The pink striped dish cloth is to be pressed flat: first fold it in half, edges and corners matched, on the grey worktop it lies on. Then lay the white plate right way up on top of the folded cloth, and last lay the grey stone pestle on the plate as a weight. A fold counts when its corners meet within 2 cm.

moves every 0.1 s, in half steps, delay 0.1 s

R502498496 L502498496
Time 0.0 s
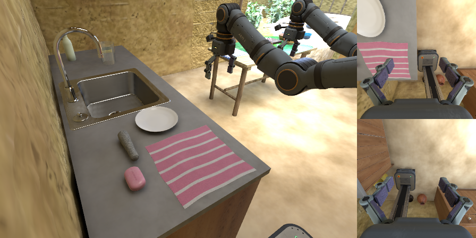C537 R634587498500600500585500552106e674558432 L542587441500600500585500552106e582558375

L499498496500498500500
L492504491500488500500
L477514483500472500500
L455528471500452500500
L434540457500430500500
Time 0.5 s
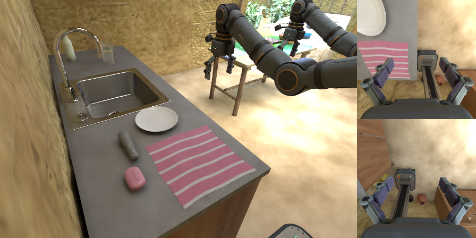C537 R634587498500600500585500552106e674558432 L540588441500600500583500556106e581558375

L414550440499408499500
L401558428500392500500
L393560416500380500500
L389560409500376500500
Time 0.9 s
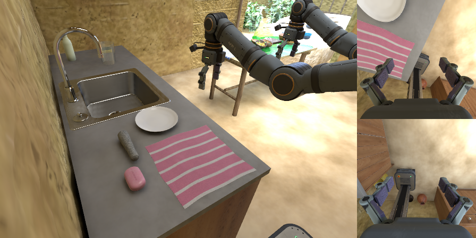C537 R634587498500600500585500552106e674558432 L529595433501600499553500585106e575559370

L391554405501376501500
L399548405500382503500
L413538412500394503500
L429528424500410503500
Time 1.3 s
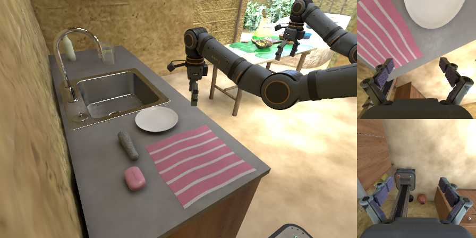C537 R634587498500600500585500552106e674558432 L511605418501600500483501599106e565560358

R504498499 L448520442500432503500
L468510461501456501500
hold
hold
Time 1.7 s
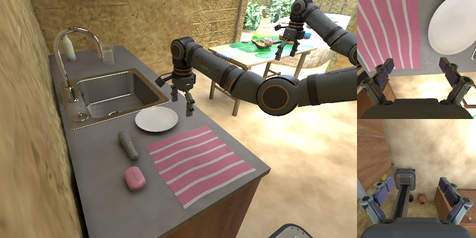C537 R634587498500600500585500552106e674558432 L502609409500600500449500586106e562560353

hold
hold
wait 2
L504496496
L506496495
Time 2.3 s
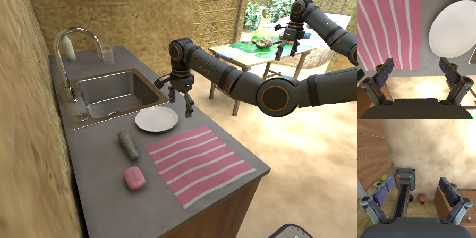C537 R634587498500600500585500552106e674558432 L502609409500600500448500585106e562560353

L507494496
hold
L506496497
hold
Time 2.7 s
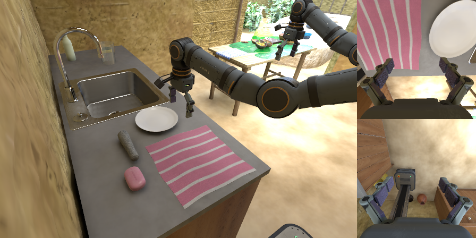C537 R634587498500600500585500552106e674558432 L502608408500600500448500585106e562561353

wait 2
R501508499e497504503 L503508497e501504507
R503526497e497520503 L503524497e501522507
R503544497e497538503 L503542497e501538507
R503554497e499548501 L503552497e501548507
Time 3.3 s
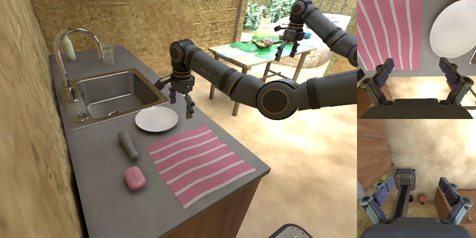C537 R634589498500600500585500552106e674559432 L502610408500600500448500585106e562562353

R501550499e498548504 L503550497e501548507
R501536499e498534504 L503534497e501534507
hold
R503504497
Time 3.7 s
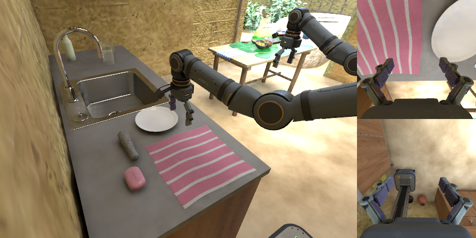C537 R634597498500600500585500552106e674567432 L502618408500600500448500585106e562570353

hold
hold
L504500499
hold
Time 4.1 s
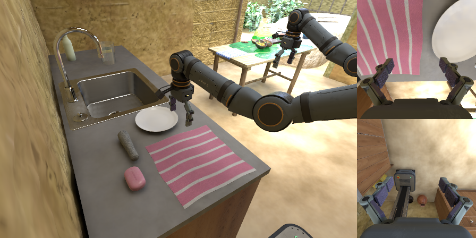C537 R634597498500600500585500552106e674568432 L502618408500600500448500585106e562571353

L504498499500500500460
L503510500499500501460
L501526499498500504460
L501544501
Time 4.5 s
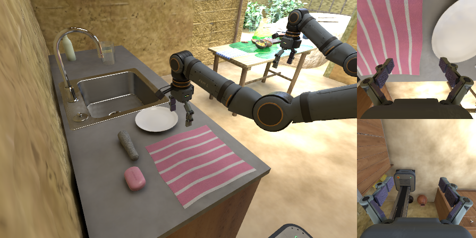C537 R634597498500600500585500552106e674567432 L502619408500600500448500585106e562571353

L500554503497500505500
L500558503497500505500
L500558503498502507500
L500556503498502507500
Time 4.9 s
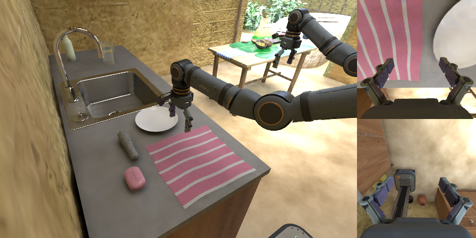C537 R634597498500600500585500552106e674568432 L502629409498600498448501585099e563572355

L500554500498502507460
L500546500498500504460
L503538500498500504460
L503530500500500503460
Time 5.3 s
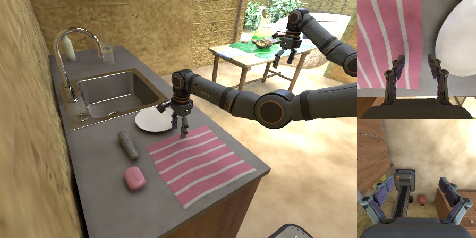C537 R634597498500600500585500552106e674568432 L501636409496600497448500586051e564571356

L504526499501500501474
L503518497
hold
hold
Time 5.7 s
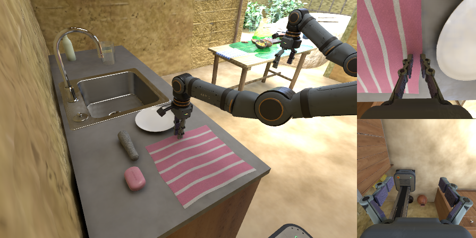C537 R634597498500600500585500552106e674568432 L501640410495600497448500586018e564570357

hold
hold
L504506496499500501491
L504506496499500501491
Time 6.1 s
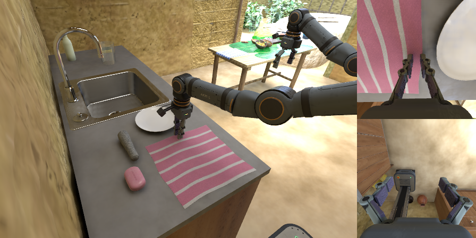C537 R634597498500600500585500552106e674567432 L501640410495600497448500586018e564570358

L504506496499500501491
L503506495500500500492
L505504493499500499495
L505504493499500499495
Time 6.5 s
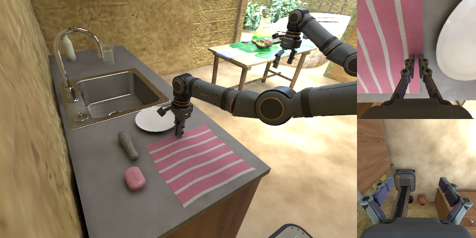C537 R634597498500600500585500552106e674567432 L501640410494600497448500586004e564570358

hold
hold
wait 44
L503490495
L503480495
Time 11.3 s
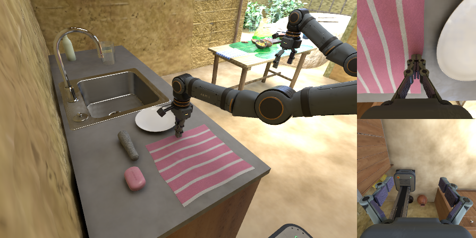C537 R634597498500600500585500552106e674567432 L501640410495600497449500586000e564570358

L503478495
hold
L504488496
hold
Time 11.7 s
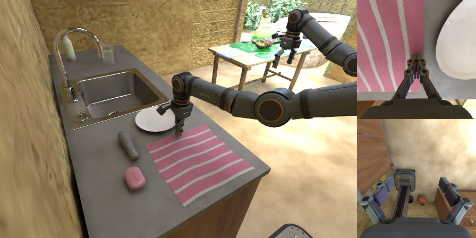C537 R633597498500600500585500552106e674567432 L501638410495600496448500586000e565571357

hold
hold
L504496499500500500530
hold
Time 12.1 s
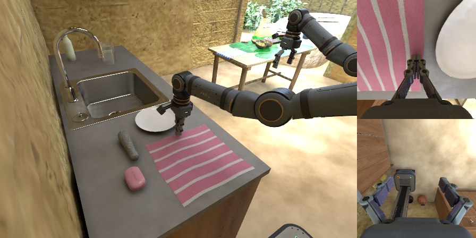C537 R634597498500600500585500552106e674568432 L501638410495600496448501586000e564571357

hold
hold
L504498496
hold
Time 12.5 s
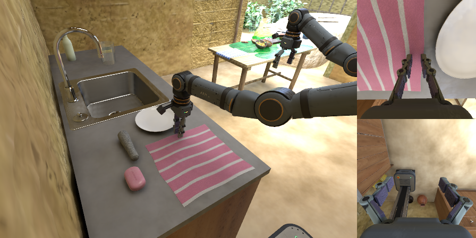C537 R634597498500600500585500552106e674568432 L501637410495600496448501586028e564571357

hold
L504502496
L504508496
L504512496
L504514496
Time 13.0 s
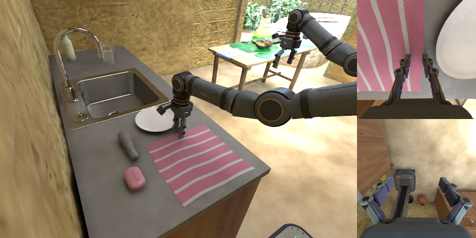C537 R634597498500600500585500552106e674568432 L501638410495600496448501586030e564571357

L503510497
hold
L504504496
hold
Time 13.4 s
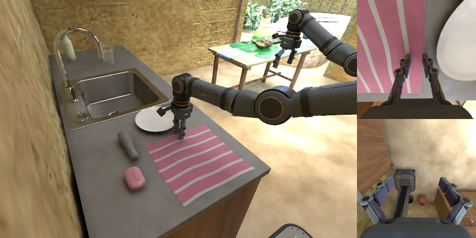C537 R634597498500600500585500552106e674567432 L501640410495600497448500586030e564570358

hold
L504504496500500500490
L504504496500500500490
L504504496500500500490
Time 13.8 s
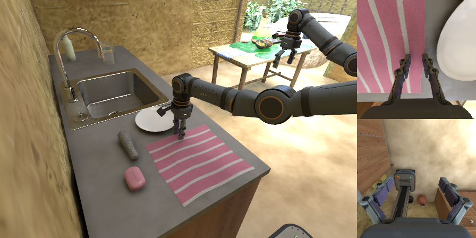C537 R634597498500600500585500552106e674567432 L501640410495600497449500586030e564569358

L504504496500500500490
L504504496497500500490
L504504496497500500490
L504504496497500500493
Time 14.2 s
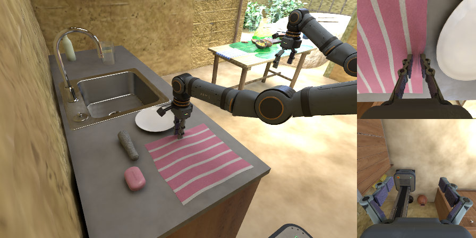C537 R634597498500600500585500552106e674567432 L501640410495600497449500586014e564570358

L506502495500500500495
L506502495
hold
hold
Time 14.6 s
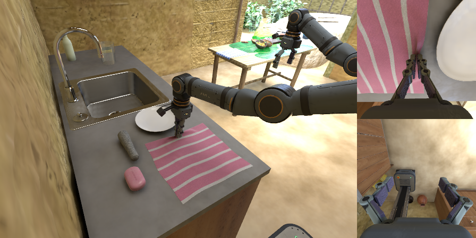C537 R634597498500600500585500552106e674567432 L501640410495600496449501586003e564569358

hold
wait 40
L508484485501498504500
L514468474505498509500
L522446462509498513500
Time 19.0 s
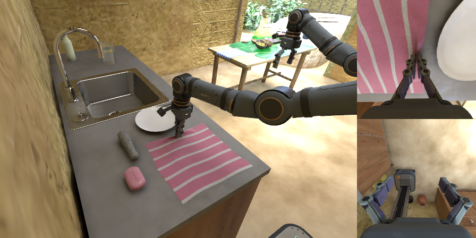C537 R634597498500600500585500552106e674567432 L501639409494600497448500586003e564570358

L530428452512500516500
L536420444513500518500
L539420438513500521500
L540424434514498522500
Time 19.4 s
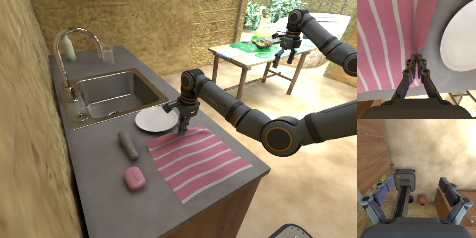C537 R634597498500600500585500552106e674567432 L505629403485599503448490585003e568583343

L543428432516498524500
L547434426516498524500
L550444421516496526500
L553460415515494529500
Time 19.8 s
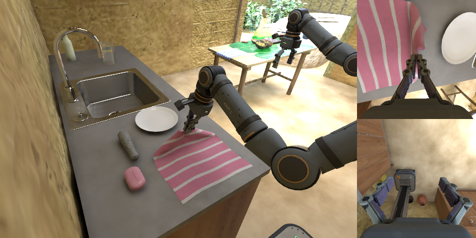C537 R634597498500600500585500552106e674567432 L511619393472595510449476583003e568589323

L556478412514494531500
L557500414512494532500
L558522418511494530500
L557542425511492528500
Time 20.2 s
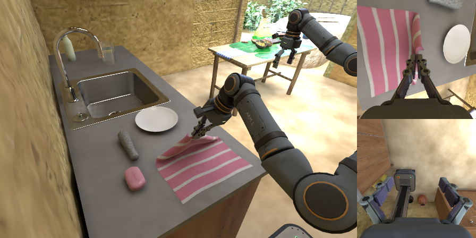C537 R634597498500600500585500552106e674567432 L519617378453587516452460578003e565577291

L553556431511492525500
L552564432512494522500
L549564432509494519500
L549562429509496516500
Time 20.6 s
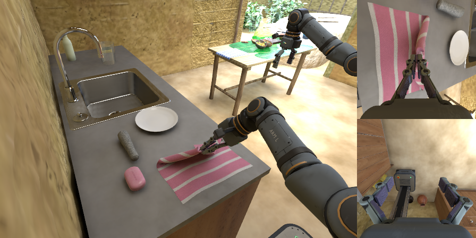C537 R634597498500600500585500552106e674567432 L526625369442580518455451574003e566570280

L549558429506496513500
L546550432507496510500
L540538440
L529524455
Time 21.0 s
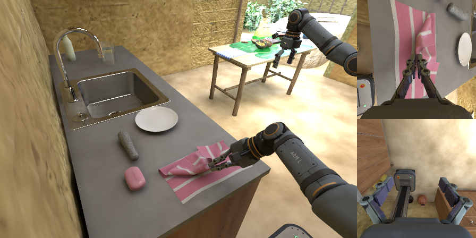C537 R634597498500600500585500552106e674567432 L533634359436574519457445571003e572567271

L517512471
hold
hold
L503498497
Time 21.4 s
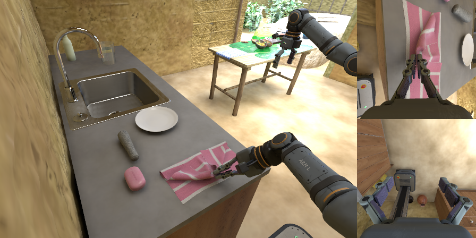C537 R634597498500600500585500552106e674567432 L535636355436574520457444571003e572563268

R504498499
hold
L503496497500500500531
L501498499501500501500
hold
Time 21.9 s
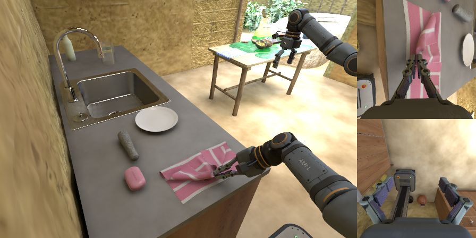C537 R634597498500600500585500552106e674567432 L536636355436574519457444571003e572563268

L501498499
hold
hold
hold
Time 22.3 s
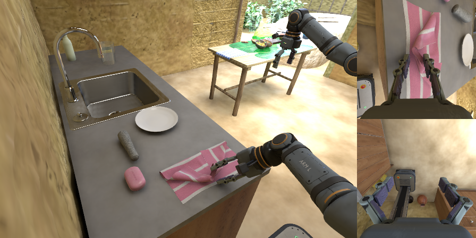C537 R634597498500600500585500552106e674567432 L535636355435574520457443571034e573564268

hold
hold
hold
hold
L500496497
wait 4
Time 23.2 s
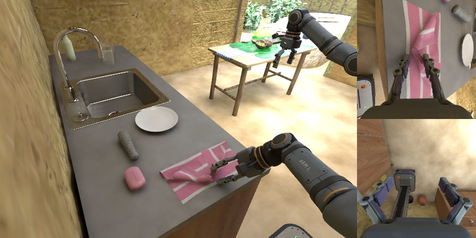C537 R634597498500600500585500552106e674567432 L535636355435574520457443571034e572563268

L499496501488502489511
L493492504477504477500
L485488508464506465500
L480484507459506457500
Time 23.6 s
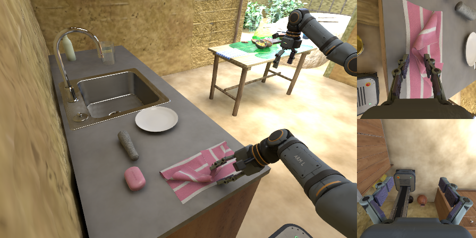C537 R634597498500600500585500552106e674567432 L535636355440578516455450574042e569561270

L480486507456506448500
L483490508459506442500
L488496508461506438500
L493502507465506437500
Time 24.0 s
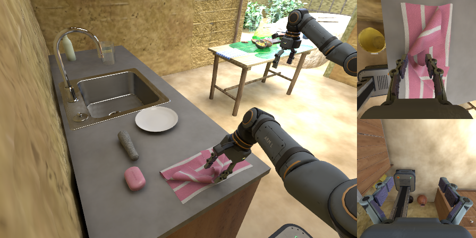C537 R633597498500600500585500552106e674567432 L530635356463593498448481583045e562562277

L501510501472504439500
L507514493480504445500
L517512483487502461500
L521506473491500475500
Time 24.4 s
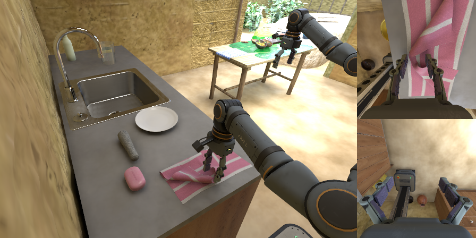C537 R634597498500600500585500552106e674567432 L530636356494599485448510585045e566578289

L527502465
L530500462495500494500
L532500464495500497500
L530500465495500497500
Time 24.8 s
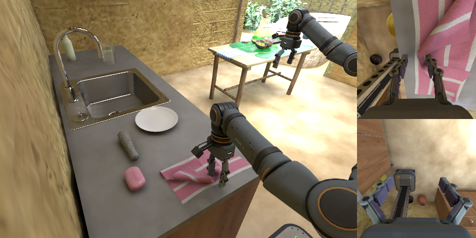C537 R634597498500600500585500552106e674567432 L534637352502598482449517585045e565575288

L530498465495500497500
L529490466493500495500
L523462474492500494500
L511432485489500494500
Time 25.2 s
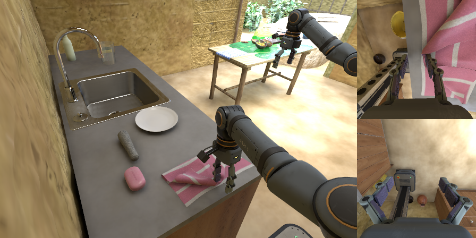C537 R634597498500600500585500552106e674567432 L538637347503598479450520584045e563569283

L486416505495510494500
L458416525503522495500
L424434547516538497500
L400454562526550499500
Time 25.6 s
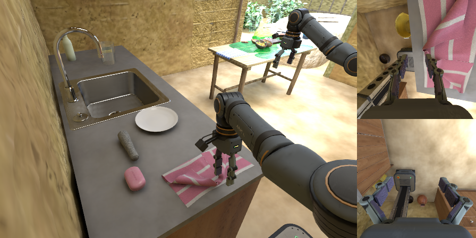C537 R634597498500600500585500552106e674567432 L535626348505597476455523586045e557561284

L387470572531556499500
L384482574535558501500
L399488564531550502500
L421490552524540503500
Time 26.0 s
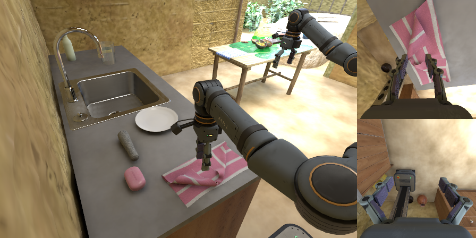C537 R634597498500600500585500552106e674567432 L518622358502600491481509598045e556566290

L450492534517526504500
hold
hold
hold
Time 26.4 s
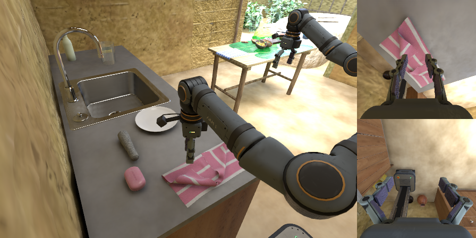C537 R634597498500600500585500552106e674567432 L509621364501600500496500600045e556570297

L501498499
hold
L503502497500500500476
L507516493
L513536488
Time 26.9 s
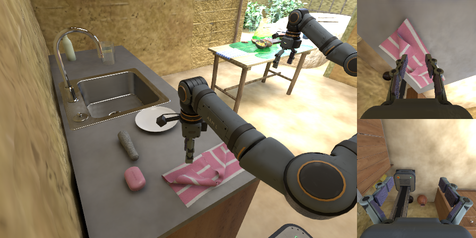C537 R634597498500600500585500552106e674567432 L509621364500600500496500600045e556570297

L521558481500502500500
L523572477
L522568480
L518558484
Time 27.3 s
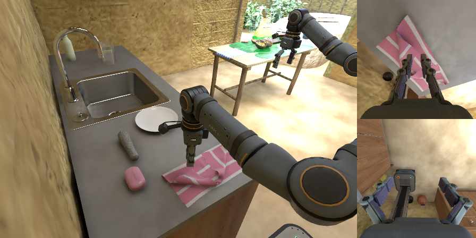C537 R634597498500600500585500552106e674567432 L511628362500600500497500600021e558571295

L512542489
L507534493
L506526497
L503522497
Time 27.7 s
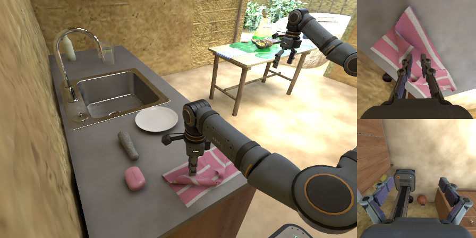C537 R634597498500600500585500552106e674567432 L513637360500600500497500600021e560574294

L503514497
hold
hold
hold
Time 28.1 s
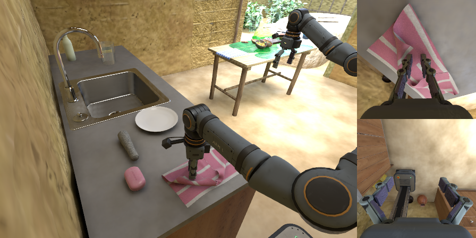C537 R634597498500600500585500552106e674567432 L513639360500600500497500600021e562576294

hold
L503502497500500500490
L503502497500500500490
L503502497500500500490
hold
L501502499500500500492
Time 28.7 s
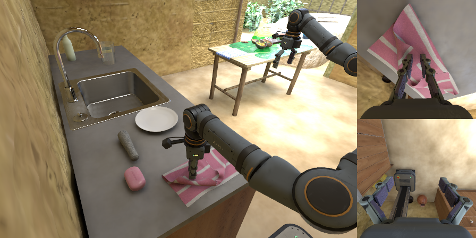C537 R634597498500600500585500552106e674567432 L513639360500600500497500600016e562576294

L501500499500500500495
hold
L504500499500500500495
hold
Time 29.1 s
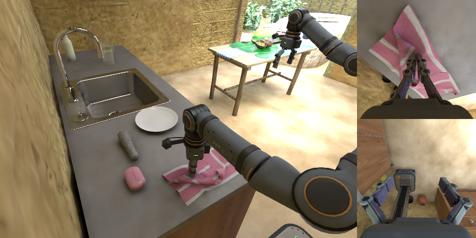C537 R634597498500600500585500552106e674567432 L513640360500600500497500600001e562576294

hold
hold
L501498499
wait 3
L503498497499500501514
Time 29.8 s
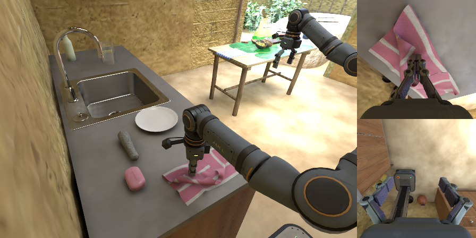C537 R634597498500600500585500552106e674567432 L513640360500600500497500600000e562576294

L503498497499500501512
hold
hold
hold
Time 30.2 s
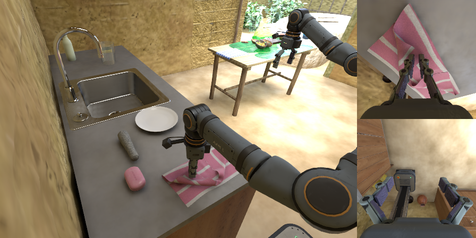C537 R634597498500600500585500552106e674567432 L513640360500600500497500600012e562576295

hold
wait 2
L503486500500494500511
L503472500500486500500
L501464501500466500500
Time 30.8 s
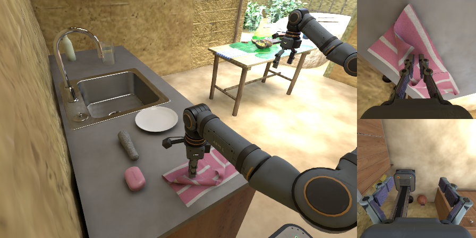C537 R634597498500600500585500552106e674567432 L513639360500600499496501600012e562576295

L501464501501446501500
L503470503501428501500
L501472504501418501500
L501476504500418500500
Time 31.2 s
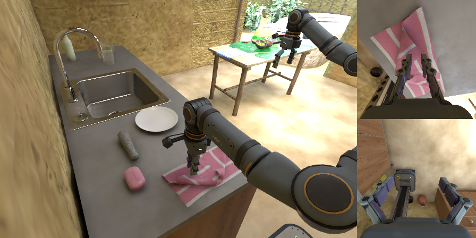C537 R634597498500600500585500552106e674567432 L513634360499600500469500595023e560573293

L501476504501422499500
L503480503500434500500
L501484501500450500500
L503488500500468500500
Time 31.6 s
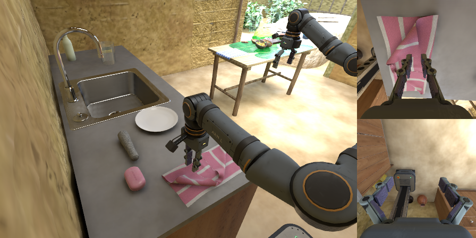C537 R634597498500600500585500552106e674567432 L513631361500600500435500576023e559572294

hold
hold
hold
hold
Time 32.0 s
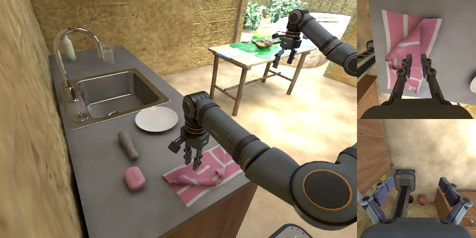C537 R634597498500600500585500552106e674567432 L513630362500600500427500568023e559572294

hold
L502516496499512499500
L500534494496522496500
L500544494496524496500
L502542496495518497500
L503536497
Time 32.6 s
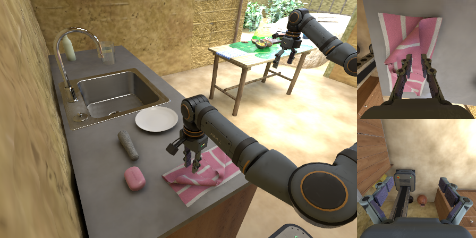C537 R634597498500600500585500552106e674567432 L512634361502600498433502574023e560575296

L503530497
hold
L504510499
hold
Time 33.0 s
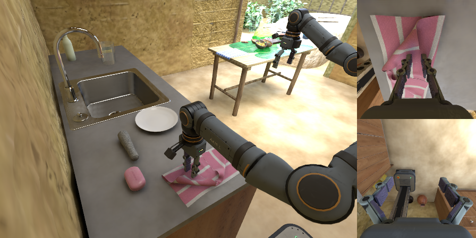C537 R634597498500600500585500552106e674567432 L512639361502600497436504577023e562579299

hold
L503504497
hold
L503504497501500499490
L503504497500500500490
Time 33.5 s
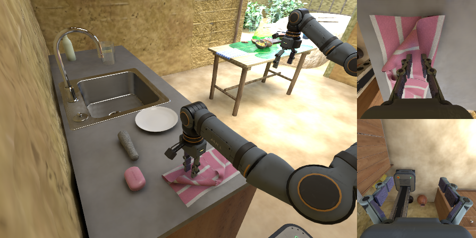C537 R634597498500600500585500552106e674567432 L512639361502600497436503577023e562579299

L503504497500500500490
L504504496499500499493
hold
hold
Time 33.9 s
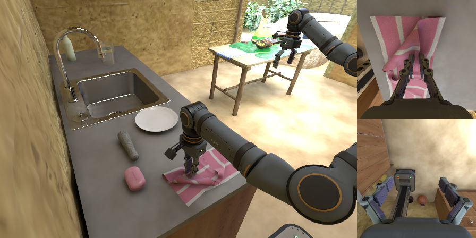C537 R634597498500600500585500552106e674567432 L512640361502600497436503577013e562579299

L503502497500500500500
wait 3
L503496497
L503492497
L503490497
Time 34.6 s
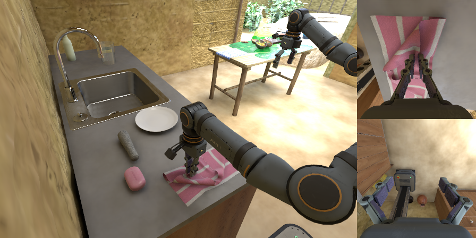C537 R634597498500600500585500552106e674567432 L512640361502600497436503577009e562579299

hold
L503494497
hold
hold
hold
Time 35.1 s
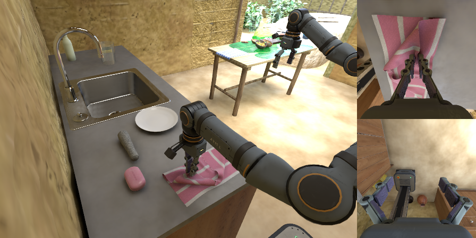C537 R634597498500600500585500552106e674567432 L512639361502600497436504577009e562578298

L501490499
L503484500
hold
L504488499
hold
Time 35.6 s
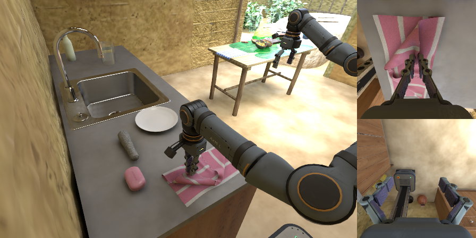C537 R634597498500600500585500552106e674567432 L512638361502600497436504577009e561578298

hold
hold
L501496499500500500495
hold
hold
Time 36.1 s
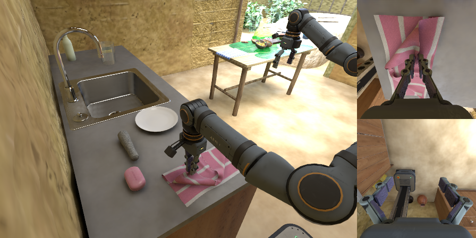C537 R634597498500600500585500552106e674567432 L512637361502600497436504577009e561578298

hold
L503498497
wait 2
L503498497500500500490
hold
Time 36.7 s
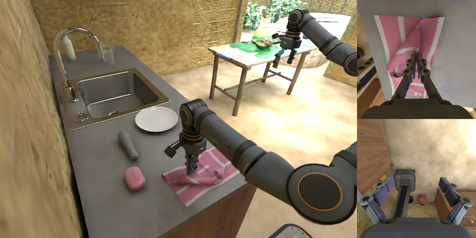C537 R634597498500600500585500552106e674567432 L512637361502600497436504577002e561577298

hold
hold
hold
L503482495502510493500
L502468487501524483500
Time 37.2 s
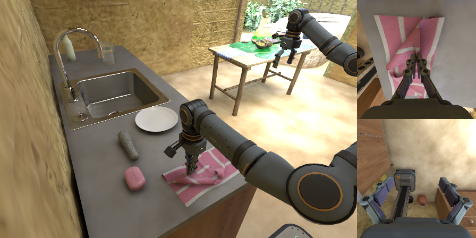C537 R634597498500600500585500552106e674567432 L512637361503600497436504577002e561577298

L503450479503540473500
L502442472503552468500
L502442466510560469500
L501446462517566474500
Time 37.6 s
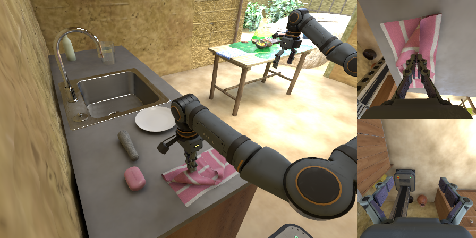C537 R634597498500600500585500552106e674567432 L512631358515599497454509588002e558574298

L502450460523568477500
L502454458525568480500
L502464458528568483500
L501474459529568485500
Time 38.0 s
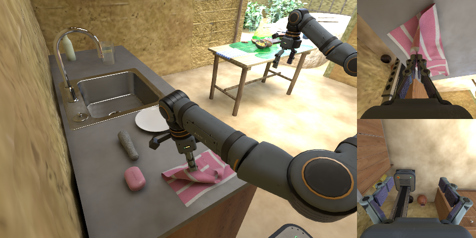C537 R634597498500600500585500552106e674567432 L512624352526597501488502599002e555566294

L498490459532568488500
L498502462533568486500
L495512461535566488500
L496518463536566489500
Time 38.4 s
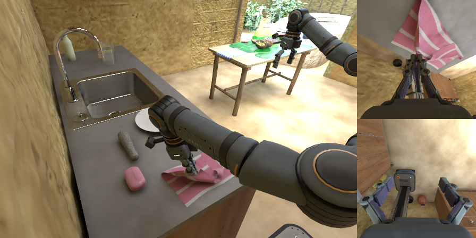C537 R634597498500600500585500552106e674567432 L511622346534594506523485596002e553559290

L496524463539564492500
L495532464543562497500
L495540467548556500500
L493544468554552503500
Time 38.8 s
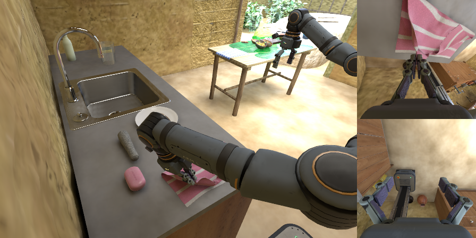C537 R634597498500600500585500552106e674567432 L510627341542590514554463575002e554560290

L493544471549544504500
L494542473544536504500
L497538476530526503500
L500534479
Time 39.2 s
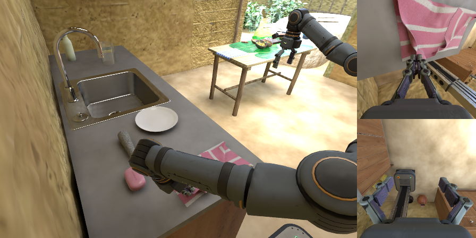C537 R634597498500600500585500552106e674567432 L508634337545586526567449554002e555562289

L501522483
hold
L503502495
hold
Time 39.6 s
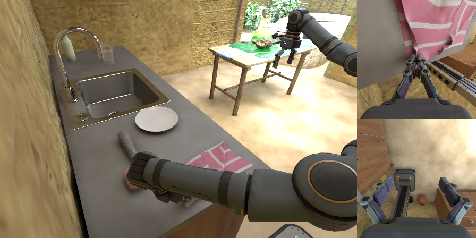C537 R634597498500600500585500552106e674567432 L508637335545585528570447548002e556565291

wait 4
L506496500
hold
hold
hold
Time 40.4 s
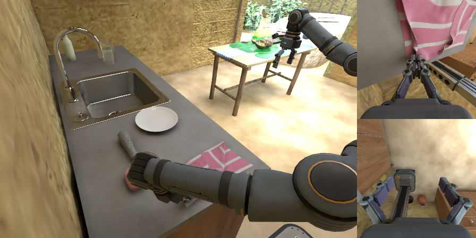C537 R634597498500600500585500552106e674567432 L508638335545585527570447548002e556565291

L504496499501500499520
hold
hold
hold
hold
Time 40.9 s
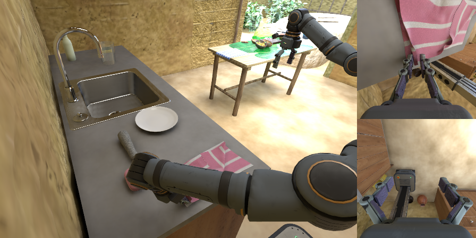C537 R634597498500600500585500552106e674567432 L508638335546584528570446548022e556565291

hold
L504494499
L497480494
L489464491500500503500
L491452502498500507500
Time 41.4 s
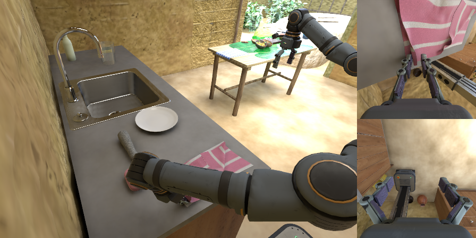C537 R634597498500600500585500552106e674567432 L508637335546584528570446548022e556565291

L500446524494502514500
L522444561489502521500
L543446593483504529500
L563454618481506533500
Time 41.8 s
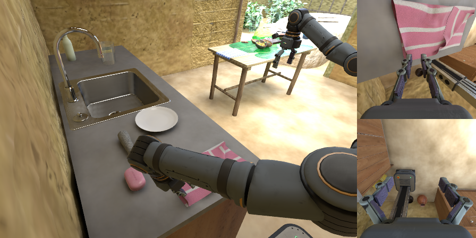C537 R634597498500600500585500552106e674567432 L507629339539589524574454549023e554558288

L573466630480506537500
L575484634481506539500
L570500636481506541500
L562510630482504540500
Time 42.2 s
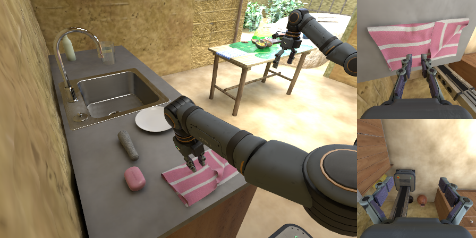C537 R634597498500600500585500552106e674567432 L518626360521597510583477550023e555563289

L556512622484504539500
L548508602487502530500
L538504579489502523500
L527502548
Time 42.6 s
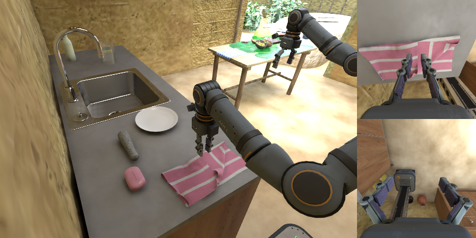C537 R634597498500600500585500552106e674567432 L524627376505600503586494550023e562581303

hold
L508500506498500504500
hold
hold
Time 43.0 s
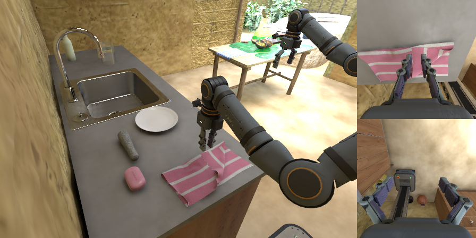C537 R634597498500600500585500552106e674567432 L527628381500600500587500550023e567588312

hold
L500514500501500499500
L497532500503498497500
L497546500
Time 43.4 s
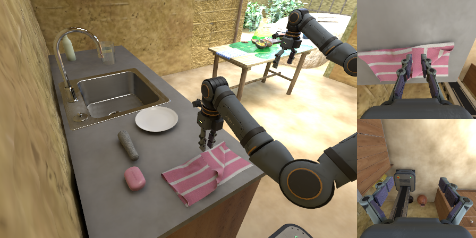C537 R634597498500600500585500552106e674567432 L527629381500600500587500550023e568588312

L497548500502496496500
L497540500
L500532500501498499500
L503526500
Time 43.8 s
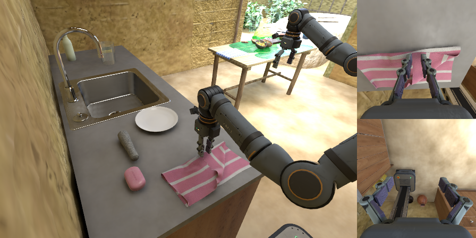C537 R634597498500600500585500552106e674567432 L526636381503600501586497551022e569589313

L503524497
L503516497
hold
hold
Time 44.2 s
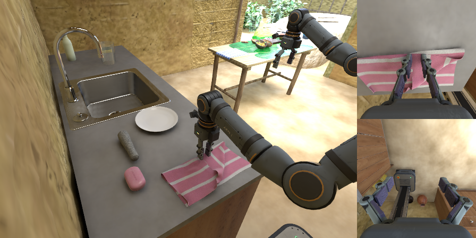C537 R634597498500600500585500552106e674567432 L526639381502600502586497551022e571590313

hold
L501504499500500500490
L501502499501500499490
L501502499501500499490
hold
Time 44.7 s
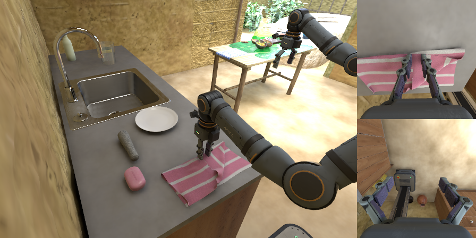C537 R634597498500600500585500552106e674567432 L526639381502600502586497551021e571591313

L503502500499500499491
L504502499499500499497
hold
hold
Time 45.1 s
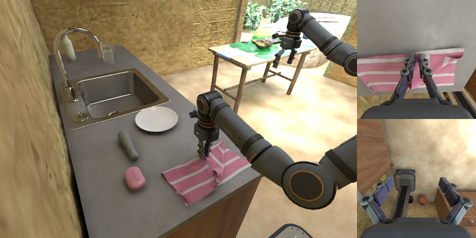C537 R634597498500600500585500552106e674567432 L525640381502600502586497551010e570591313

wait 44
L503502497500500500495
L503502497500500500495
L503502497500500500495
hold
hold
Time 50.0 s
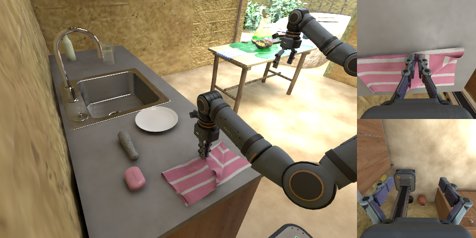C537 R634597498500600500585500552106e674567432 L526640381502600502586497551002e571591313

hold
L501500499
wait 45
L513478496505510506500
L523456496511522512500
L537434494516534518500
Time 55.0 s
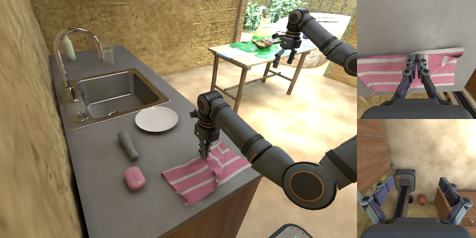C537 R634597498500600500585500552106e674567432 L526639381501600502587498550003e571591313

L546422491517544519500
L556424490517554522500
L564430491514562522500
L570438488513570523500
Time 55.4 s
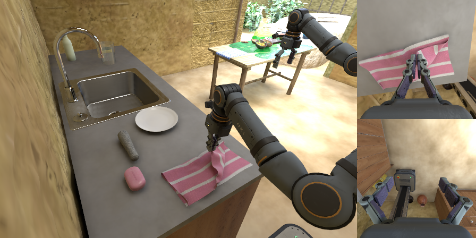C537 R634597498500600500585500552106e674567432 L532628380491599512596505529003e568586300

L574446487512574522500
L576462486507578520500
L576482483502580520500
L573500483496580517500
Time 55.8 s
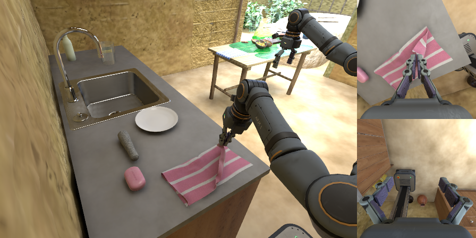C537 R634597498500600500585500552106e674567432 L542621379485597521598517492002e562572287

L569514481493580519500
L563524484497574524500
L556532482505568533500
L549538480519556542500
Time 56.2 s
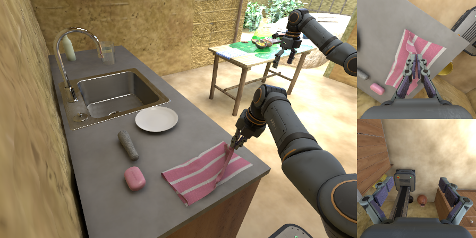C537 R634597498500600500585500552106e674567432 L553624376483595526582529450002e562564280

L548540481533548549500
L549542483543544551500
L552540486547540549500
L547538487541534543500
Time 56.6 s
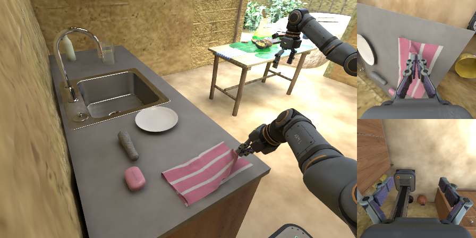C537 R634597498500600500585500552106e674567432 L559630374469584545560554441002e561555275

L540534485533526537500
L536530484521516527500
L532528488
L523520493
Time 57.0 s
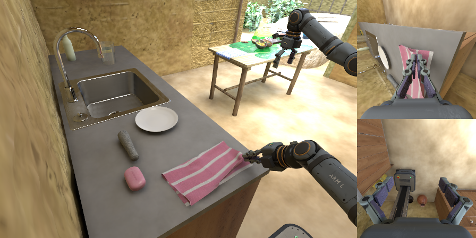C537 R634597498500600500585500552106e674567432 L565635373462568562540573445002e587568261

hold
hold
hold
hold
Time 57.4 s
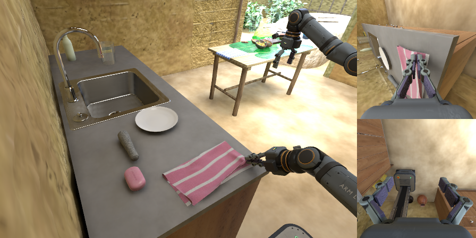C537 R634597498500600500585500552106e674567433 L567638372461567563539574445002e600573260

hold
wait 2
L500500497
hold
hold
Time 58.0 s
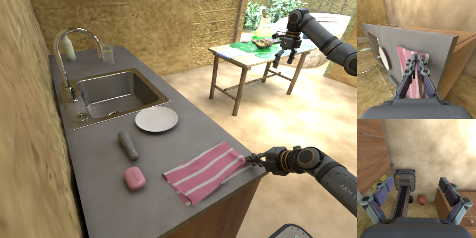C537 R634597498500600500585500552106e674567432 L567638372461567563539574445002e600573260

hold
hold
L503496492
L506494486
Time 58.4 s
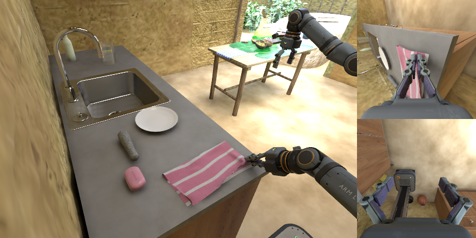C537 R634597498500600500585500552106e674567432 L567638372461567563539574445002e599573260

L508494485
hold
hold
hold
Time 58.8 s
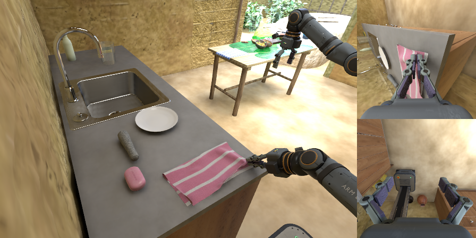C537 R634597498500600500585500552106e674567432 L567637370461567563539574445002e597570259

hold
L501498499500500500519
hold
hold
hold
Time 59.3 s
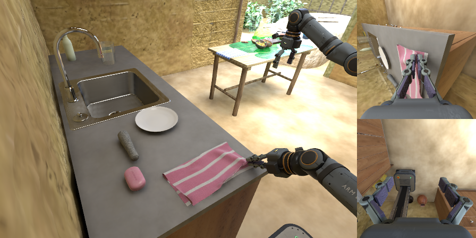C537 R634597498500600500585500552106e674567432 L568637370461567563539574445007e597570258

hold
hold
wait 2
L501498501489500494500
L501498504475500487500
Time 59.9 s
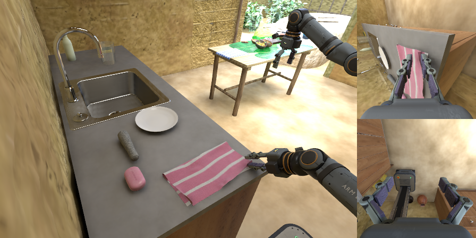C537 R634597498500600500585500552106e674567432 L568637370461567563539574445021e597570258

L500496508459500478500
L498496510446502470500
L499498511438502464500
L502500511434504462500
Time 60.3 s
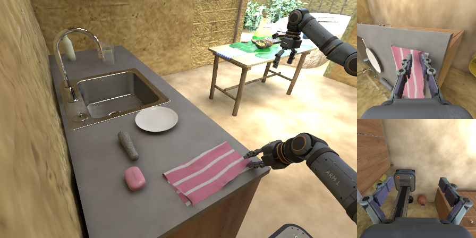C537 R634597498500600500585500552106e674567432 L567638372469582548547557433022e590573263

L507502510434504460500
L512504511437504460500
L514504506447504464500
L516502499456502472500
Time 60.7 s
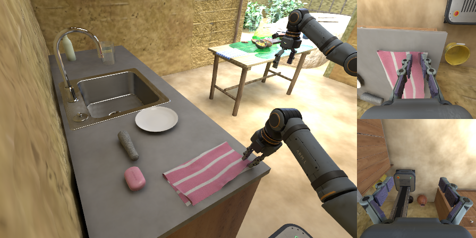C537 R634597498500600500585500552106e674567432 L566639373488598518554522419022e593591281

L519502488470502481500
L518502478479500489500
L517506477488500492500
L512508481
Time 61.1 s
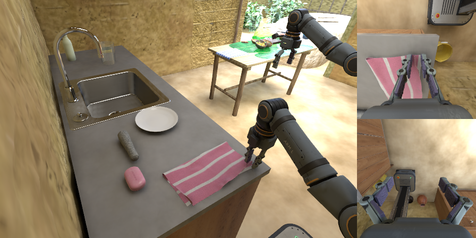C537 R634597498500600500585500552106e674567432 L569639372499600502555502416022e597600295

hold
L503500495
L500478494499500493500
L495452494498496486500
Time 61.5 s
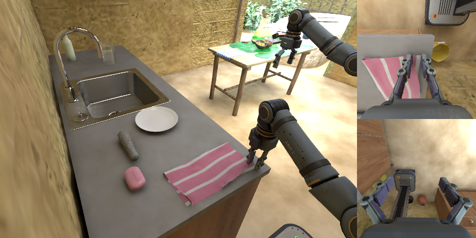C537 R634597498500600500585500552106e674567432 L570639370500600501555500416022e597600295

L475430487495482480500
L453424480491464478500
L429436469484444476500
L413452460480430475500
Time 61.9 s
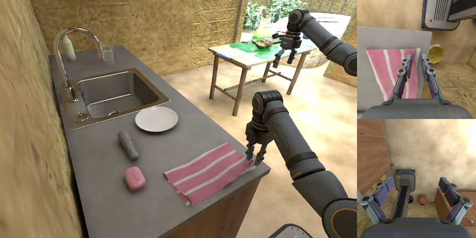C537 R634597498500600500585500552106e674567432 L566631369509600499562493422022e582593292

L405468454475422474500
L401480449473418473500
L401488446470418473500
L401492443470420473500
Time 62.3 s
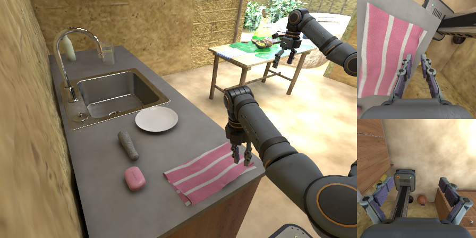C537 R634597498500600500585500552106e674567432 L550626361527596493587472458022e561570288

L401494438472420474500
L402496435475418474500
L400500431481416479500
L399504429490414482500
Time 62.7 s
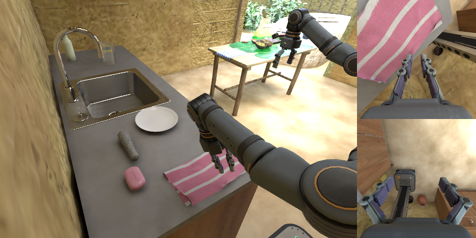C537 R634597498500600500585500552106e674567432 L537626353542590494590457497022e557565288

L402508427499416487500
L405510427508418491500
L417508437512430495500
L432506451513444499500
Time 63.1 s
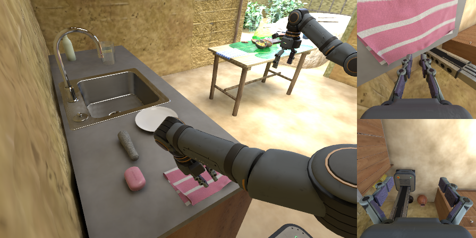C537 R634597498500600500585500552106e674567432 L520628340548586517577449538022e554551284

L456502469508464500500
hold
L493498493501492501500
L502496496
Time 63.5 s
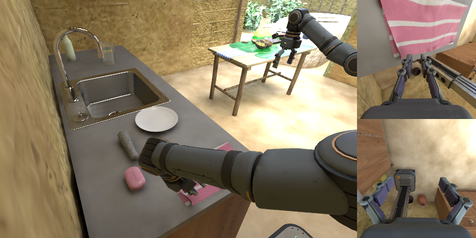C537 R634597498500600500585500552106e674567432 L514629337545585527570447547022e553546283

hold
hold
hold
L500502494484504503479
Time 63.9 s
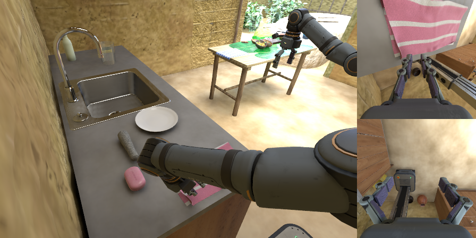C537 R634597498500600500585500552106e674567432 L514629337545585528570448548022e553546283

L495508491468508507500
L491516490453510513500
L486522491444512521500
L486524494443510535500
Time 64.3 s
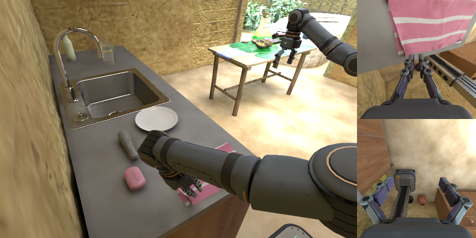C537 R634597498500600500585500552106e674567432 L513631335543589513574457552005e554554285

L488524495448508544500
L490522495459506544500
L492520494474506537500
L491520492486504523500
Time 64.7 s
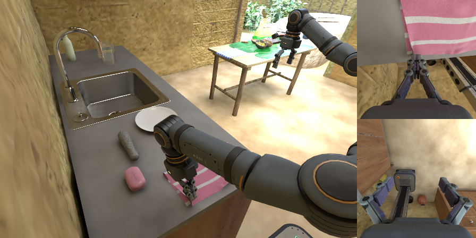C537 R634597498500600500585500552106e674567432 L511635335525596486581487557000e556563288

L491522490
L493524493
L496524496499500501500
L500516497
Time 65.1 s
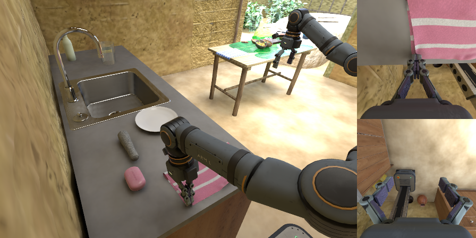C537 R634597498500600500585500552106e674567432 L509639333518597482583495556000e557566289

L503508497
hold
hold
hold
L503502497
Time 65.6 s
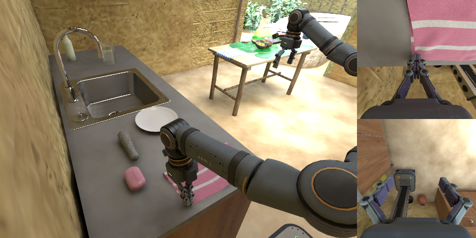C537 R634597498500600500585500552106e674567432 L509640333517597482583496556000e558568290

L503488497
L504468499500500497500
L511446503503498489500
L519430510507498481500
L526430511508496476500
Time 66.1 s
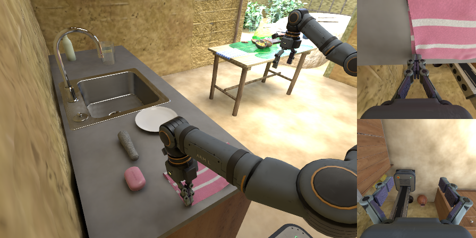C537 R633597498500600500585500552106e674567432 L509637334519597482583495556000e557565289

L525440510508498476500
L518458505
L511476503
hold
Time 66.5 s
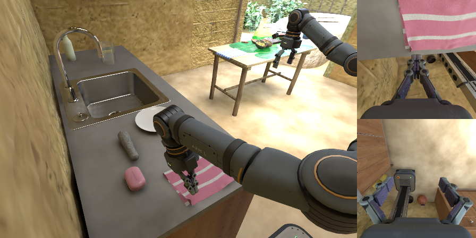C537 R634597498500600500585500552106e674567432 L512627336530594486581482557000e554560289

hold
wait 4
L506498497
L507498496500498500500
hold
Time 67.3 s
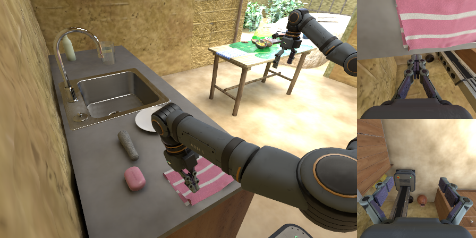C537 R634597498500600500585500552106e674567432 L512627336531594487580481556000e554560289

L504496496
L503496497500500500500
hold
hold
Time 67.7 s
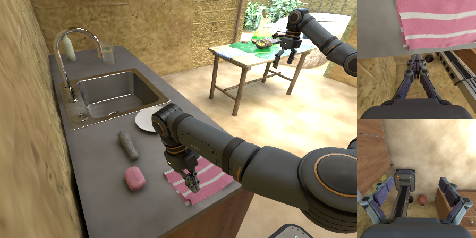C537 R634597498500600500585500552106e674567432 L512627336532594487580481557000e554560289

L500512494499502511518
L496526490499502523500
L494538484497502532500
L494542484498502534500
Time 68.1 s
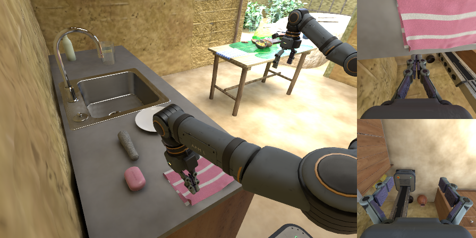C537 R634597498500600500585500552106e674567432 L512628335528595486581484557005e554559288

L496538487500502530500
L500534492502502520500
L502530496504502513500
L503528497505500509500
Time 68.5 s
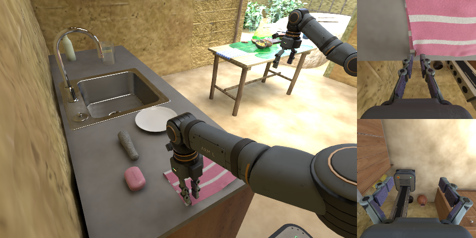C537 R634597498500600500585500552106e674567432 L510635333512598485583498556018e554553283

L503520497
hold
hold
hold
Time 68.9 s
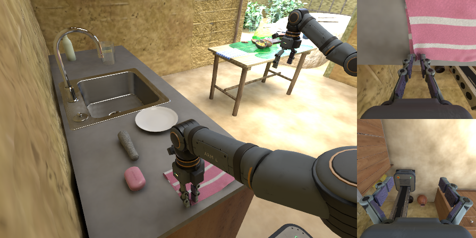C537 R634597498500600500585500552106e674567432 L510639333509599486583500556018e555553283

hold
L504496499500500500491
L504496499500500500491
L504496499500500500491
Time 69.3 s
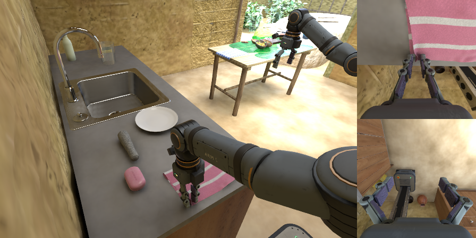C537 R634597498500600500585500552106e674567432 L510639333509599487583500556015e555553283

L503496497500500500489
hold
hold
hold
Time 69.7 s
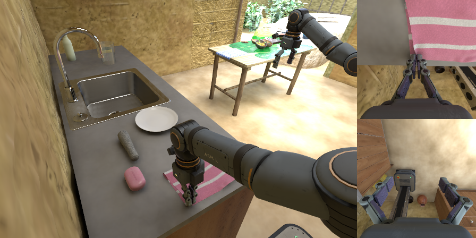C537 R634597498500600500585500552106e674567432 L510639333509599487583500556002e555554283

L506496497
hold
hold
hold
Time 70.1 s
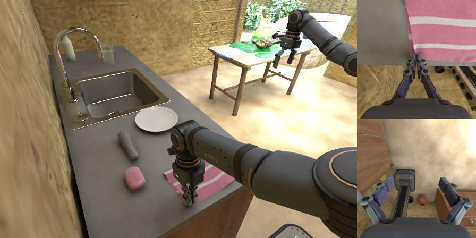C537 R634597498500600500585500552106e674567432 L510639333509599487583500556002e555554283

L500492497506500492500
L496490496512498481500
L491484492520498469500
L489484491523496460500
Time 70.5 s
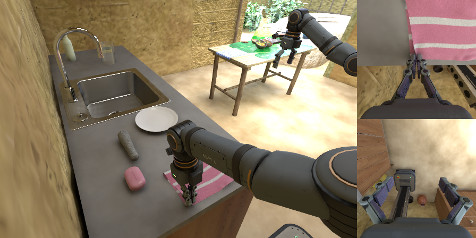C537 R634597498500600500585500552106e674567432 L510638333514598490583494556002e555554283

L489486491529496458500
L491492492533496459500
L492498491539496463500
L492502491540494467500
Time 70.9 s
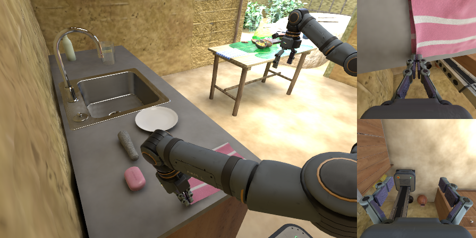C537 R634597498500600500585500552106e674567432 L507637332535594505577468555002e555561287

L492504491537494472500
L496506493531494478500
L499504496
hold
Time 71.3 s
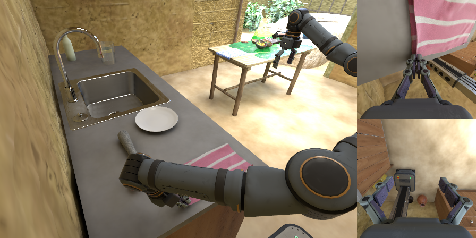C537 R634597498500600500585500552106e674567432 L505638330548584526569445548002e554567297

L504498499503500497500
hold
hold
hold
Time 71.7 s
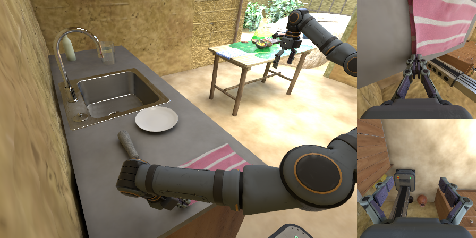C537 R634597498500600500585500552106e674567432 L505638331549583527568444547002e554567298

L504496499500500500516
hold
hold
hold
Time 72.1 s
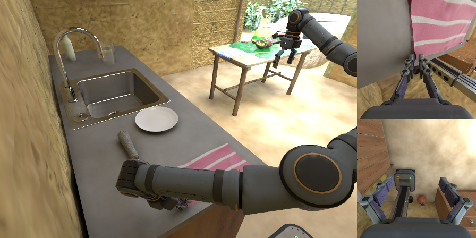C537 R634597498500600500585500552106e674567432 L505638331550583527568444547016e554567299

L503494497
L496480496499500501500
L489462494494500503500
L494446503484504506500
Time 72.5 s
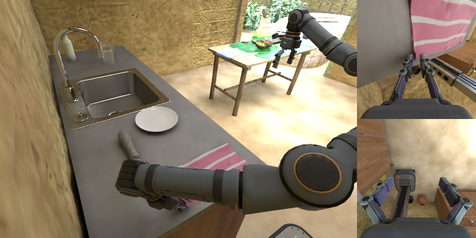C537 R634597498500600500585500552106e674567432 L505637330550583527568444548018e554567299

L508440512471506510500
L520442520464510511500
L526450523464508511500
L520464517474506507500
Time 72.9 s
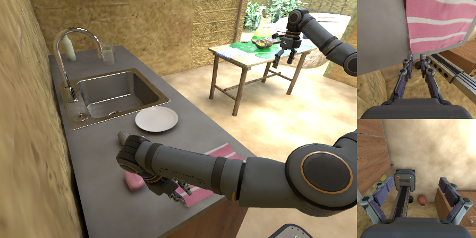C537 R634597498500600500585500552106e674567432 L505629332546588513572454552018e553563295

L514478509
hold
hold
hold
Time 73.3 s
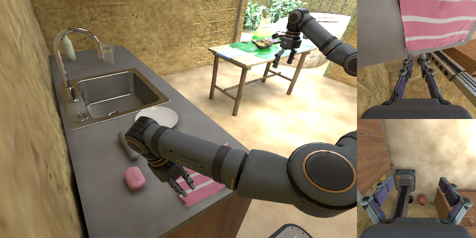C537 R634597498500600500585500552106e674567432 L506626334544589504574461555018e553563294

hold
hold
hold
hold
hold
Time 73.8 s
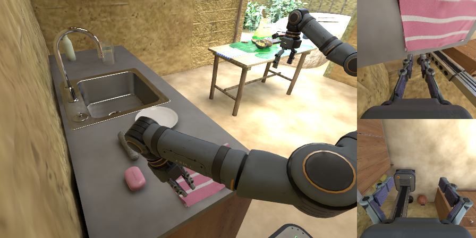C537 R634597498500600500585500552106e674567432 L506626334545589504574460555018e553563294

L506496500
hold
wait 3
L521496508490490504500
L538496522480478507500
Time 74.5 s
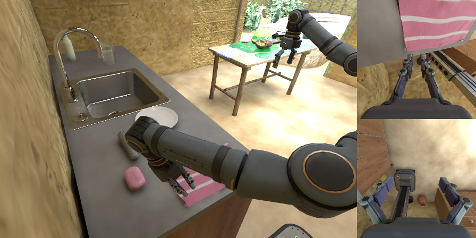C537 R634597498500600500585500552106e674567432 L507626334545589504574460555018e553563294

L566494540467464511500
L586492552458452513500
L601490562455442513500
L610492566457434512500
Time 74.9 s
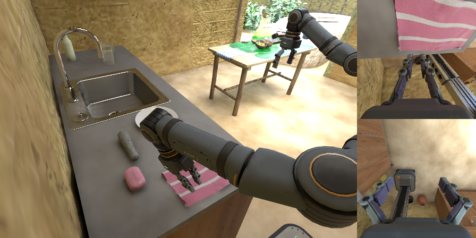C537 R634597498500600500585500552106e674567432 L513625339540591498566472570018e554561290

L614496567463428512500
L614500567468424512500
L612502566475422517500
L611504564482422522500
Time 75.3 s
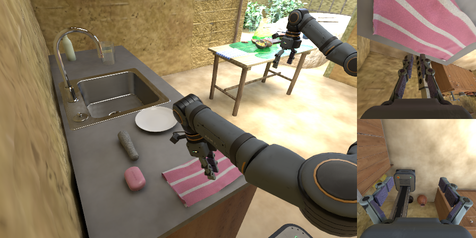C537 R634597498500600500585500552106e674567432 L529625350536593491538494592018e556563288

L608506561486424529500
L610510560490424531500
L612514556493424531500
L616518552496424528500
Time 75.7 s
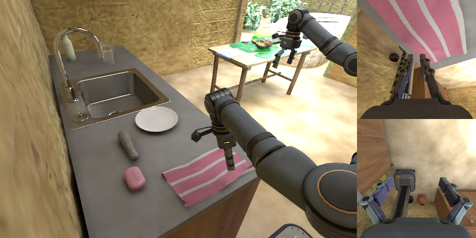C537 R634597498500600500585500552106e674567432 L545626360526596494500507600018e559567287

L609522544499428525500
L600526537503436521500
L572534524505452520500
L545542514506472516500
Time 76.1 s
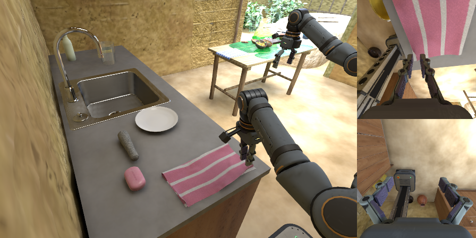C537 R634597498500600500585500552106e674567432 L561630367513599499462506592018e572583289

L522546504505486512500
L508540500
L503528497
L501514499
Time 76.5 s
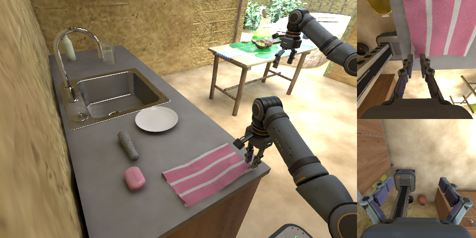C537 R634597498500600500585500552106e674567432 L567637369506600503450500587018e585593290

hold
hold
hold
hold
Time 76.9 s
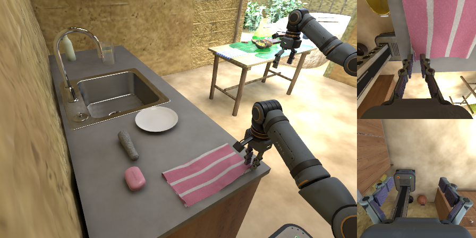C537 R634597498500600500585500552106e674567432 L567639369505600503450500587018e587594290

hold
L499498499
L497498497
hold
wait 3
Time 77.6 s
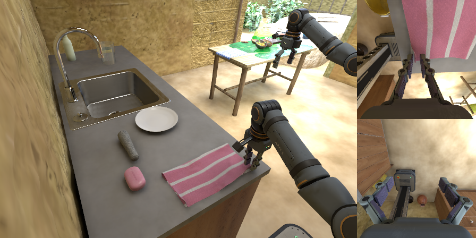C537 R634597498500600500585500552106e674567432 L566639369505600503450500587018e586593290

L501498499500500500482
hold
hold
hold
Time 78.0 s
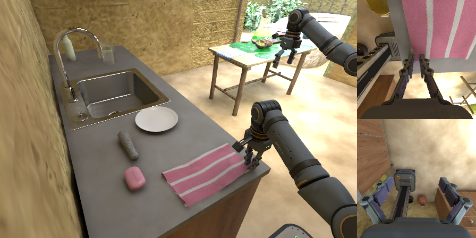C537 R634597498500600500585500552106e674567432 L566639369505600503450500587010e586593290

hold
hold
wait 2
L503494495512500511500
L506490489523500520500
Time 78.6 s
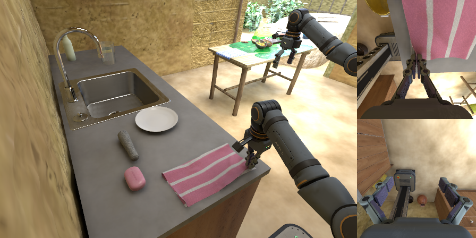C537 R634597498500600500585500552106e674567432 L566639369505600503450500587002e586593290

L509484484537498529500
L512480481543498534500
L517484480549498534500
L522494483552500534500
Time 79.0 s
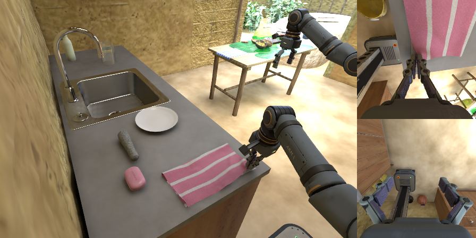C537 R634597498500600500585500552106e674567432 L566637367492598516450482585002e580581277

L528502486552502534500
L532506488551504533500
L526504487545502532500
L521500484538502528500
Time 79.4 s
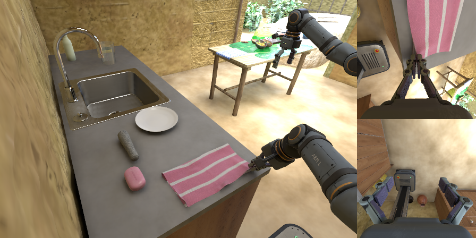C537 R633597498500600500585500552106e674567432 L568638365473587541456452576002e572560266

L512498487526500520500
hold
L502500496505500506500
hold
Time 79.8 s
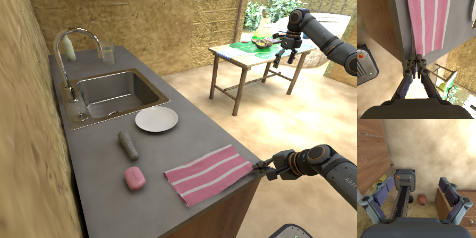C537 R634597498500600500585500552106e674567432 L571638363464576554464435567002e587563258

hold
hold
hold
hold
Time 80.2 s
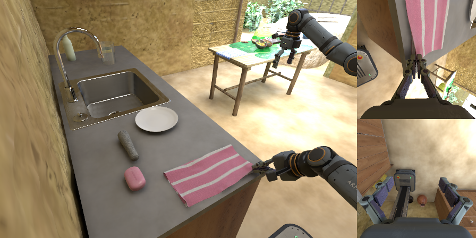C537 R634597498500600500585500552106e674567432 L571638363463575554464434566002e590563257

hold
hold
L500498500500500500515
L501498499500500500509
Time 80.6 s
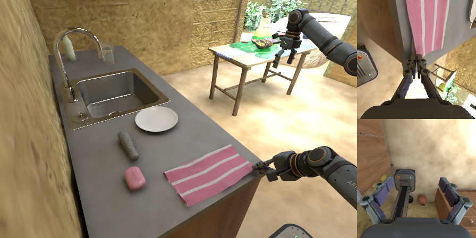C537 R634597498500600500585500552106e674567432 L571638363463575554464434566002e590563257

hold
hold
L501496499
L502488496492498500500
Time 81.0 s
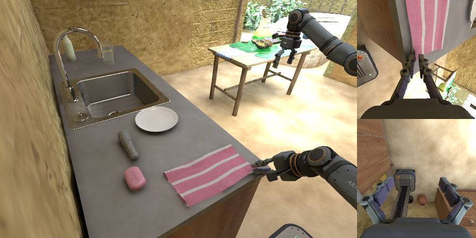C537 R634597498500600500585500552106e674567432 L571638363463575554464434566011e590563257

L500478494483498496500
L499476499470498487500
L494478503457498479500
L490482507449498473500
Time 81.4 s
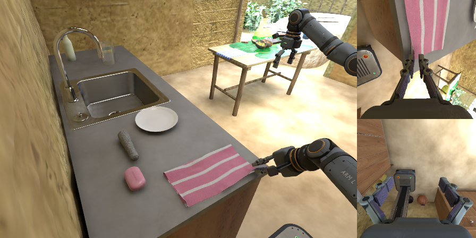C537 R634597498500600500585500552106e674567432 L571635363466583545460444573011e577560262

L490482507447498467500
L492476512448500460500
L489470521453502456500
L478462530464504454500
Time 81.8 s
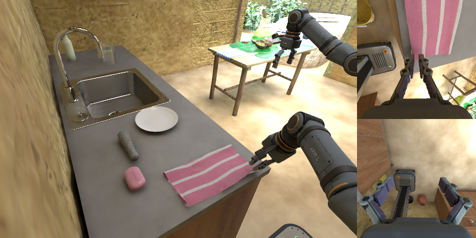C537 R634597498500600500585500552106e674567432 L568634364479595523452470582011e575568269

L467456538474506456500
L461456537486506464500
L459460532496502471500
L472472520
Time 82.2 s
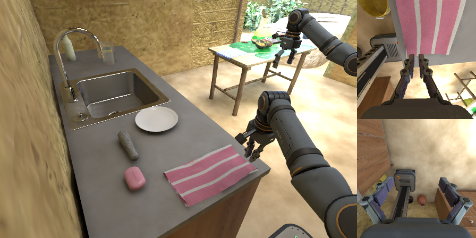C537 R634597498500600500585500552106e674567432 L563628370502600510450492586011e571578282

hold
hold
L500496500
L501498499500500500500
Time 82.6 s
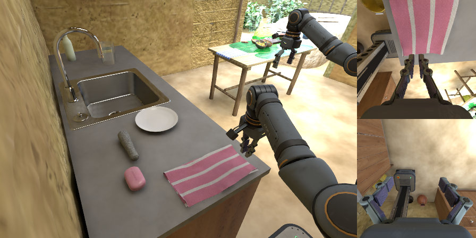C537 R634597498500600500585500552106e674567432 L560625372507599511450495586011e566575285

hold
hold
L477494510510502505512
L448488523519502512500
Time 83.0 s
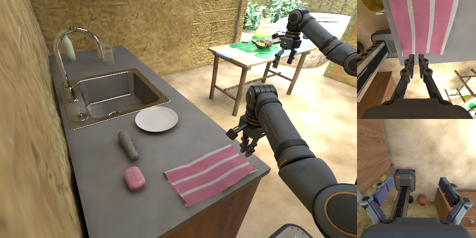C537 R634597498500600500585500552106e674567432 L560625372507599510450495586011e566575285

L407482540534504520500
L377478554545504527500
L353474567555504531500
L340472573559504533500
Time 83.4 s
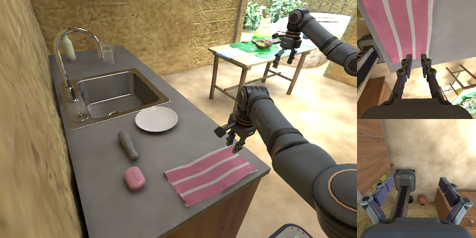C537 R634597498500600500585500552106e674567432 L547624378498597526453476585023e559562283

L336478577562504536500
L333488577563504538500
L333506574563504538500
L336520572560504537500
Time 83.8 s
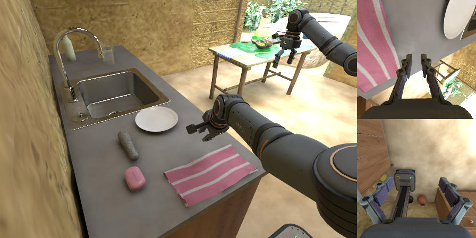C537 R634597498500600500585500552106e674567432 L521621389483583554462444574023e555552283

L345532569557504537500
L359536567553502536500
L385534557545500529500
L413526543534498523500
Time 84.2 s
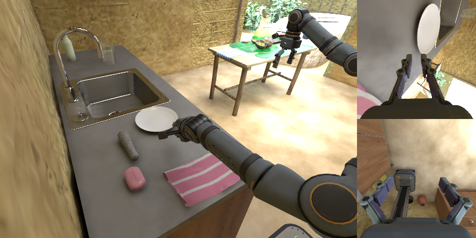C537 R633597498500600500585500552106e674567432 L497626399473560576476420555023e563576291

L446516527522498515500
hold
hold
L501498501503498503500
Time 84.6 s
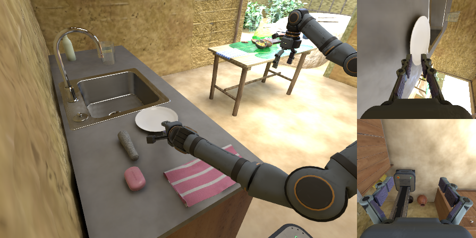C537 R634597498500600500585500552106e674567432 L488629403468548582482412544023e566584303

L503498500
hold
L503500500
L500516506
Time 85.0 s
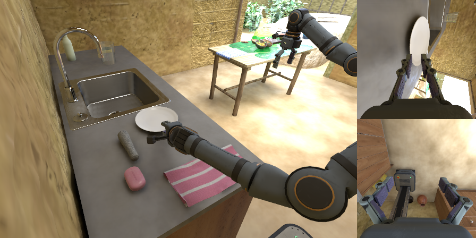C537 R634597498500600500585500552106e674567432 L488629404467547582483412544023e566585303

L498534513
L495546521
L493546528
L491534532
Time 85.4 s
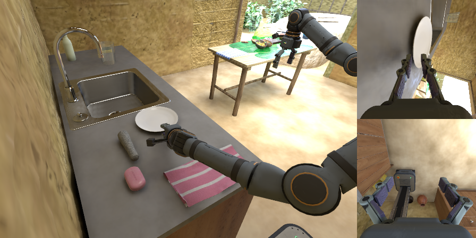C537 R634597498500600500585500552106e674567432 L487634406467547582483412543023e567586308

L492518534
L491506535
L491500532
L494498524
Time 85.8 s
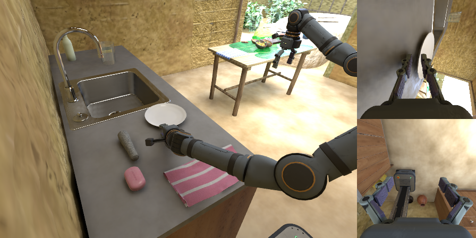C537 R634597498500600500585500552106e674567432 L485637411467547582483412543023e567588316

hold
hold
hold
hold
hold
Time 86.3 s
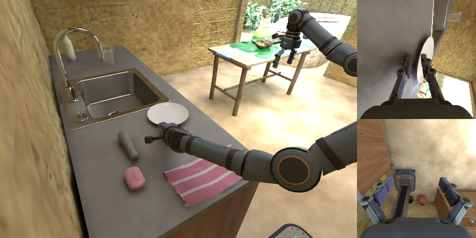C537 R634597498500600500585500552106e674567432 L484638413467547582483412544023e566587321

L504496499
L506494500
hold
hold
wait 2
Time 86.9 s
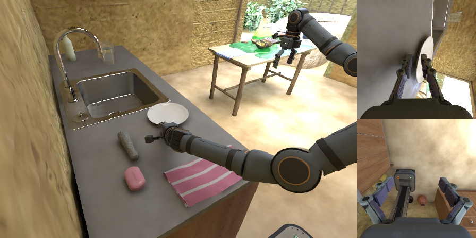C537 R634597498500600500585500552106e674567432 L484637413467547582483412544023e567588321

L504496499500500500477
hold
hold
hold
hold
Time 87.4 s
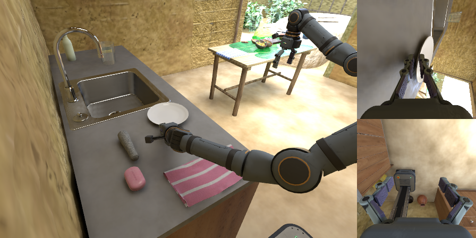C537 R634597498500600500585500552106e674567432 L484637413467547582483412544006e567588320

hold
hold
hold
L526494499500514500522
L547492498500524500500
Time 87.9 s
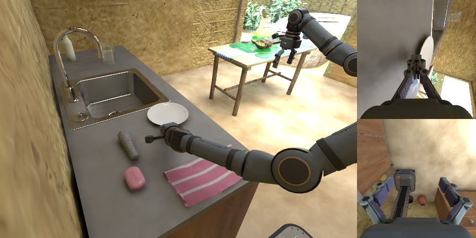C537 R634597498500600500585500552106e674567432 L484637413467547582483412544000e567588320

L558492507500530500500
L556494517500528500500
L539498529500520500500
L523500538
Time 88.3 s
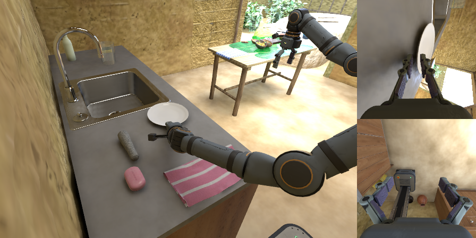C537 R634597498500600500585500552106e674567432 L492637415479547586489412546022e567588319

L509500543
L501500540
L500498527
L502496514
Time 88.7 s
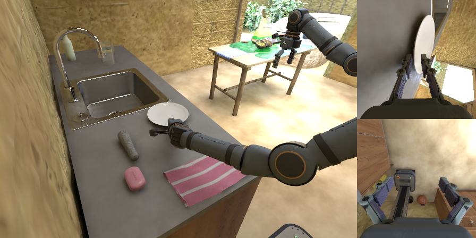C537 R634597498500600500585500552106e674567432 L493637422482547586490412546022e567587326

hold
hold
hold
hold
L503496500501500501478
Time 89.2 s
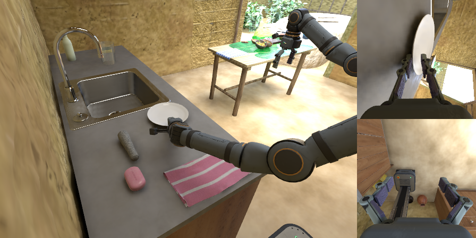C537 R634597498500600500585500552106e674567432 L493637422482547586490412546022e566587327

hold
hold
hold
hold
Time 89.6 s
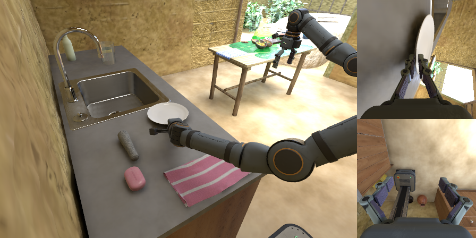C537 R634597498500600500585500552106e674567432 L492637422482547586490412546003e567587327

hold
hold
hold
L504476499
L504458496
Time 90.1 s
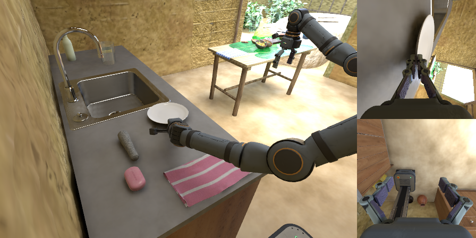C537 R634597498500600500585500552106e674567432 L492637423482547586490412546003e566587327

L506442489504502502500
L510436478507506502500
L517444453508512500500
L524454431508516500500
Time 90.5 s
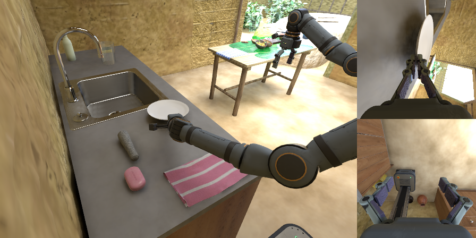C537 R634597498500600500585500552106e674567432 L493631421483547587491412546003e566587323

L528468411506520500500
L531476405506522500500
L529482412506520500500
L524486428506518500500
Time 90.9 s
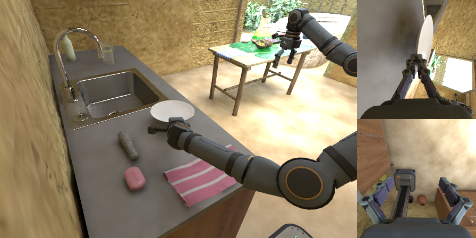C537 R634597498500600500585500552106e674567432 L496626408492545589496411545003e564584309

L517490453
hold
L506494489
hold
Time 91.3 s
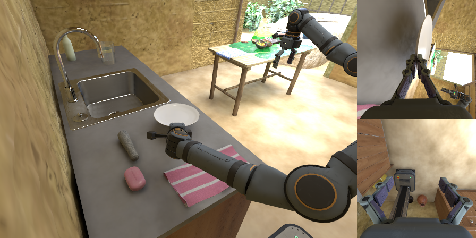C537 R634597498500600500585500552106e674567432 L499625401497544590499410544003e563581301

hold
hold
L504494499504500502500
hold
L506494486504504502500
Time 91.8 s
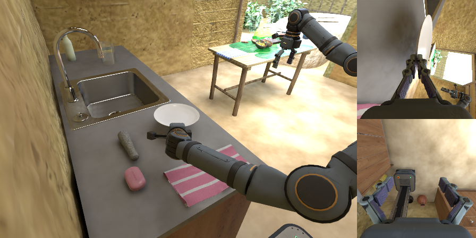C537 R634597498500600500585500552106e674567432 L499625401497544590499410544003e563581300

L514496461503510500500
L522496432503516500500
L529496407503520500500
L534494391503524500500
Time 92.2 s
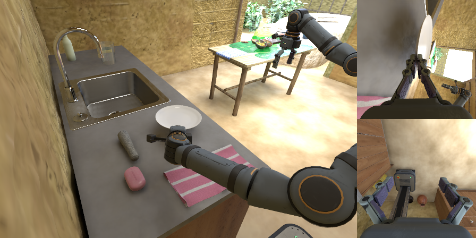C537 R633597498500600500585500552106e674567432 L500625395502544590501410544003e563579297

L536494384503528500500
L538494383503530500500
L538496383503530500500
L538496383503530500500
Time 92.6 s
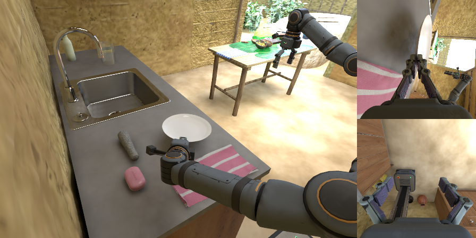C537 R634597498500600500585500552106e674567432 L506625378514544589507410543003e561570287

L538496383503530500500
L539500385503528500500
L540502386504528499500
L539508390503528497500
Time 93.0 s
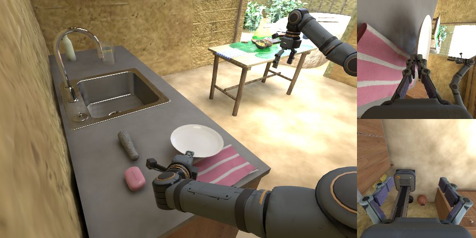C537 R634597498500600500585500552106e674567432 L511626361528544586514410541003e559561281

L539510393501528499500
L535514407501524499500
L530520428501518499500
L521524452
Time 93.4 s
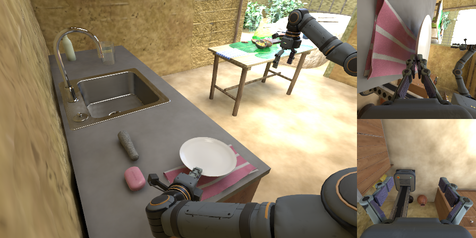C537 R634597498500600500585500552106e674567432 L516628346539544581520410539003e559559279

L514528474503506500500
L509530486
L506532495
L506526497501500499500
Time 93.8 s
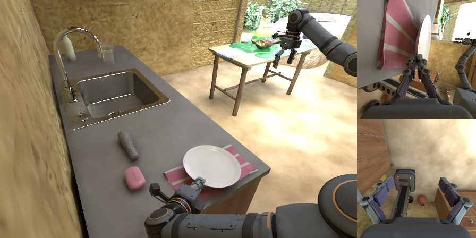C537 R634597498500600500585500552106e674567432 L518633341542543579521410538003e561564281

hold
hold
hold
hold
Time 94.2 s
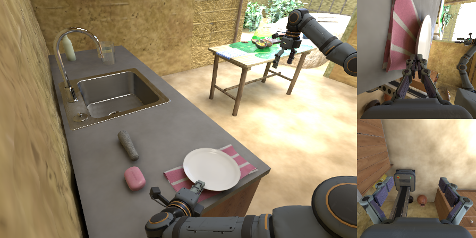C537 R634597498500600500585500552106e674567432 L518636341542543579521410538003e562568283

hold
hold
hold
L506494500501500499500
hold
hold
hold
L504496499500500500519
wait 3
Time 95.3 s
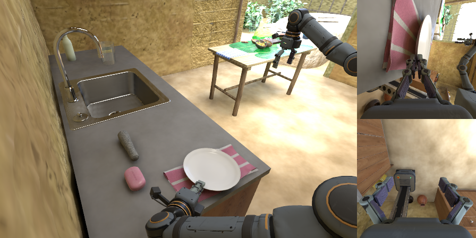C537 R634597498500600500585500552106e674567432 L518636342542544579521410539003e562568283

hold
hold
hold
hold
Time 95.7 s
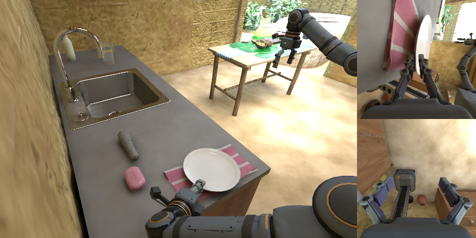C537 R634597498500600500585500552106e674567432 L518636341543544579521410539016e562568283

hold
hold
L497492484
L489488470
L481480458
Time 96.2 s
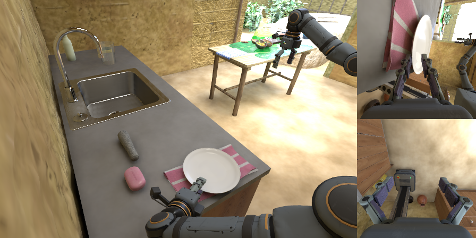C537 R634597498500600500585500552106e674567432 L518636341543543579521410538025e562568283

L478470455
L479442465
L481414482498504504500
L468400515492516512500
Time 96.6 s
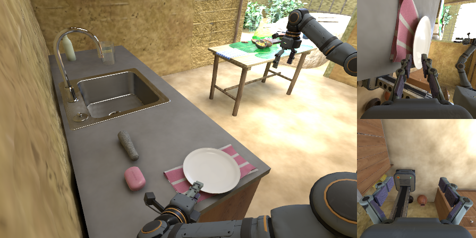C537 R634597498500600500585500552106e674567432 L514633335542543579521410538025e561566284

L451400547485526522500
L435414569480534531500
L425428578475534538500
L418438582475534544500
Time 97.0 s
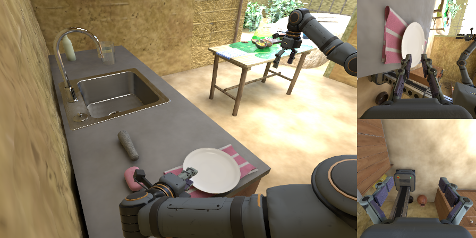C537 R634597498500600500585500552106e674567433 L508618339546552572533415541025e555557285

L411440590472534552500
L408436598471532561500
L406430605468528569500
L408428607469522576500
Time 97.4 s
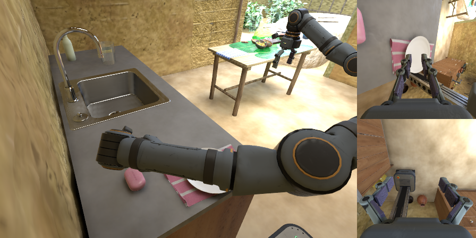C537 R633597498500600500585500552106e674567432 L494610351543572555559432543025e549560303

L409430603470516580500
L414434599476510584500
L417438593477502585500
L421442589481496584500
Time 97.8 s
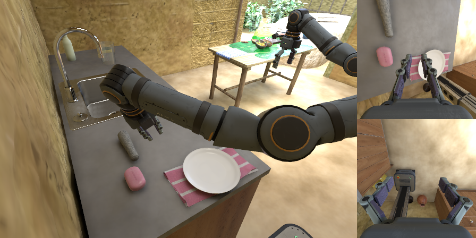C537 R634597498500600500585500552106e674567432 L478599369511593536585473544025e546559318

L427444587484492584500
L436450579489490577500
L448458565492490566500
L463468549494492551500
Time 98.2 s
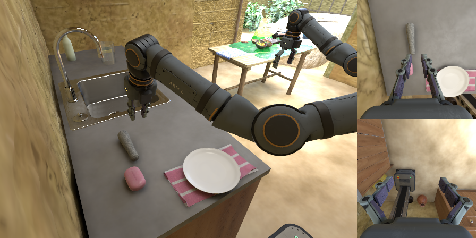C537 R634597498500600500585500552106e674567432 L467592380476593527588509547025e548562323

L480480529497494532500
hold
hold
hold
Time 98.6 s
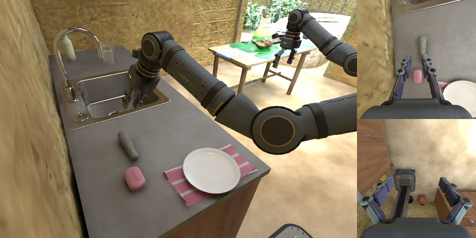C537 R634597498500600500585500552106e674567432 L462588386455587523582529550025e550565326

hold
hold
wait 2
L504500499
hold
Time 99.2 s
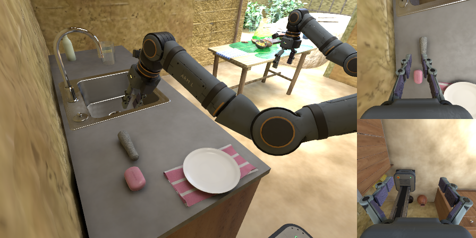C537 R634597498500600500585500552106e674567432 L462588386454586523581530550025e550565326

hold
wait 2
R503500497 L503500497
R503510497e499506501 L503508497e500510508
R503524497e499520501 L503522497e500524508
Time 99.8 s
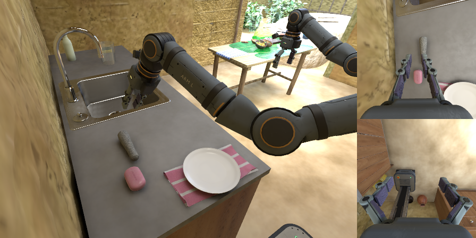C537 R634597498500600500585500552106e674567432 L462588386454586523581530550025e550565326

R504542499e499538501 L504540499e501542507
R504558499e499550501 L503558500e501554507
R503568500e500556500 L503566500e503560506
R504566499e500558500 L503566500e503560506
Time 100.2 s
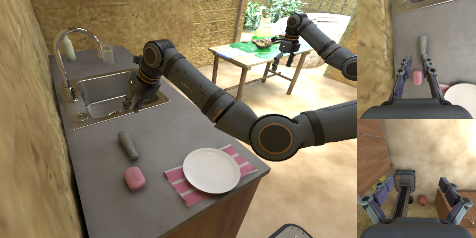C537 R634604498500600500585500552106e674575432 L461595386454586523581530550025e550573326

R503562497e499556501 L504560499e503558506
R503556497e499554501 L504556499e501558507
R503554497e497552503 L506552497e501558507
R504556499e497554503 L503554497e501558507
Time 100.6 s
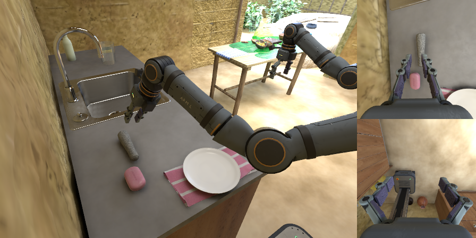C537 R634613498500600500585500552106e674582432 L461604386454586523581530550025e550579326

R504556499e497554503 L503554497e501558507
R504556499e497554503 L503554497e500558508
R501556499e497554503 L504554499e500558508
R501548499e497552503 L504548499e500556508
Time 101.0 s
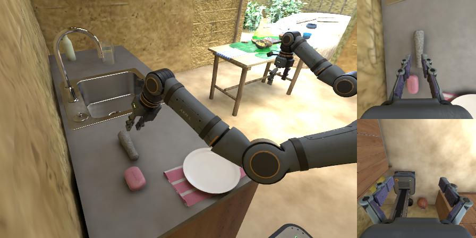C537 R634621498500600500585500552106e674591432 L461613386454586523581530550025e550588326

R503536497e497540505 L504534499e498546510
hold
hold
hold
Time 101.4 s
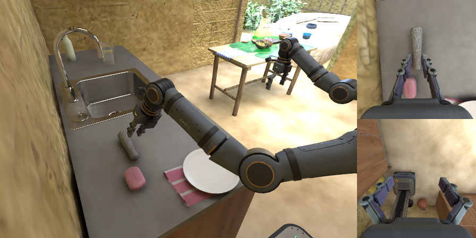C537 R634628498500600500585500552106e674598432 L461619386454586523581530550025e550596326

R504500499
hold
hold
hold
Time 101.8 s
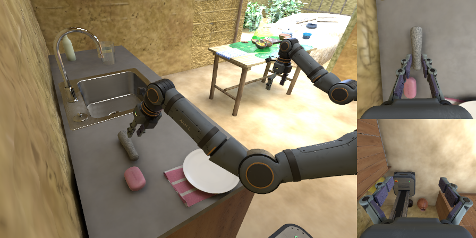C537 R634628498500600500585500552106e674599432 L462619386454586523581530550025e550596326

L491518505500500500528
L482538510
L472556517
L471562518
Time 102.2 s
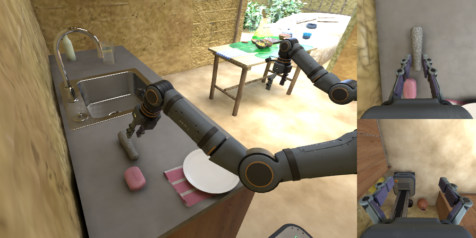C537 R634628498500600500585500552106e674599432 L460622386455586523581529550030e550596328

L471560518
L474556516
L477550513
L479546513
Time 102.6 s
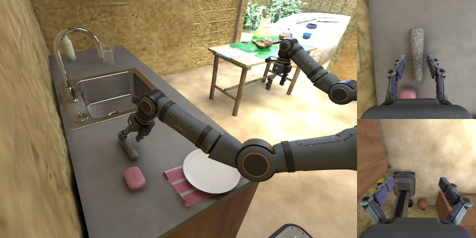C537 R634628498500600500585500552106e674599432 L455631389455586523582529550053e550595335

L487532509
hold
hold
hold
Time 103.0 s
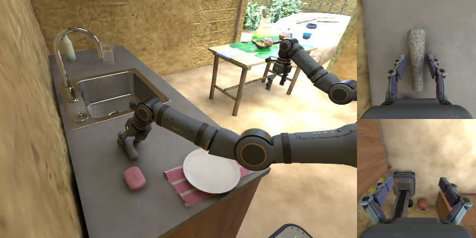C537 R634628498500600500585500552106e674599432 L452637391455586523581529550053e550591340

hold
hold
L504500499500500500460
L504500499500500500460
L504500499500500500460
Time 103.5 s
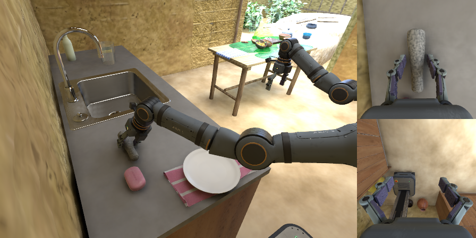C537 R634628498500600500585500552106e674599432 L452637391455586523581529550053e550591340

L503500497500500500460
L503498497501500501462
hold
hold
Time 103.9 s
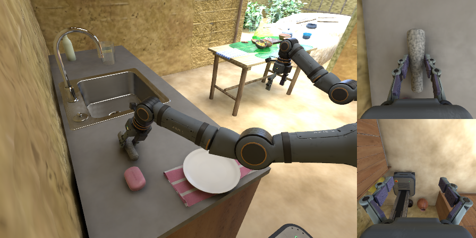C537 R634628498500600500585500552106e674599432 L452638391455586523581529550038e550591340

hold
hold
L506480497500498500500
L510460496500496500500
L516440494500494500500
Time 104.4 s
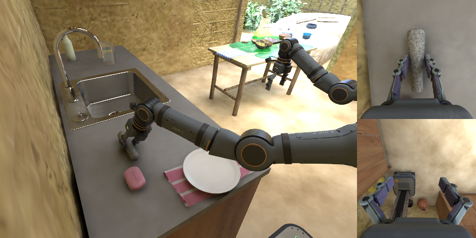C537 R634628498500600500585500552106e674599432 L452637391455586523581529550038e550592339

L528426489501490499500
L543426483503484497500
L558432478504476496500
L561448478503476495500
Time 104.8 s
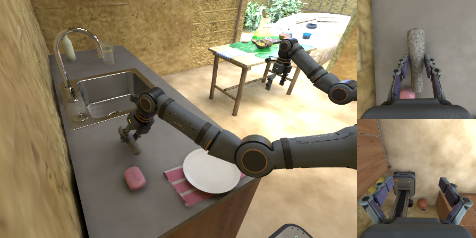C537 R634628498500600500585500552106e674599432 L456628390454586521578528555038e550594336

L555462480503478495500
L539476487
hold
L512490495501496499500
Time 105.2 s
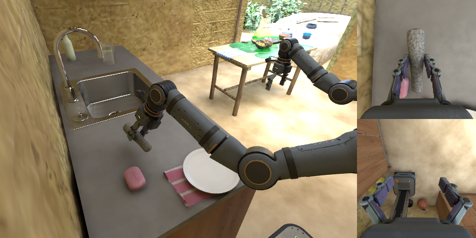C537 R634628498500600500585500552106e674599432 L463623387454587517573526564038e551598330

hold
hold
hold
hold
hold
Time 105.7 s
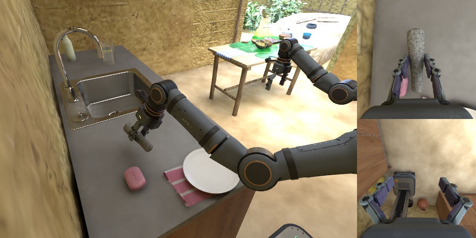C537 R634628498500600500585500552106e674599432 L463623387454587517572525565038e551598329

L504492499
L504490499
hold
hold
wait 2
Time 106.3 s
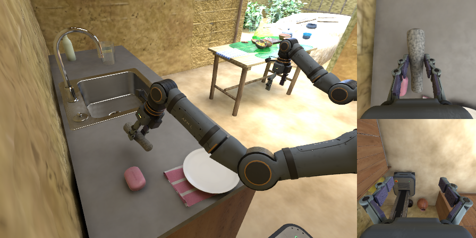C537 R634628498500600500585500552106e674599432 L463622387454587517572525565038e551598329

L529492487503488500500
L558492478504476499500
L587492465507462496500
L606492459510456493500
L616492455510452491500
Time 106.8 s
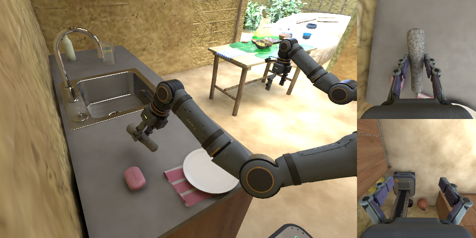C537 R634628498500600500585500552106e674599432 L469622385453587514566524572038e552601324

L620494454510450491500
L622496453510448491500
L622496453512448492500
L622498453513446494500
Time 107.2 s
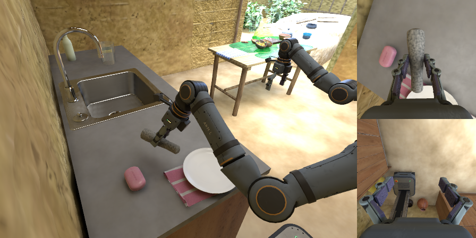C537 R634628498500600500585500552106e674598432 L488621378453588507543516589038e553602308

L622500453513446494500
L622502453512446495500
L620502451512448495500
L620504451513448496500
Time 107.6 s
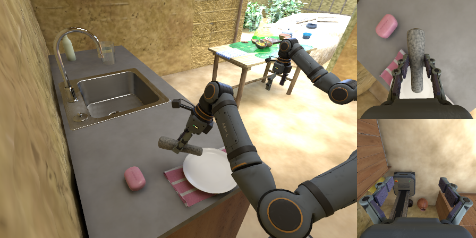C537 R634628498500600500585500552106e674598432 L504622373454589501520509598038e553598299

L617506451513448496500
L607520455512452495500
L591534461510460496500
L564546472506474497500
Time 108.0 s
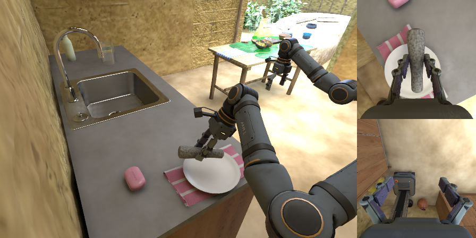C537 R634628498500600500585500552106e674598432 L521623367455589495494502600038e552586289

L538552482
L518548490
L507540493
L503524495500498500500
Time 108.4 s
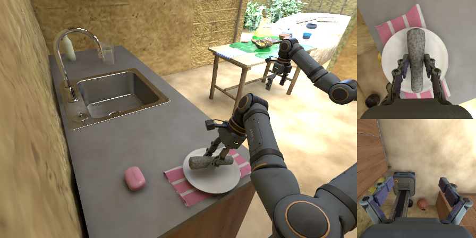C537 R634628498500600500585500552106e674598432 L528632364457590492483500598038e554589287

L504510496
hold
hold
hold
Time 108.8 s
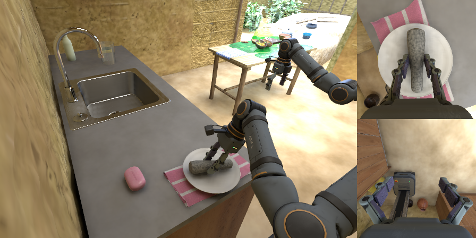C537 R634628498500600500585500552106e674598432 L529635364457590492482500598038e556593287

hold
hold
hold
L502494496
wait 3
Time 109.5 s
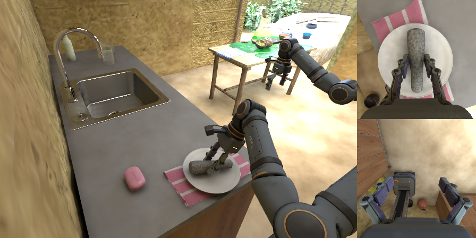C537 R634628498500600500585500552106e674598432 L529635364457590492482500598038e556592287

hold
L502496496500500500521
hold
hold
hold
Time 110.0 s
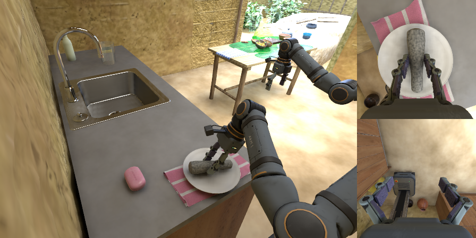C537 R634628498500600500585500552106e674598432 L528635364457590492482500598040e555592287

L503498497
hold
L503486497
L503466495
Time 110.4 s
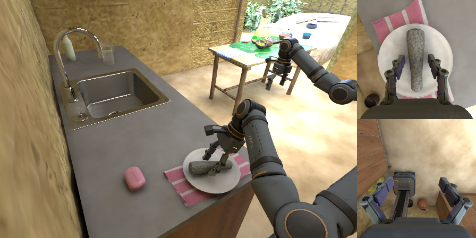C537 R634628498500600500585500552106e674598432 L528635364457590492482500598059e556592287

L503446497502500496500
L501436499502500487500e459358493
L501436504504500475500e467356502
L502444509505500463500e480388505
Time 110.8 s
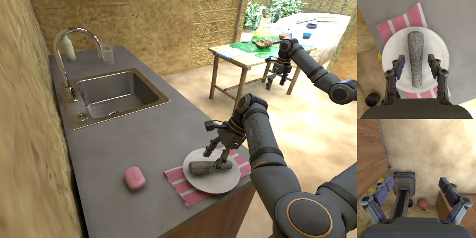C537 R634628498500600500585500552106e674598432 L528629364459591492482500598059e552581287

L502452509507498456500e490436504
Re500494500 L500456508510500454500e497458503
Re500496500 L498452510512500454500e499430501
Re499500501 L495442515517502456500e504382504
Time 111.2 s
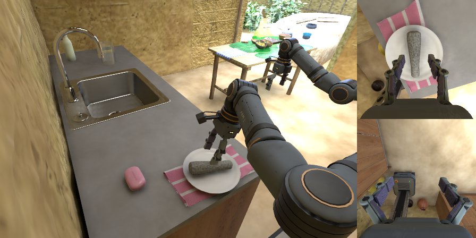C537 R634628498500600500585500552106e674598432 L528622365477597495482501598059e549567287

L491422526522502462500
L489404539530500471500
L488400546532500479500
L489412542531500486500
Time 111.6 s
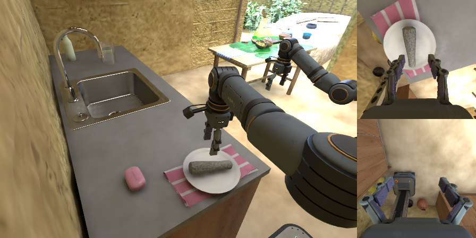C537 R634628498500600500585500552106e674599432 L526610370500600507482493598059e550547288

L491436529523500493500
L496462517
hold
hold
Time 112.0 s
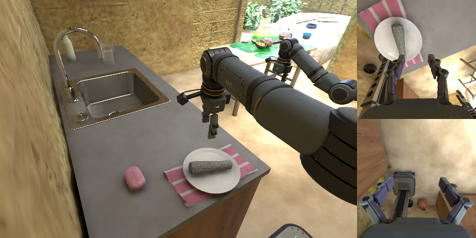C537 R634628498500600500585500552106e674598432 L525601375504598518482483597059e552542288

hold
hold
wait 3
L504500496
L506500495
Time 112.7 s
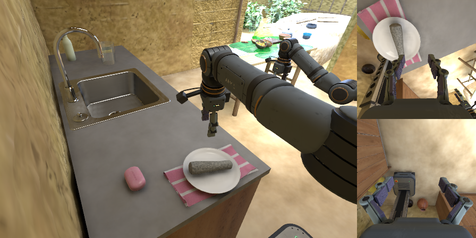C537 R634628498500600500585500552106e674598432 L524600375504598519482482597059e552542288

hold
hold
hold
hold
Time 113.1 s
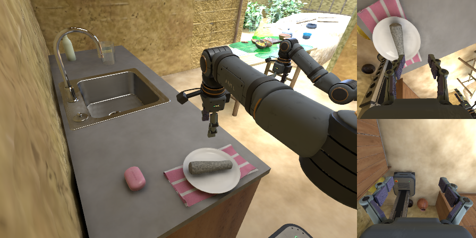C537 R634628498500600500585500552106e674598432 L525600375504598519482482597059e552543288

hold
hold
hold
hold
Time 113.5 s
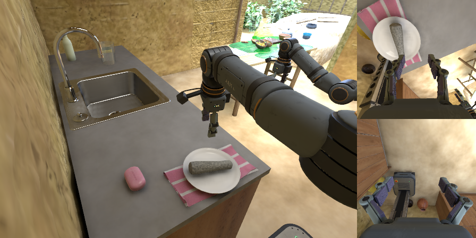C537 R634628498500600500585500552106e674598432 L525600375504598519482482597059e552543288

hold
hold
hold
hold
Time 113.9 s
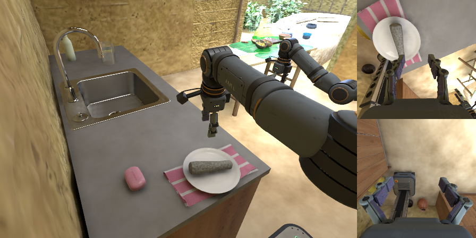C537 R634628498500600500585500552106e674598432 L525600375504598519482482597059e552543288

done
